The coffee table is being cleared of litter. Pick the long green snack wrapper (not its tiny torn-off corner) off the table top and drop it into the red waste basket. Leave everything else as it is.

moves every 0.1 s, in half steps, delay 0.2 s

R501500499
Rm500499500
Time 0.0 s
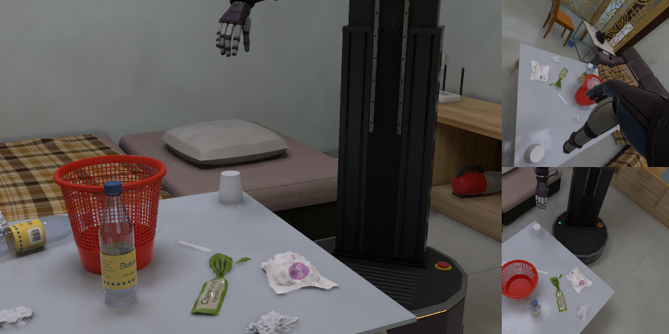C517 R489544635503600500464502407081t513490603i518589604m503589605r489590602l476588586e509492723

Ri498500500m500484499r500491501l500498501
Ri496500500m500463488r500464495l502480506
Ri496500500m501453468r502446473l505455497
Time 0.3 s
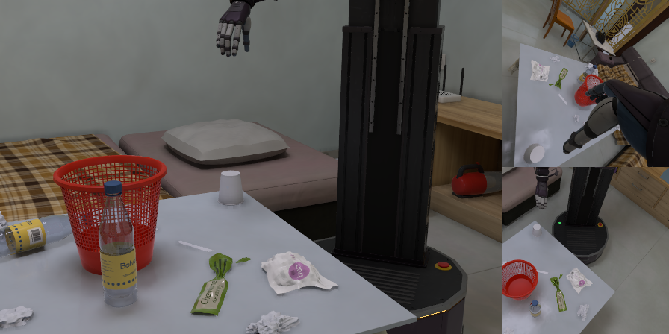C517 R489544636503600500464502407081t513490603i517589604m503586605r489588602l476587586e509492723

Ri497500500m502464463r502456456l506448473
Rm501484473l504466460
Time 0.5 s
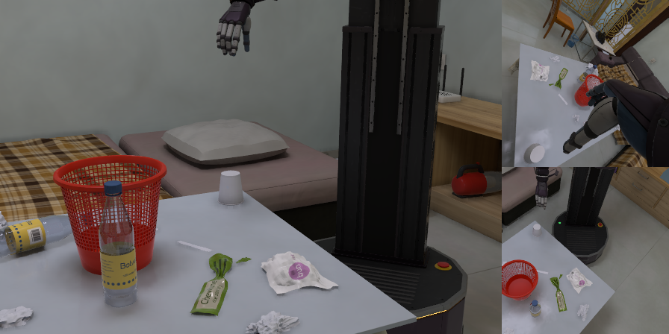C517 R489544636503600500464502407069t513490603i514589604m504553593r489554597l478566591e509492723

Rm501496488
Rm500499494l500500488
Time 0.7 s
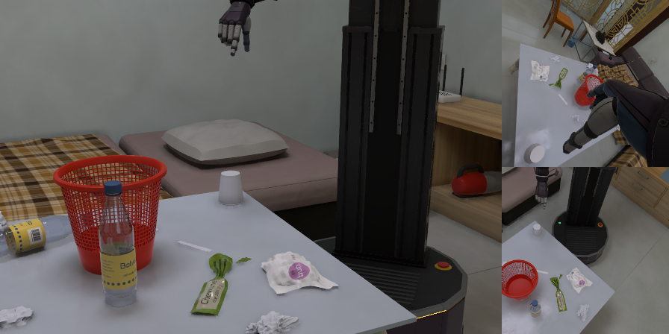C517 R489544636503600500464502407061t513490603i513589604m505537569r491533564l482532565e509492723

Rt500501500i500499500m500500496r500501495l500501496
R498498479503506494500t500512501i500489501m500500497r500501496e484522479
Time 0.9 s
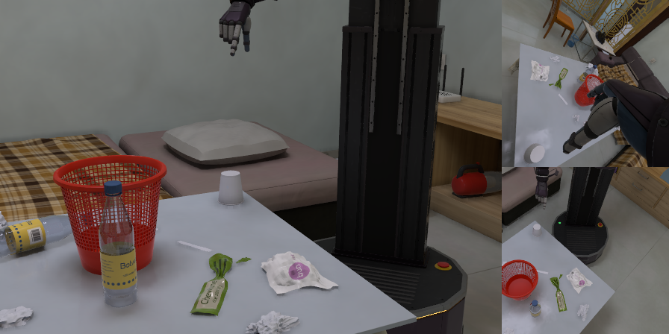C517 R489544636503600500464502407061t513489603i513589604m505537565r491533559l482532552e509492723

R495494449508514483500t500514501i500486501e455552448
R490492420510522477500t500514501i500485501e420556415
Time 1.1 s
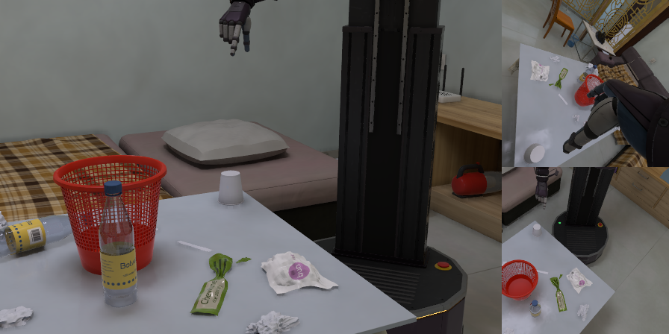C517 R489544635505600501463502407056t513493604i513585605m505537563r491534556l482533551e509494722

R491490404512528478500t500503500i500497500e393530398
R490486398509534484500t500511500i500489500m500500499r500500499l501500499e377490386
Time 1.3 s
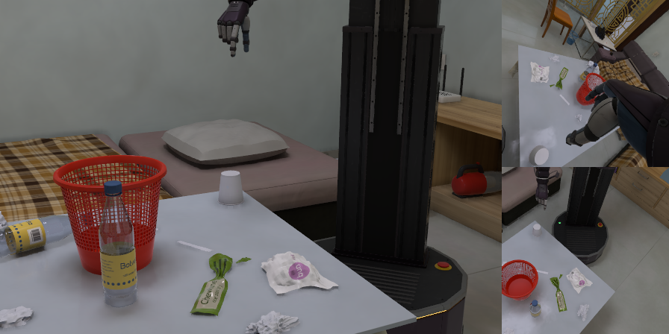C517 R489544628513599504457509410041t513503605i513575605m505537563r491534556l482533551e502500714

R493484398508538488500t500503500i500499500m500499500r501500500e374456380
R492484408507538493500t500513499i500488499m500500499r500500499l500500499e393444380
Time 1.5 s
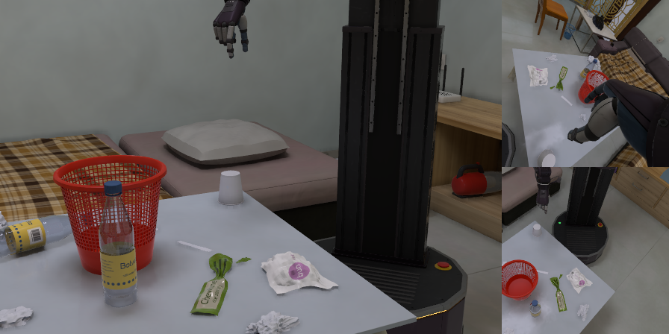C517 R488543618519598506448515416037t513505605i513572605m505537562r491534555l482533550e489500703

R491484421506536497500t500499500i499500500m500500501r500500501e429466394
R493486428503532500500t500499500i500501500e457488408
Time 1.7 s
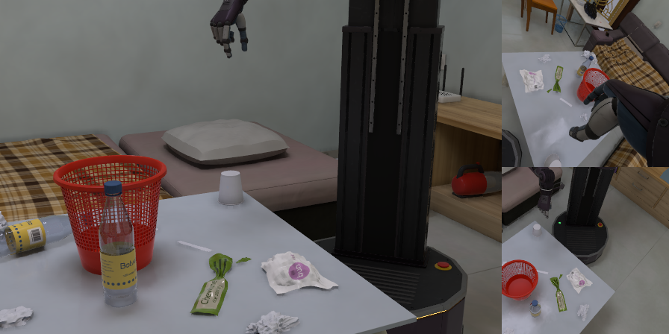C517 R487541609523597506438519424030t513510605i513568605m505536562r492534555l482533550e478494691

R497488435501526501500e464482415
R499490445501520501500l500500501e464460424
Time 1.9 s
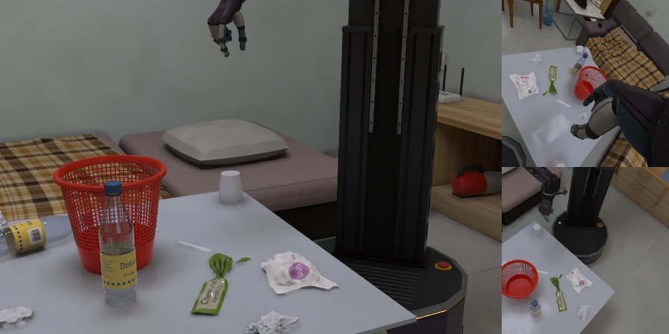C517 R486540602523597505430520432029t513510605i512567605m505537563r492534556l482533550e474493681

R498492452501518501500i500501500e466446431
R500492456501518501500e472446436
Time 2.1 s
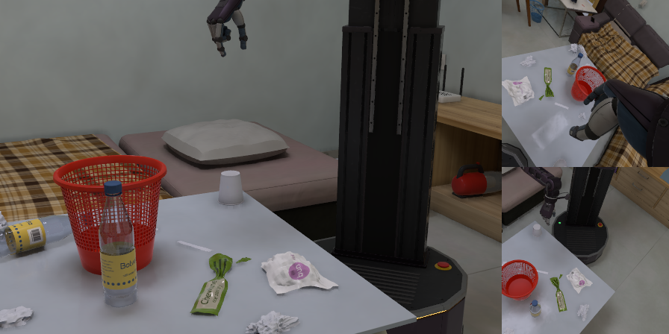C517 R486539596523597504425520437031t513509605i513569605m505537563r492534556l482533550e470490673

R498492458500518503500e479448434
R500492456500520503500e483446433
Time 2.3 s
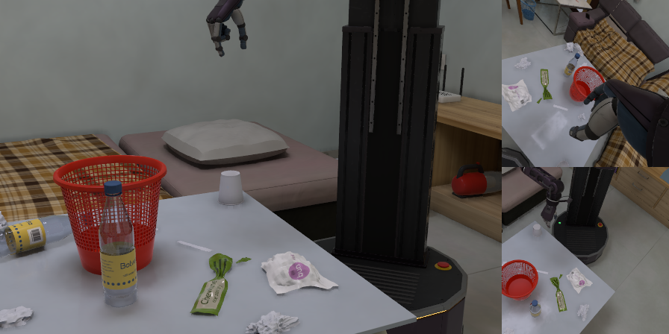C517 R485538591523597503420520444031t513509605i513569605m505537563r492534556l482533550e467485666

R498492455500520503500r500500499e489448430
R495492455502520504500e493448431
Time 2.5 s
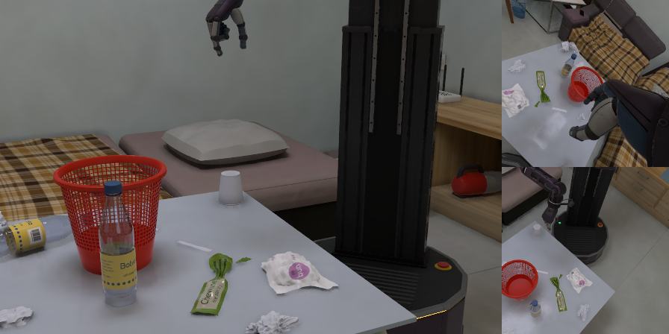C517 R485538587522598501416520450031t513509605i513569605m505537563r492534556l482533550e466480659

R496490445500524506500e502444412
R496486431500532508500e511434393
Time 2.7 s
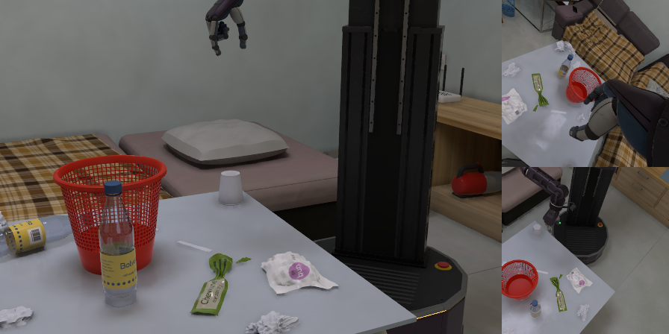C517 R484537583521598500413519454031t513509605i513569605m505537563r492534555l482533550e465475652

R495484417499538510500e524434380
R492486411498540511500
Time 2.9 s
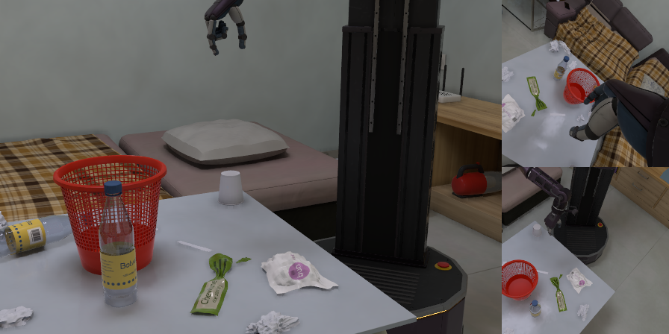C517 R484536575518598497407516467031t513509605i513569605m505537563r492534555l482533550e466469642

R489486411496540513500
R488486410496540513500e555460393
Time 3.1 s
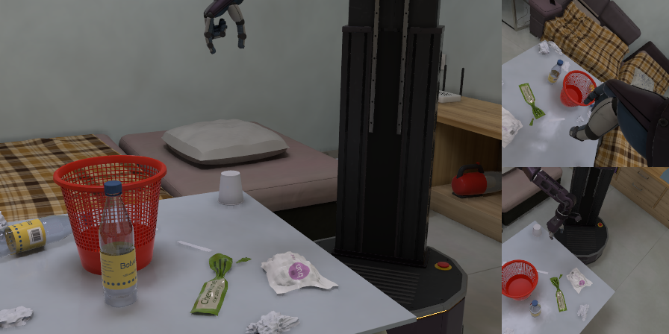C517 R482535566514599494403513480031t513509605i513569605m505537563r492534555l482533550e469464630

R489484406495538514500e565464394
R495484397493538513500e575480398
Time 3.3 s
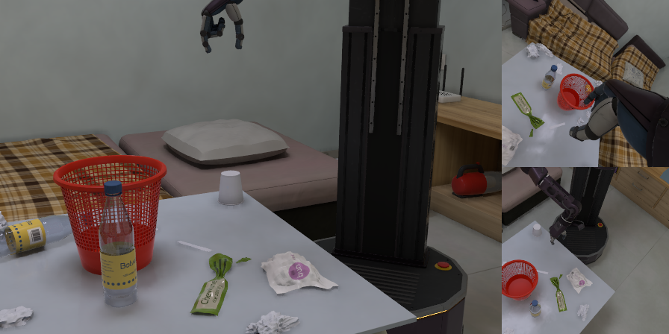C517 R481534557509599492401508493031t513509605i513569605m505537563r492534555l482533550e474461620

R497488391493532510500e587496400
R497492388496524507500e601504403
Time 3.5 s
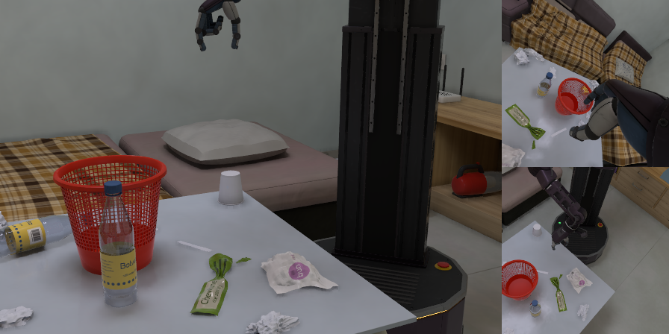C517 R480532549505599489400505503031t513509605i513569605m505537563r492534555l482533550e482458610

R499502401496514504500e594524418
R500518421
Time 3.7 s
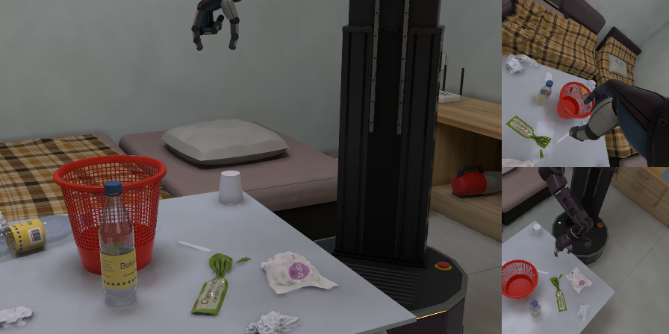C517 R479532538501599488401503512031t513509605i513569605m505537563r492534555l482533550e491458600

R498526455
R499518483
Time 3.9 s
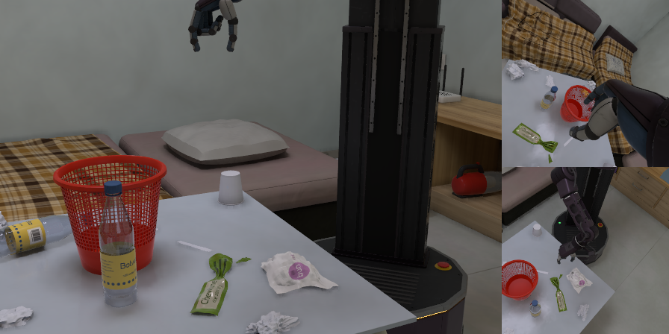C517 R479533529500599487401502515031t513509605i513569605m505537563r492534555l482533550e500462593

R501508499
hold
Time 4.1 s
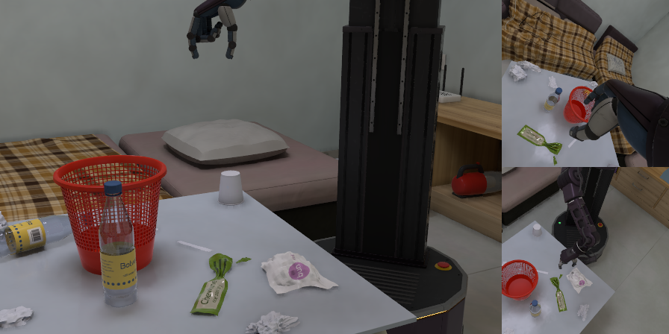C517 R479535526500599487401502515031t513509605i513569605m505537563r492534555l482533550e503466592

hold
hold
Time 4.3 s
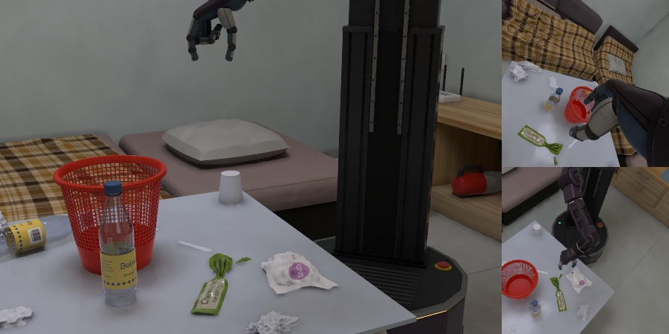C517 R479535526500599486401502515031t513509605i513569605m505537563r492534555l482533550e503466592

hold
R503498503
R504498504
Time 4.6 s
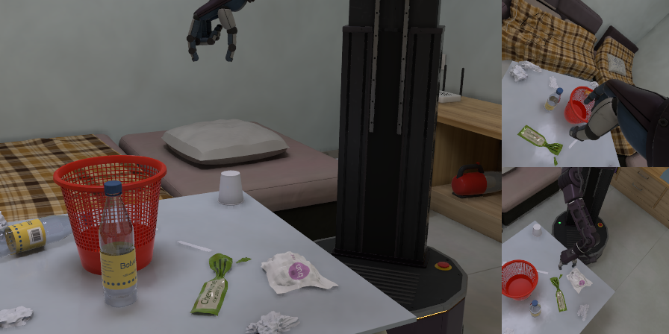C517 R479535526500599486401502514031t513509605i513569605m505537563r492534555l482533550e503466592

hold
hold
hold
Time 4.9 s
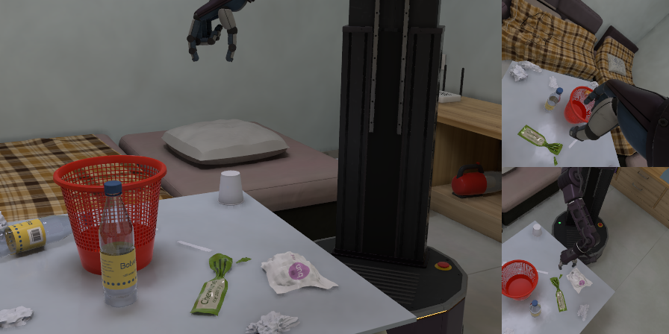C517 R479535527500599486401502514031t513509605i513569605m505537563r492534555l482533550e503466592

R503500500
R503504500e503504500
R503512503e501510499
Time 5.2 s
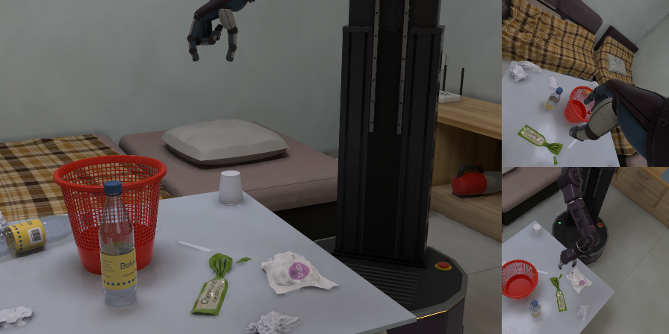C517 R479535526500599486401502514031t513509605i513569605m505537563r492534555l482533550e503466592

R501518501e500520500
R501526501e500528500
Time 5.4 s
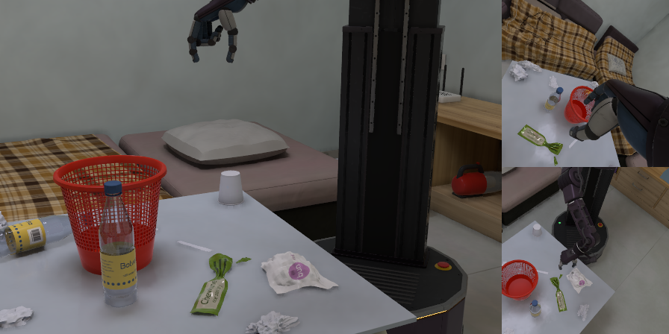C517 R479536527500599486401502515031t513509605i513569605m505537563r492534555l482533550e503467592

R503534500e501536499
R503540500e501542499
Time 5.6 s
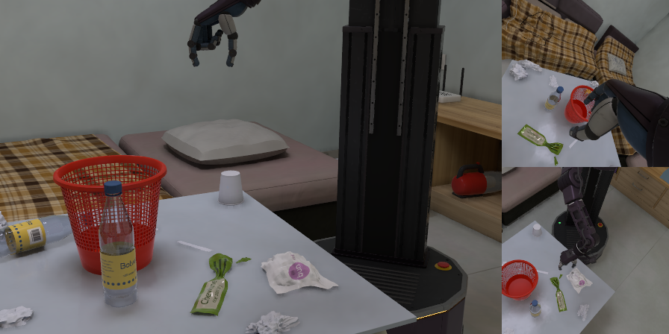C517 R479539527500599487401502515031t513509605i513569605m505537563r492534555l482533550e503469592

R501544501e500548500
R503542503e501542499
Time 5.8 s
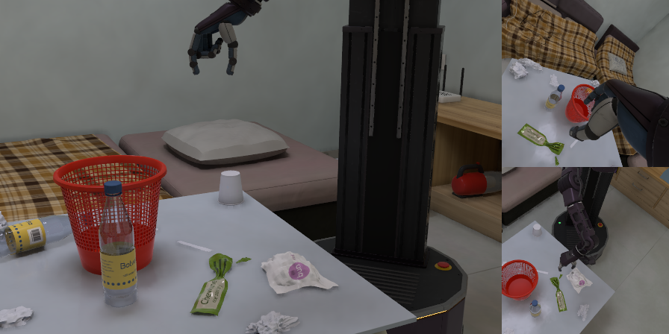C517 R479543527500599486401502515031t513509605i513569605m505537563r492534555l482533550e503473591

R501536501e503536497
R504542501e501542499
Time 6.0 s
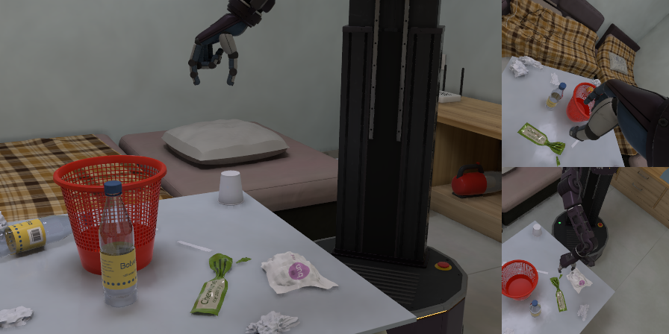C517 R479548527500599487401502515031t513509605i513569605m505537563r492534555l482533550e503478592

R503546500e500550500
R501548501e500550500
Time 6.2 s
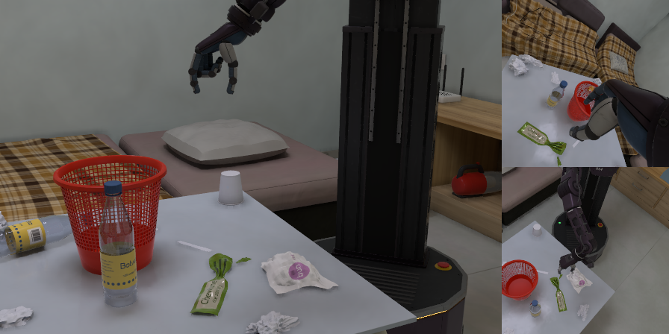C517 R479553527500599486401502514031t513509605i513569605m505537563r492534555l482533550e503481591

R501542501e500544500
R501540501e500544500
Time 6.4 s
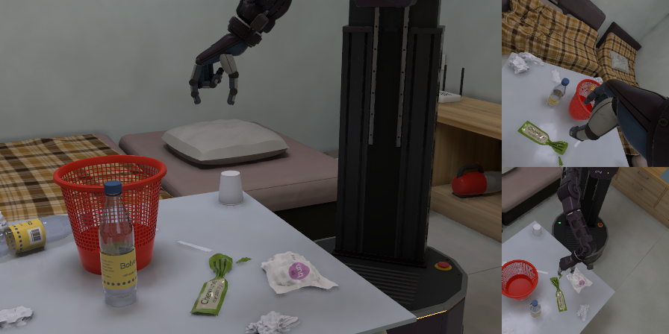C517 R479557527500599486401502515031t513509605i513569605m505537563r492534555l482533550e503487591

R503536503e499540499
R501538501e500540500
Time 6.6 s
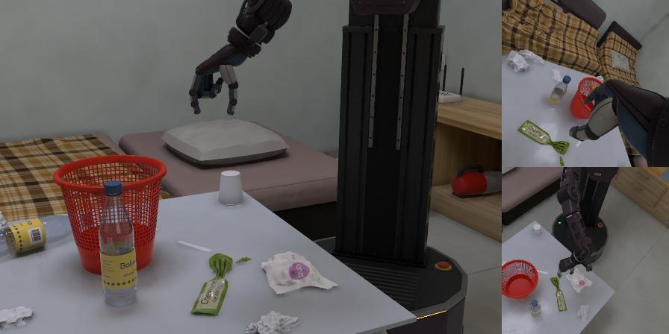C517 R479562527500599486401502514031t513509605i513569605m505537563r492534555l482533550e503491591

R501540501e500542500
R503540500e501544499
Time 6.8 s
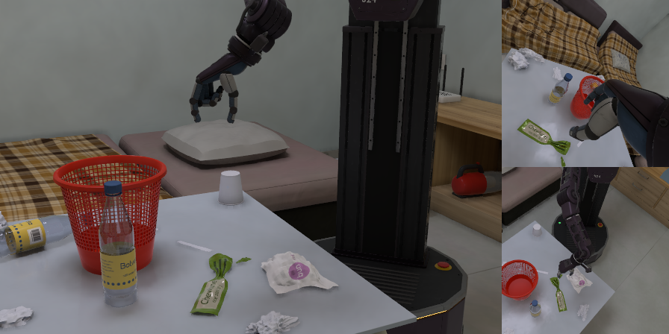C517 R479565527500599487401502515031t513509605i513569605m505537563r492534555l482533550e503495591

R503540500e500542500
R504544501e500546500
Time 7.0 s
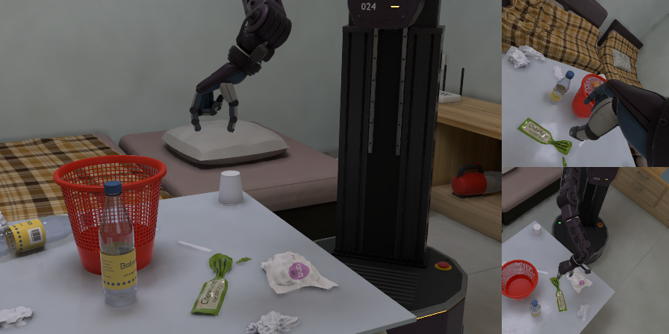C517 R479570527500599486401502515031t513509605i513569605m505537563r492534555l482533550e503499591

R501546501e500548500
R501544501e500546500
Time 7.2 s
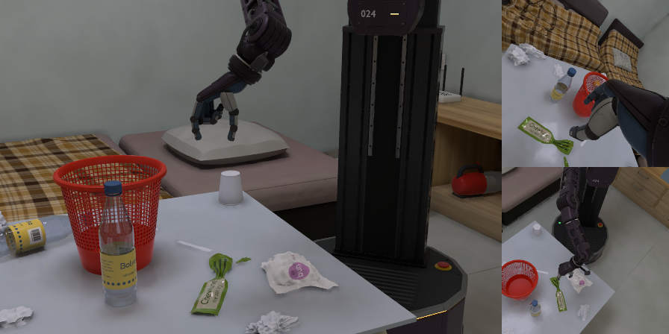C517 R479575527500599486401502514031t513509605i513569605m505537563r492534555l482533550e503503591

R501542501e500544500
R503542503e500544500
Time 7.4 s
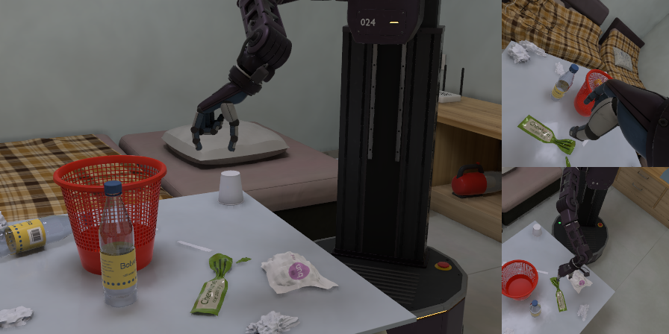C517 R479578527500599486401502515031t513509605i513569605m505537563r492534555l482533550e503508591

R501528501e500532500
R501522501e500524500
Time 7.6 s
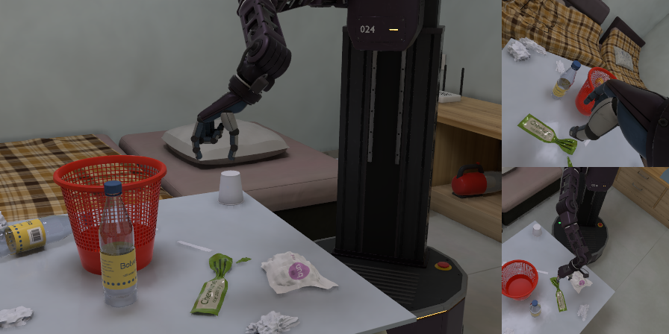C517 R479583527500599487401502514031t513509605i513569605m505537563r492534555l482533550e503512591

R503520500e500524497
R503536500e501538499
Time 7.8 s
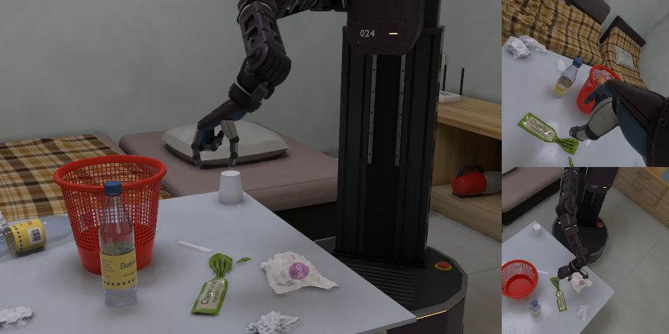C517 R479585527500599486401502515031t513509605i513569605m505537563r492534555l482533550e503514592

R501546501e500548500
R501540501e500542500
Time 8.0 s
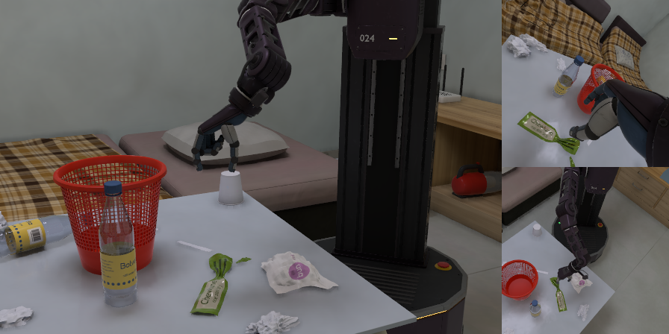C517 R479589527500599486401502514031t513509605i513569605m505537563r492534555l482533550e503518591

R501532501e500534500
R501530501e500532500
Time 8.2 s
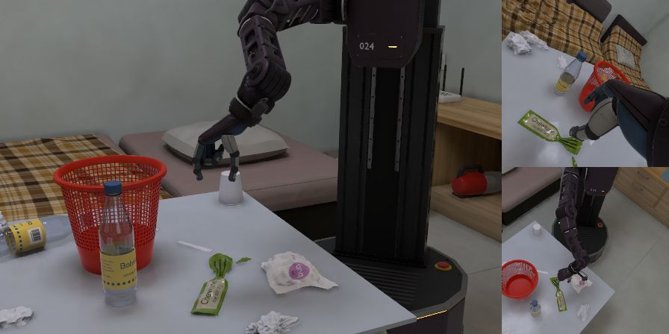C517 R479593527500599487401502514031t513509605i513569605m505537563r492534555l482533550e503522591

R501532501e500536500
R501526501e500530500
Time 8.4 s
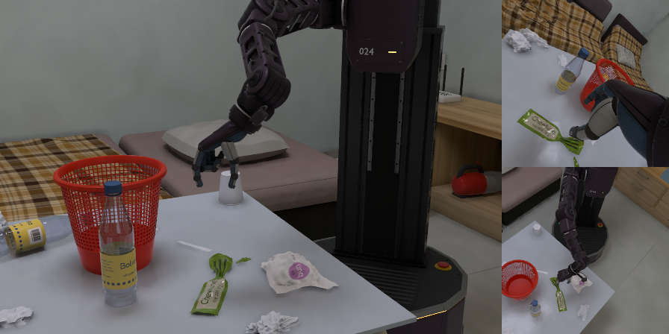C517 R479596527500599486401502514031t513509605i513569605m505537563r492534555l482533550e503525591

R501520501e501520499
R503526500e501528499
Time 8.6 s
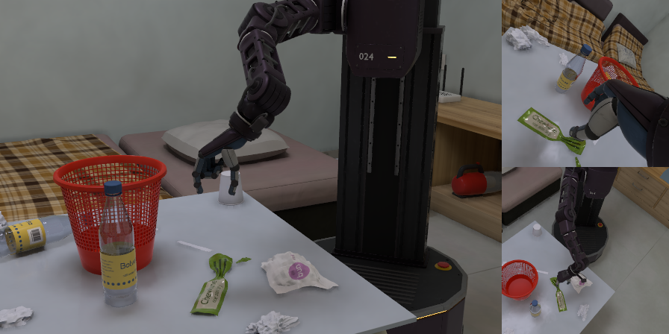C517 R479599527500599487401502515031t513509605i513569605m505537563r492534555l482533550e503528592

R503534500e500538500
R501536501e499538499
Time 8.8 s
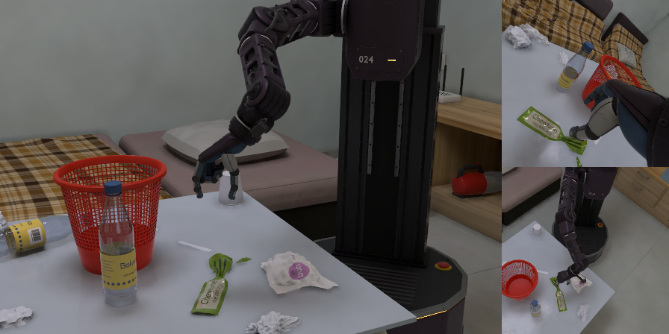C517 R479601527500599486401502515031t513509605i513569605m505537563r492534555l482533550e503531591

R501540501e500542500
R501540501e500544500
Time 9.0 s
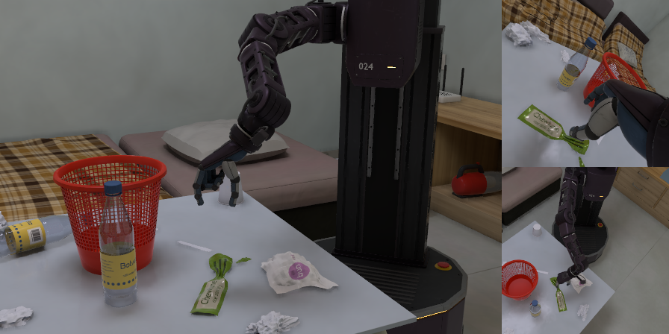C517 R479605527500599487401502515031t513509605i513569605m505537563r492534555l482533550e503534591

R501532501e500536500
R501522501e500526497
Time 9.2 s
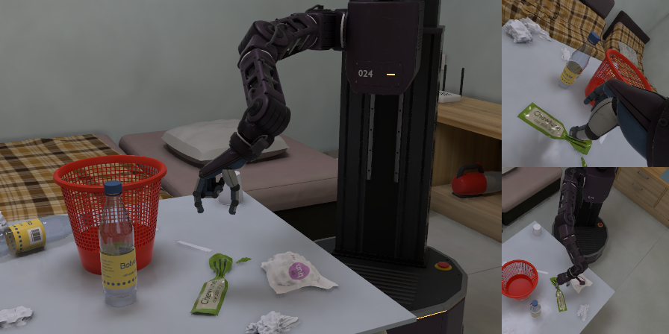C517 R479609527500599487401502514031t513509605i513569605m505537563r492534555l482533550e503539591

R503530500e501532499
R503538500e501540499
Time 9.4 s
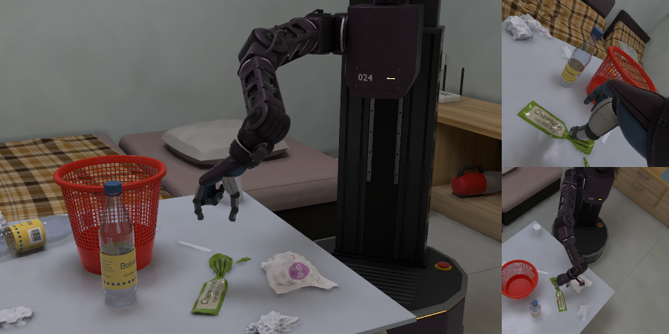C517 R479612527500599487401502515031t513509605i513569605m505537563r492534555l482533550e503541591

R501542501e500542500
R501538501e499540501
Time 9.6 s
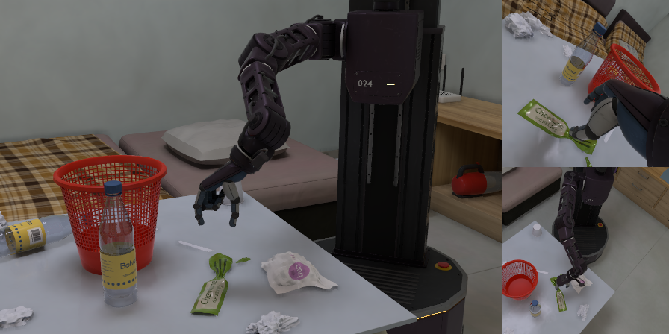C517 R479616527500599486401502515031t513509605i513569605m505537563r492534555l482533550e503545591

R501538501e499540499
R501542501e500544500
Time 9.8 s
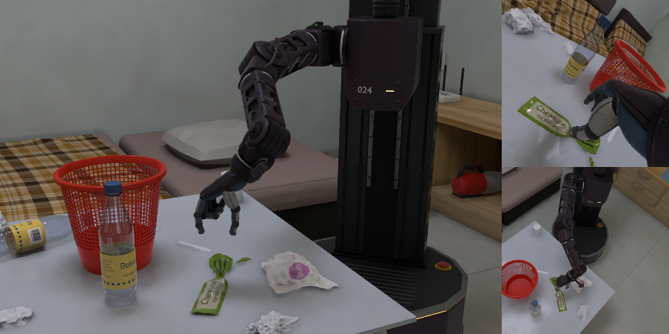C517 R479620527500599486401502514031t513509605i513569605m505537563r492534555l482533550e503549591

R501544501e500548500
R500532500e500538500
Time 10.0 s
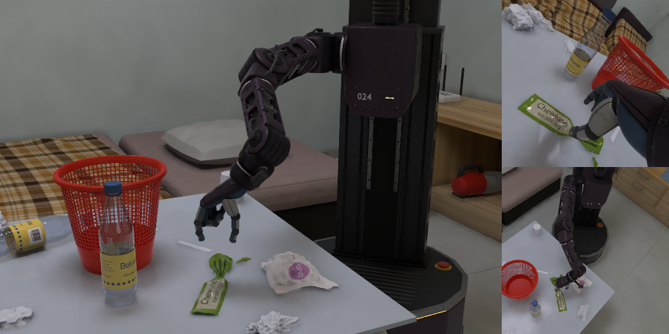C517 R479624527500599486401502514031t513509605i513569605m505537563r492534555l482533550e503553591

R500526500e501530499
R503528500e501530499
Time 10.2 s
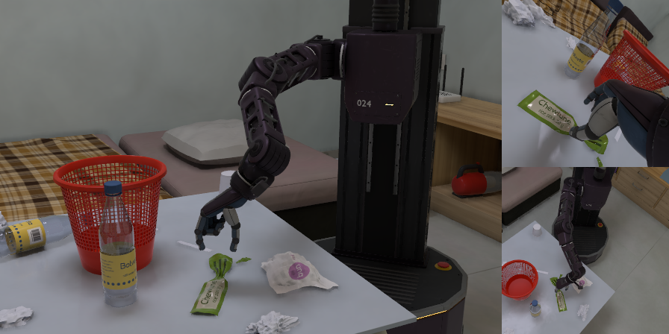C517 R479628527500599487401502515031t513509605i513569605m505537563r492534555l482533550e503557592

R503530500e500532500
R501526501e497530500
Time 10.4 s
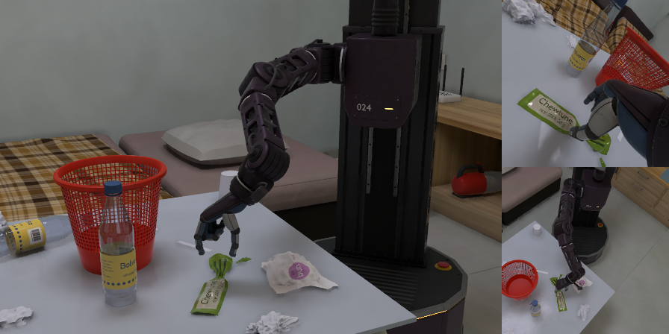C517 R479630527500599486401502515031t513509605i513569605m505537563r492534555l482533550e503560591

R501520501e497526500
R501512501e499518499
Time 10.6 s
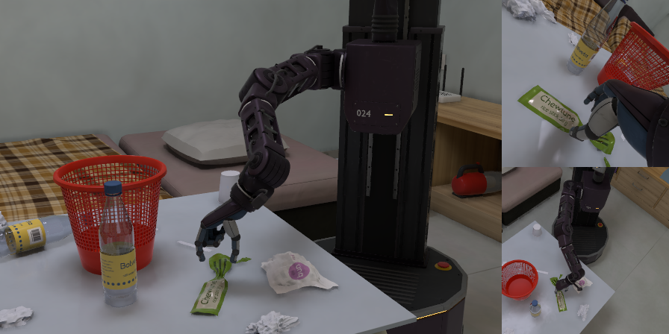C517 R479633527500599487401502514031t513509605i513569605m505537563r492534555l482533550e503563591

hold
hold
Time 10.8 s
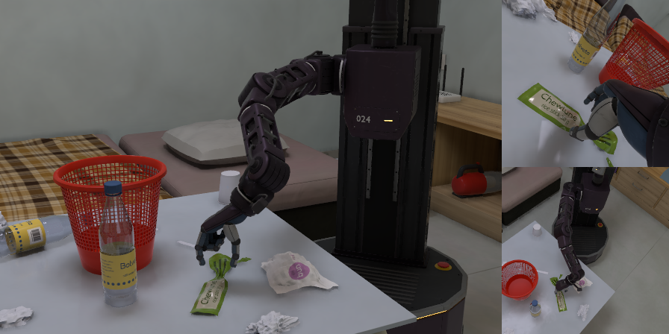C517 R479635527500599486401502514031t513509605i513569605m505537563r492534555l482533550e503565592

hold
hold
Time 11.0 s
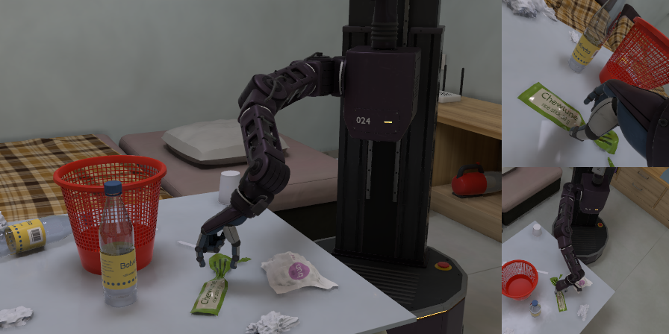C517 R479635527500599487401502515031t513509605i513569605m505537563r492534555l482533550e503565592

R497516503t500505500i500495500
R495534506
R495546506t500505500i500495500
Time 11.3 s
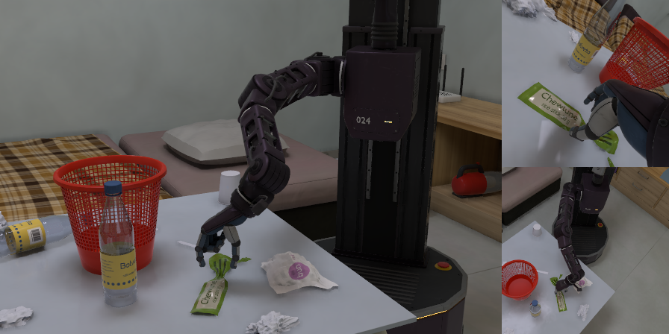C517 R479637527500599486401502514028t513511605i513567605m505537563r492534555l482533550e503566592

R499546504t500504500i500495500
R501536501t500504500i500495500
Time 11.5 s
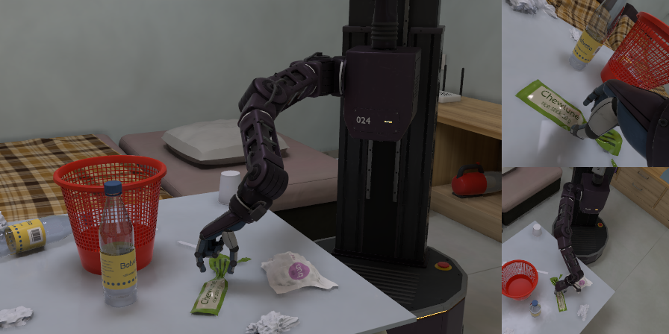C517 R478642527500599487401502515024t513514605i513564605m505537563r492534555l482533550e503569592

R501526501t500504500i500495500
R500512500t500504500i500495500
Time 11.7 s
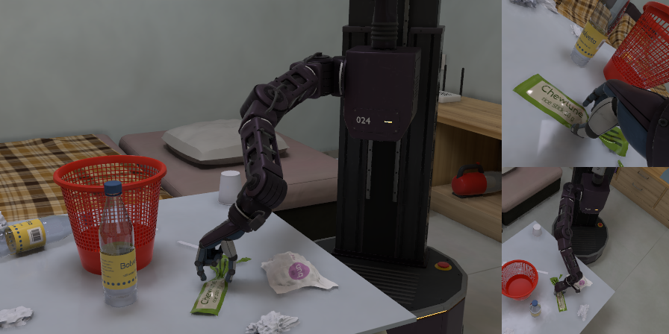C517 R478645527500599487401502515020t513516605i513561605m505537563r492534555l482533550e505572591

R499506501t500505500i500495500
R497506503i500495500
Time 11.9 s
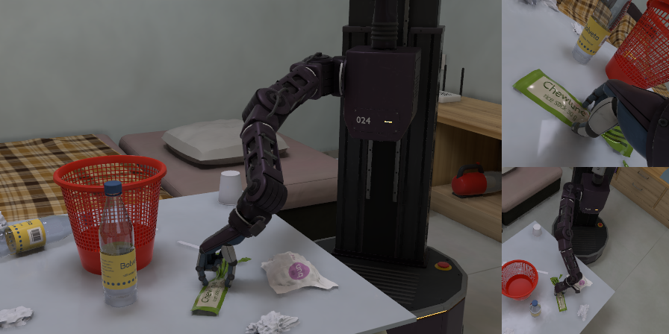C517 R478645527500599486401502515019t513517605i513559605m505537563r492534555l482533550e505573591

R497506503t500506500i500495500
R496506502t500506500i500495500
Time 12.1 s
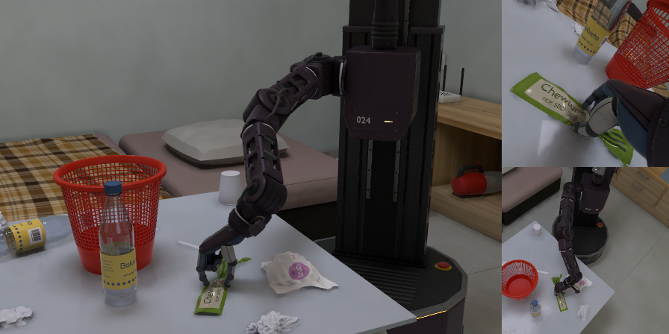C517 R478645527500599486401502515016t513518605i513557605m505537563r492534555l482533550e505573591

R496506502t500507500i500495500
R494506503t500507499i500494500
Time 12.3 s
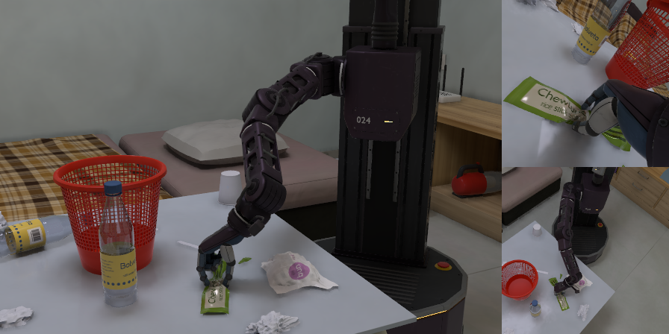C517 R477645527500599486401502515014t512519605i513554606m505537563r492534555l482533550e505574591

R493508502t500508499i500494500
Rt500508499i501493500
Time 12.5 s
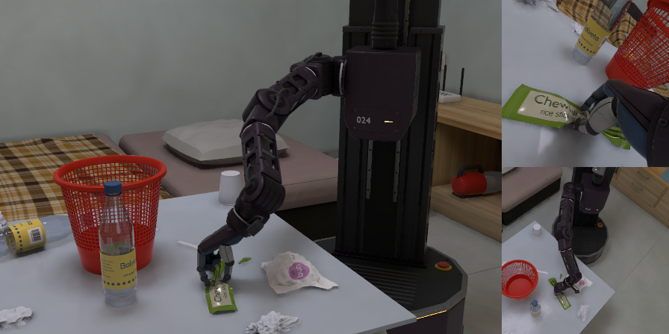C517 R477645527500599486401502514011t512521605i513552606m505537563r492534555l482533550e505574591

Rt500506500i501494500
R501506501t500505500i501494499
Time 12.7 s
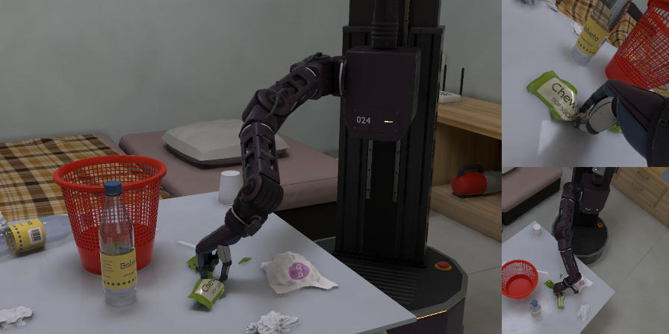C517 R476645527500599486401502515004t512525605i513547606m505537563r492534555l482533550e505574591

Rt500505500i501493498
Rt500506500i501493498
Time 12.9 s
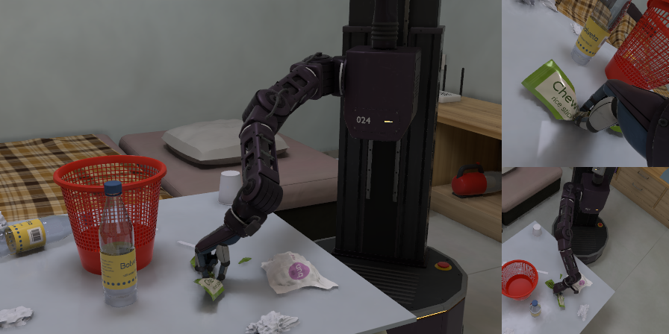C517 R476645527500599486401502515000t513528605i514545606m505537563r492534555l482533550e505574591

Rt500507499
Rt500508499
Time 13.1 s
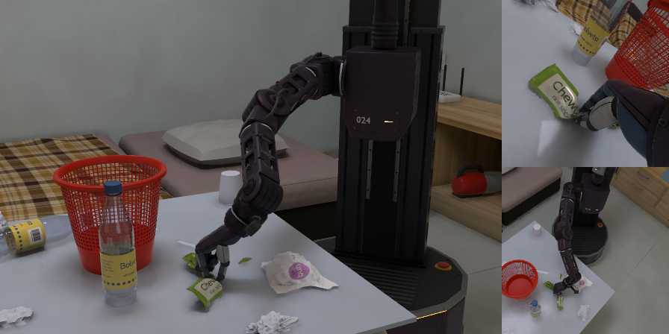C517 R476645527500599486401502514000t512528605i514542605m505537563r492534555l482533550e505574591

Rt500509499
Rt500509499
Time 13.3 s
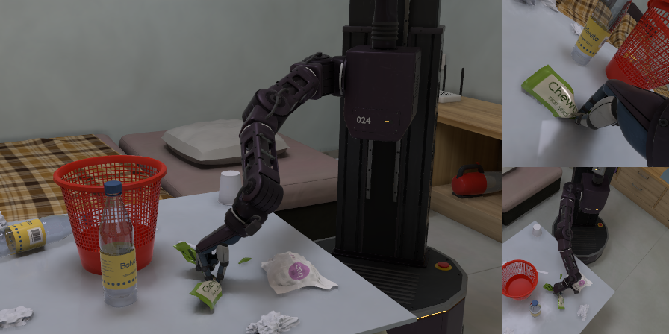C517 R476645527500599486401502514000t512529606i514542605m505537563r492534555l482533550e505574591

R500508503t500508498i500497499m500500499
Rt501512496i501492497m500500498r500500499l501500498
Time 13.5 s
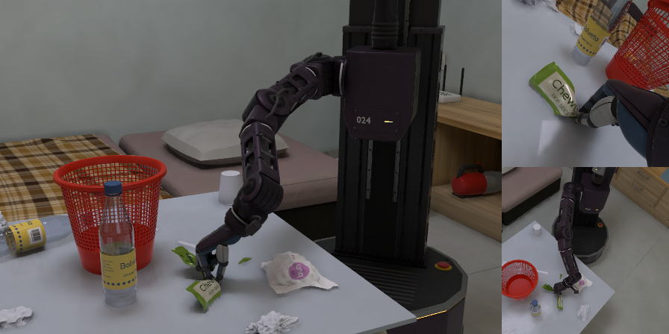C517 R476645527500599486401502514000t512530606i514542605m505537563r492534555l482533550e505574591

R500506503m500500497r500500497
R500498503m500500497
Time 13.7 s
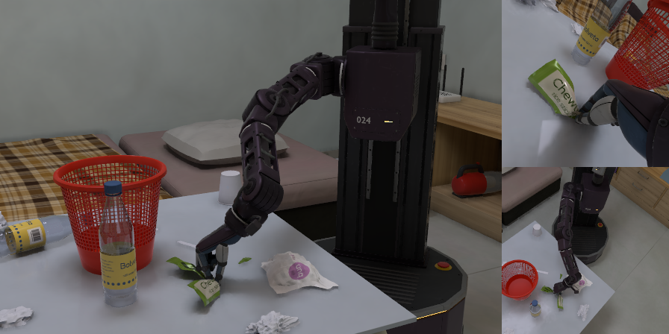C517 R476645527500599486401502514000t512530606i514542605m505537562r492534555l482533550e505574591

R500486503m500500497l500500498
R500466503m500500497r500500498l500500498
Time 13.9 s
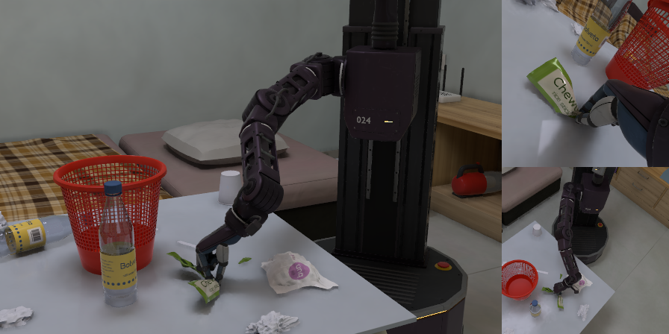C517 R476645528500599486401502515000t512531606i514542605m505537560r492534553l482533548e505574592

R500446503r500500498
R502428504t501511497i501493498m500500498l500501498e479442508
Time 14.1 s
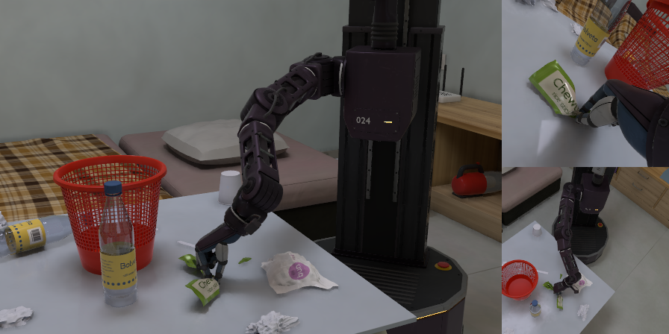C517 R476643528500599486401502514000t512531606i514542605m505537558r492534552l482533547e503571592

R503418506t501510497i501494498r500501499
R503418503
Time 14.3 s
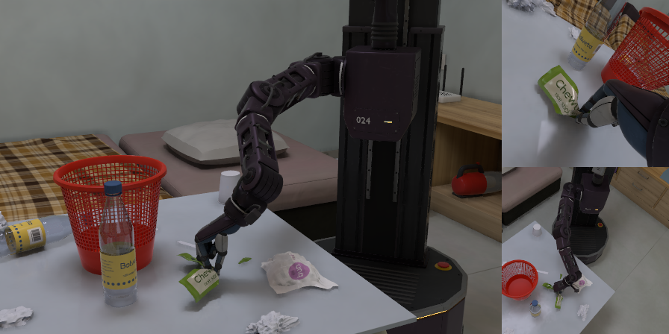C517 R476636528500599486401502514000t512531606i514542605m505537557r492534551l482533546e501566593

R503428500i501494498
R501456499m500500501
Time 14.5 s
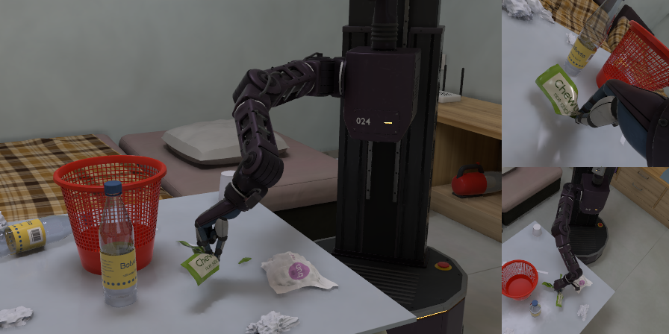C517 R476628528500599486401502514000t512530606i514541605m505537556r492534550l482534546e499560594

hold
hold
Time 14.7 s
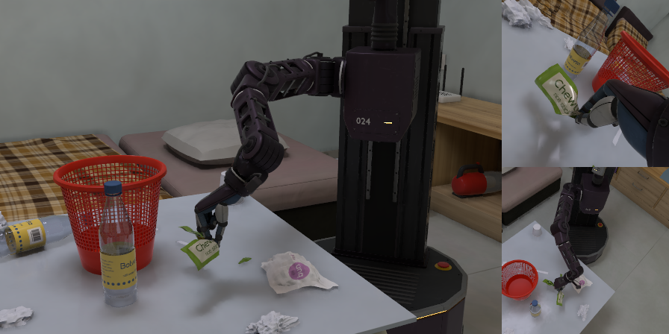C517 R476623528500599486401502514000t512530606i514541605m505537556r492535550l482534546e498557595

hold
hold
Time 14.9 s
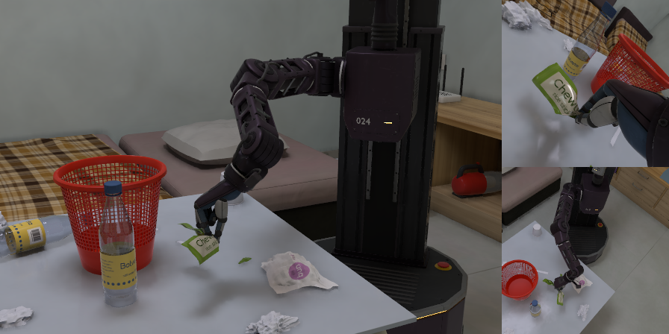C517 R476623528500599486401502514000t512530606i514541605m505537557r492535550l482534546e498557595

hold
hold
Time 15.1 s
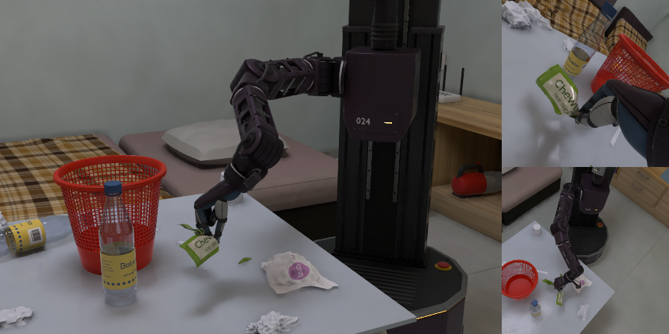C517 R476623528500599486401502514000t512530606i514541605m505537557r492535550l482534546e498557595

hold
hold
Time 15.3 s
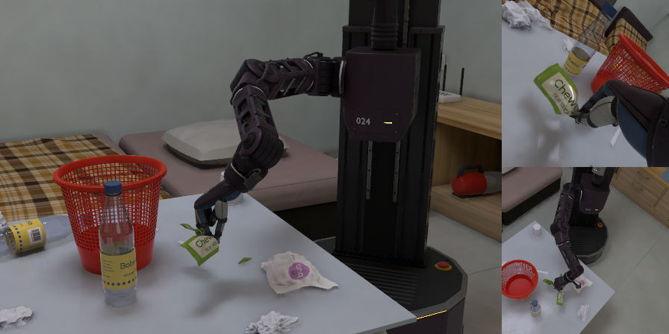C517 R476623528500599486401502514000t512530606i514541605m505537557r492535550l482534546e499557595

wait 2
R500468503493500502500
R496436504485500502500
R493402505476500502500e466428540
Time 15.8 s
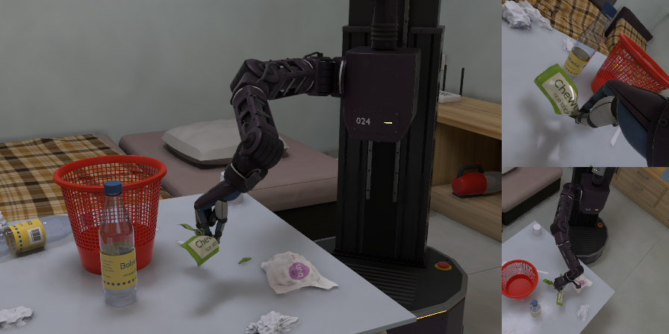C517 R476623528500599486401502514000t512530606i514541605m505537557r492535550l482534546e498556595

R492392506472500504500
R493384507468500506500
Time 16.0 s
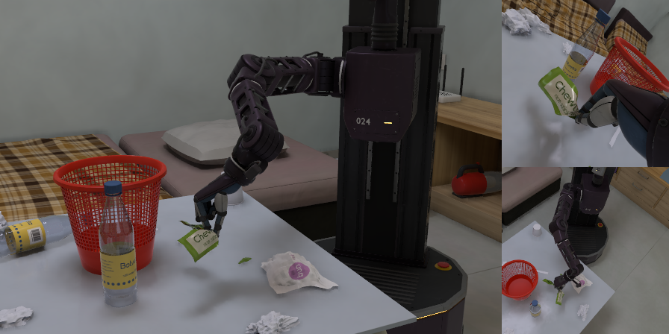C517 R475615528499598480401502514000t512530606i514541605m505537557r492535550l482534546e494549599

R492382512465500506500
R488384513465500506500e468442561
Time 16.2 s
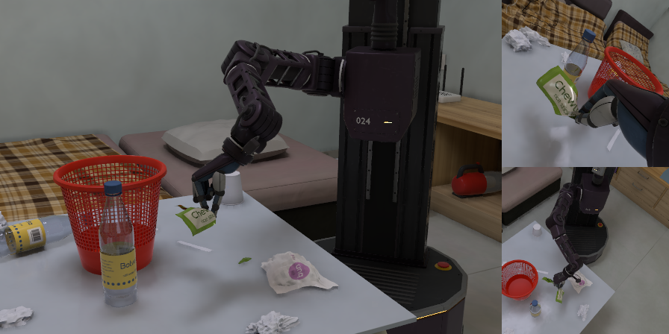C517 R475604528498595470401502514000t512530606i514541605m505537557r492535550l482534546e491542604

R482390516463500504500e470448562
R471396520463500504500e467460568
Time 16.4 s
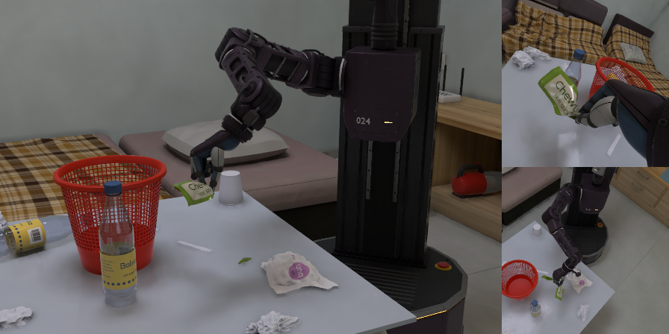C517 R473590529496590456401502514000t512530606i514541605m505537557r492535550l482534546e487537610

R458404524463500504500e463474572
R440414532462500506500e456488580
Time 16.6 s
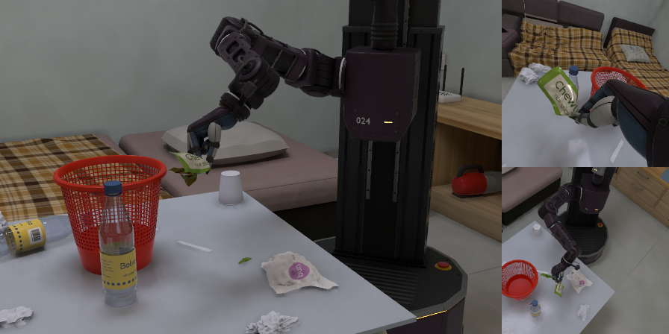C517 R470579530495583445401502513000t512530606i514541605m505537557r492535550l482534546e484532616

R424428541462500506500e452502587
R410450550462500506500
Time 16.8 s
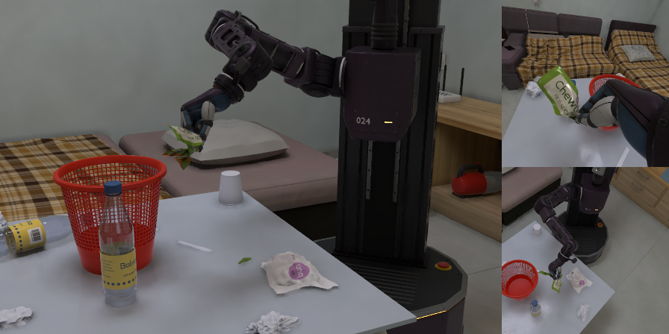C517 R465570533493575435401502513000t512530606i514541605m505537557r492535550l482534546e480530624

R402470556463500504500e444548596
R400486558465500506500
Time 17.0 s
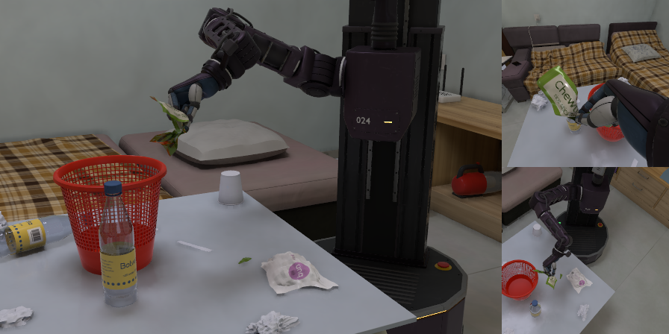C517 R458565536492568428401502513000t512530606i514541605m505537557r492535550l482534546e475532633

R402500556468500506500
R409524549473500505500e469572569
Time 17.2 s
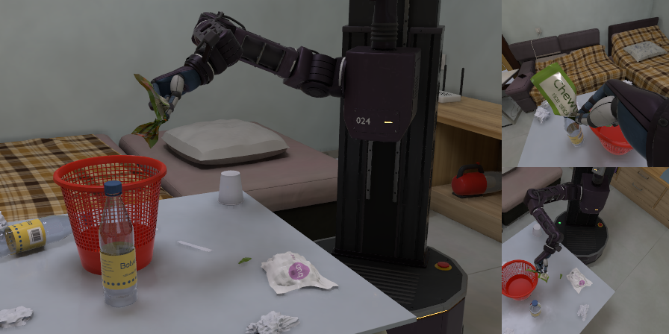C517 R446562542491556418401503512000t512530606i514541605m505537557r492535550l482534546e470538642

R418548544478500504500e477570558
R445572530e486554536
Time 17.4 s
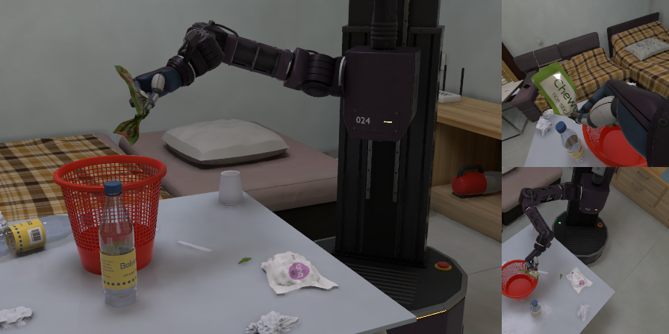C517 R438562546491550414401502512000t512530606i514541605m505537557r492535550l482534546e467544649

R471580517e492538517
R492572506e496528504
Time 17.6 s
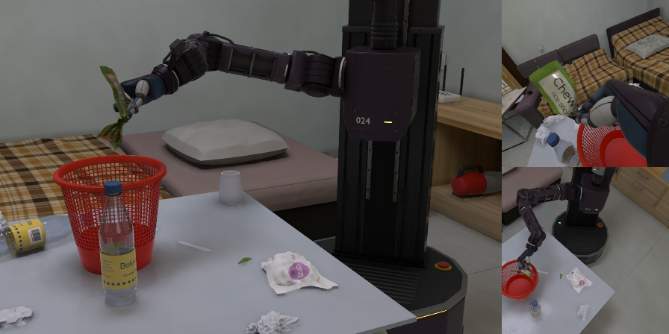C517 R430568550490544411401502512000t512530606i514541605m505537557r492535550l482534546e465550653

R497556503e497526500
R501528501e499516501
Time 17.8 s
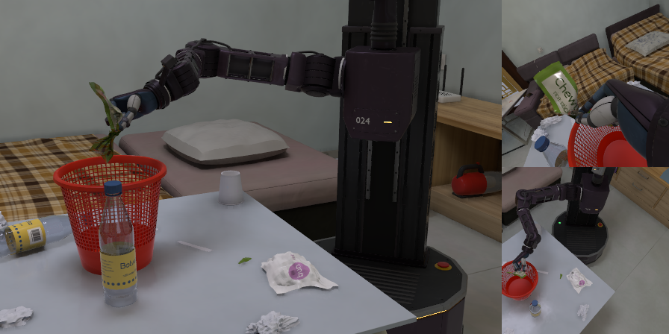C517 R428576551490543410401502512000t512530606i514541605m505537557r492535550l482534546e465553654

R501510501e499510501
hold
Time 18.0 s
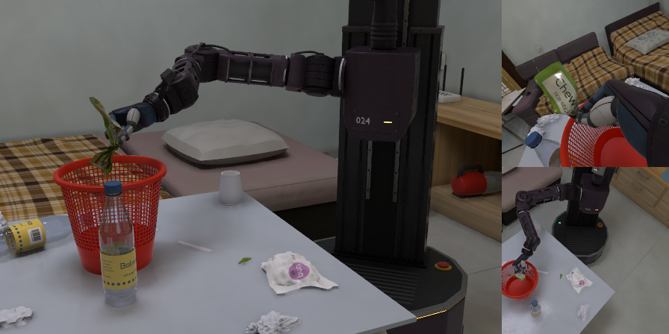C517 R428581551490543410401502512000t512530606i514541605m505537557r492535550l482534546e464555654

hold
hold
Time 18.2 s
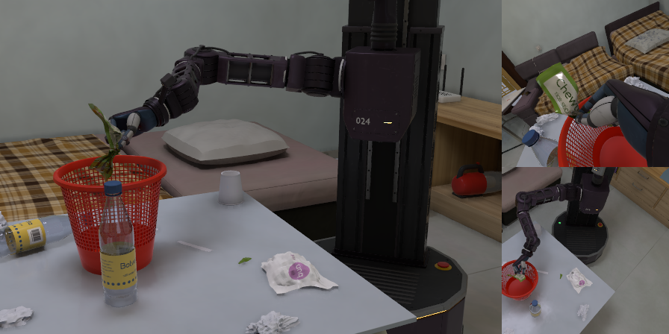C517 R428582551490543410401502512000t512530606i514541605m505537557r492535550l482534546e464555654

hold
hold
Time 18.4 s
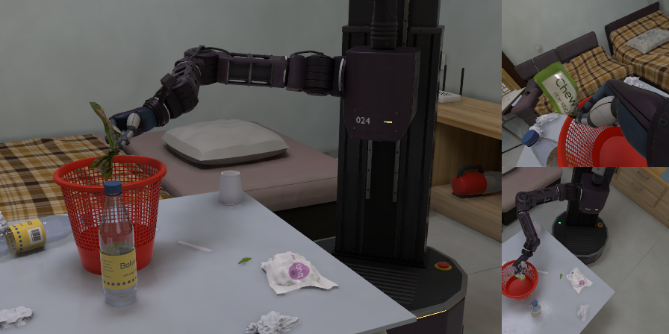C517 R428582551490543410401502512000t512530606i514541605m505537557r492535550l482534546e464555654

R503496497
hold
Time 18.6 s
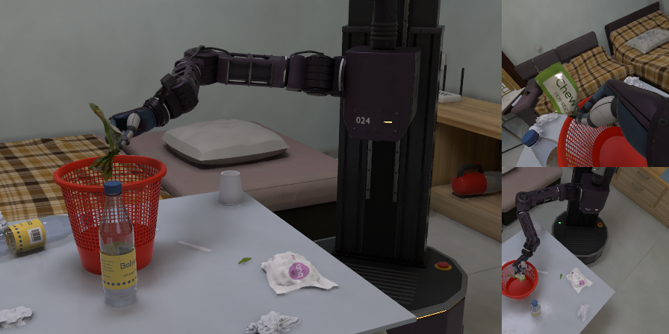C517 R428582551490543410401502512000t512530606i514541605m505537557r492535550l482534546e464555654

hold
R500498500
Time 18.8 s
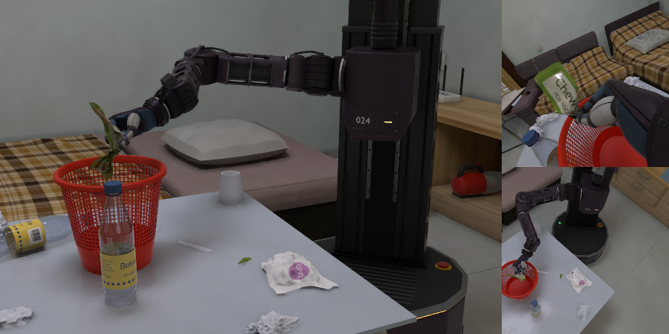C517 R428581551490543410401502512000t512530606i514541605m505537557r492535550l482534546e464555653

hold
hold
hold
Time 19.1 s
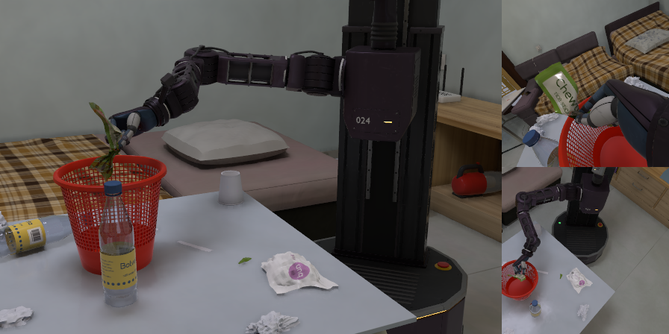C517 R428581551490543410401502512000t512530606i514541605m505537557r492535550l482534546e464555653

hold
Rt501507498i501498499r500500501l500500501
R501498501t500491501i498514503m500500502r500500502
Rt500474500i498532502m500500504r500500503l500500503
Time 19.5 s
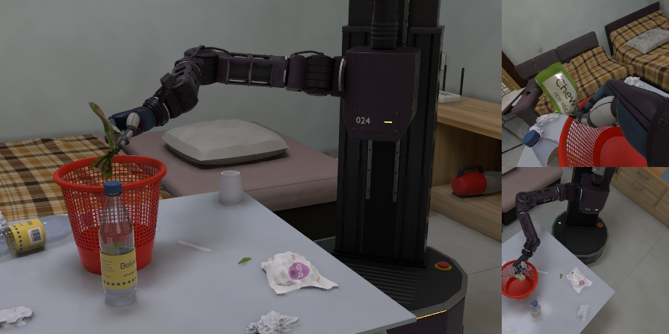C517 R428581551490543410401502512000t512530606i514541605m505537557r492535551l482534546e464555653

Rt500468499i498535501m500500505
R501498501i500528498
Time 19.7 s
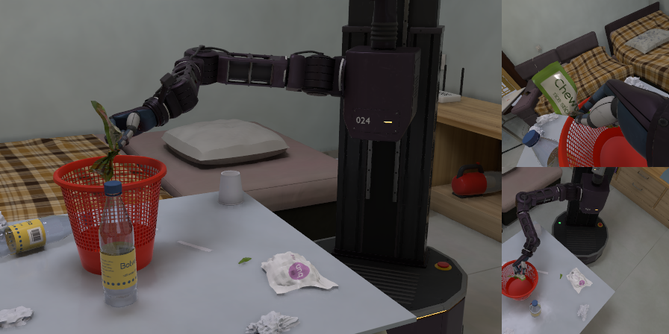C517 R428581551490543410401502512010t512523607i513553608m505537559r492535552l482534547e464555653

Ri500516497r500500502l500500501
hold
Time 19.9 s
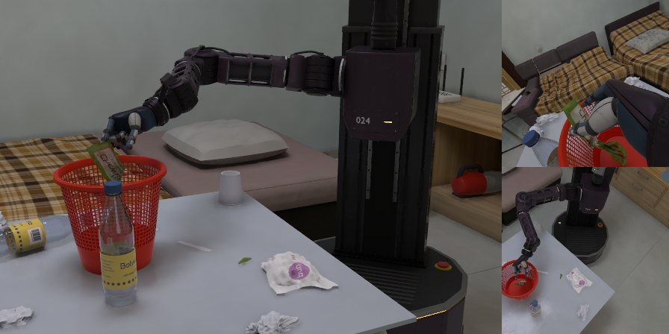C517 R428581551490543410401502512039t512502606i513571608m505537562r492535553l482534548e464555653

hold
Ri500504498r500499501
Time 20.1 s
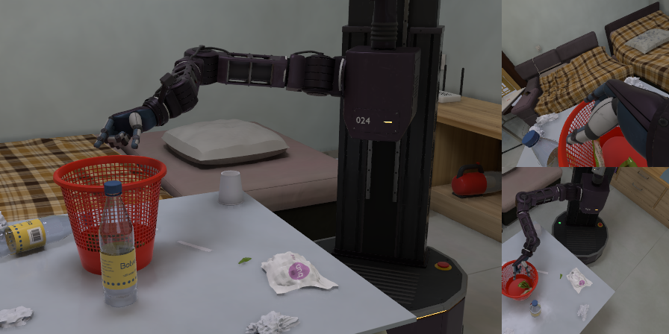C517 R428581551490543410401502512046t512498605i513577607m505537563r492535555l482534549e464555653

Ri500504498
Ri500504498l501499501
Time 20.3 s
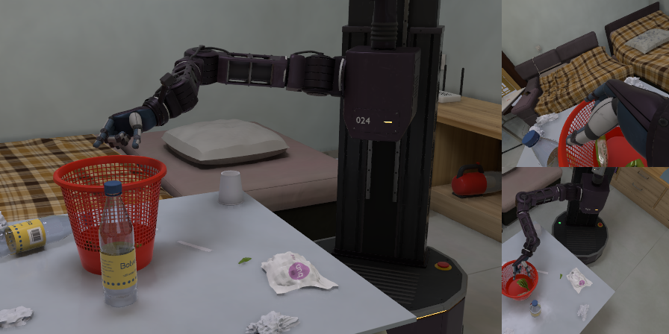C517 R428581551490543410401502512047t512498605i513577607m505537563r492534556l482533550e464555653

Ri500504498
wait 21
Ri500503499
hold
hold
hold
hold
hold
hold
hold
hold
hold
hold
hold
hold
hold
hold
hold
hold
R503496500
R501494501
R501486501
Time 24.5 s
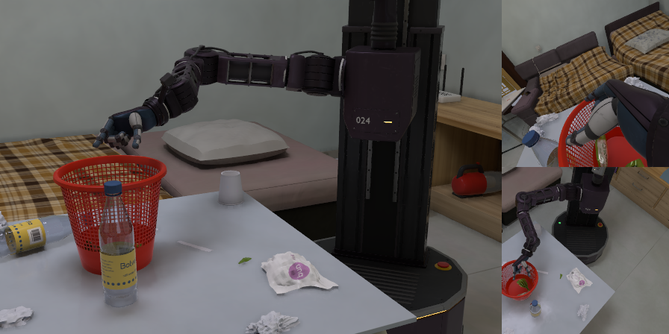C517 R428581551490543410401502512047t512498605i513578607m505537563r492534556l482533550e464555653

R500476503
R501460501i500503499
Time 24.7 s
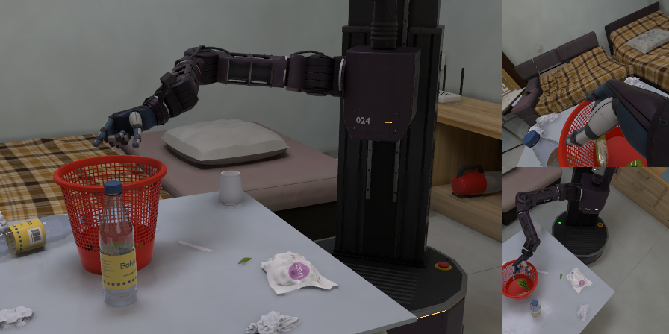C517 R428580551490543410401502512047t512498605i513578607m505537563r492534556l482533550e464555654

R500444500
R501434499
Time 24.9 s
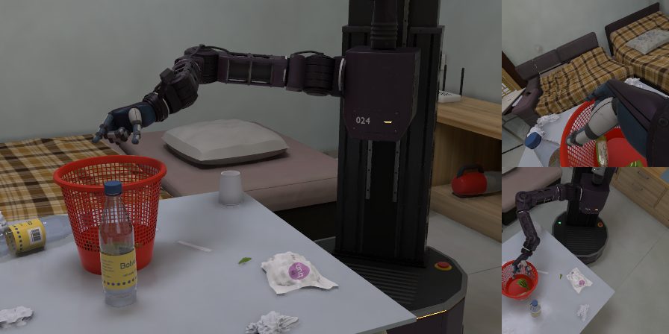C517 R428577551490543410401502512047t512498605i513578607m505537563r492534556l482533550e464554654

R501428499
R503434500
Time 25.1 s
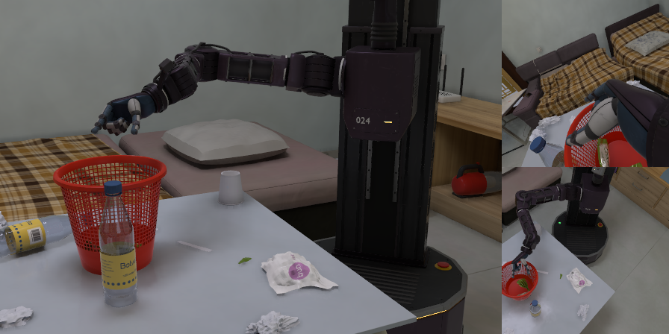C517 R427571551490543410401502512047t512498605i513578607m505537563r492534556l482533550e465552654

R503442503e504476501
R504458504
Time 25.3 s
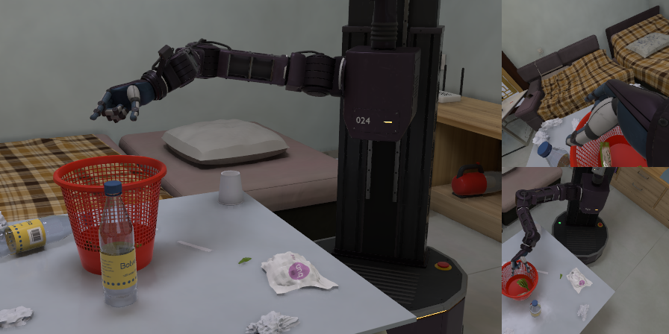C517 R427564551490543410401502512047t512498605i513577607m505537563r492534556l482533550e465551654

hold
R503494500
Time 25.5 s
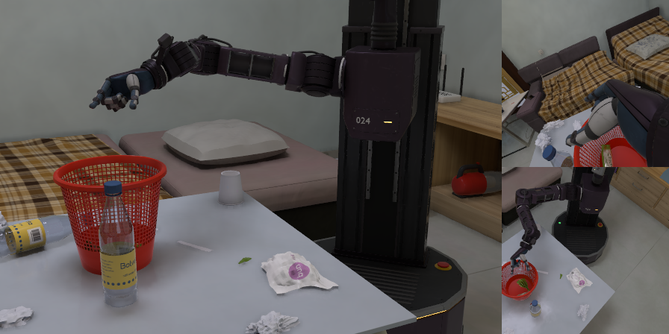C517 R428559552490543410401502512047t512498605i513577607m505537563r492534556l482533550e465548654

hold
hold
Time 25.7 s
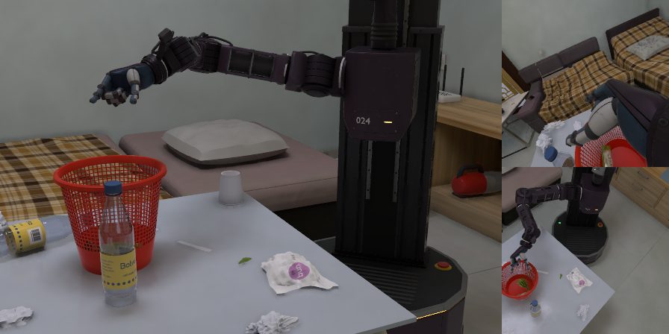C517 R428559552490543410401502512047t512498605i513577607m505537563r492534556l482533550e465548654

hold
hold
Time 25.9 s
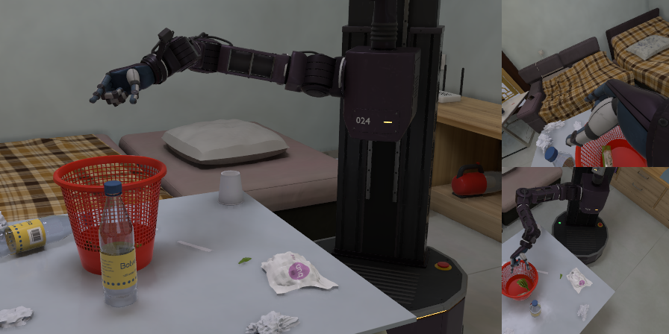C517 R428559551490543410401502512047t512498605i513578607m505537563r492534556l482533550e465548654

hold
hold
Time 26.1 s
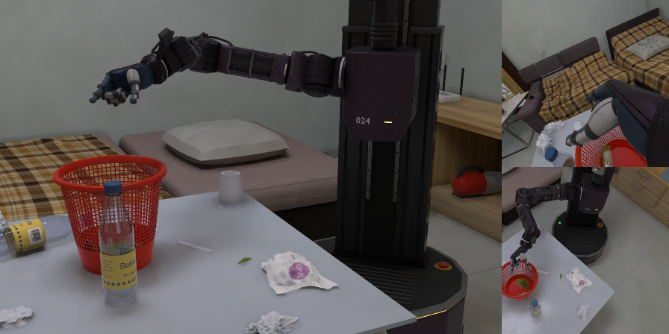C517 R428559551490543410401502512047t512498605i513578607m505537563r492534556l482533550e465548654

hold
hold
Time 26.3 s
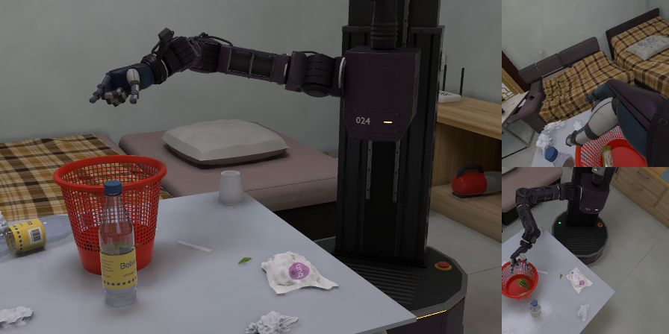C517 R428559551490543410401502512047t512498605i513578607m505537563r492534556l482533550e465548654

hold
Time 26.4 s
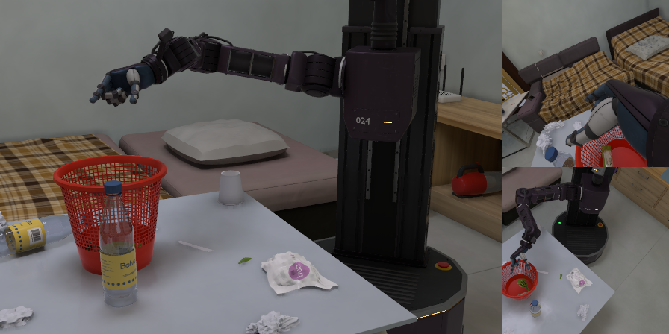C517 R428559551490543410401502512047t512498605i513578607m505537563r492534556l482533550e465548654

hold
hold
Ri500503499
hold
hold
hold
hold
hold
hold
hold
hold
hold
hold
Ri500503499
Ri500503499
Ri500503499
Ri500504498
hold
hold
Ri500504498
Ri500504498
Ri500503498
Ri500503499
Ri500503499
Ri500504498
done
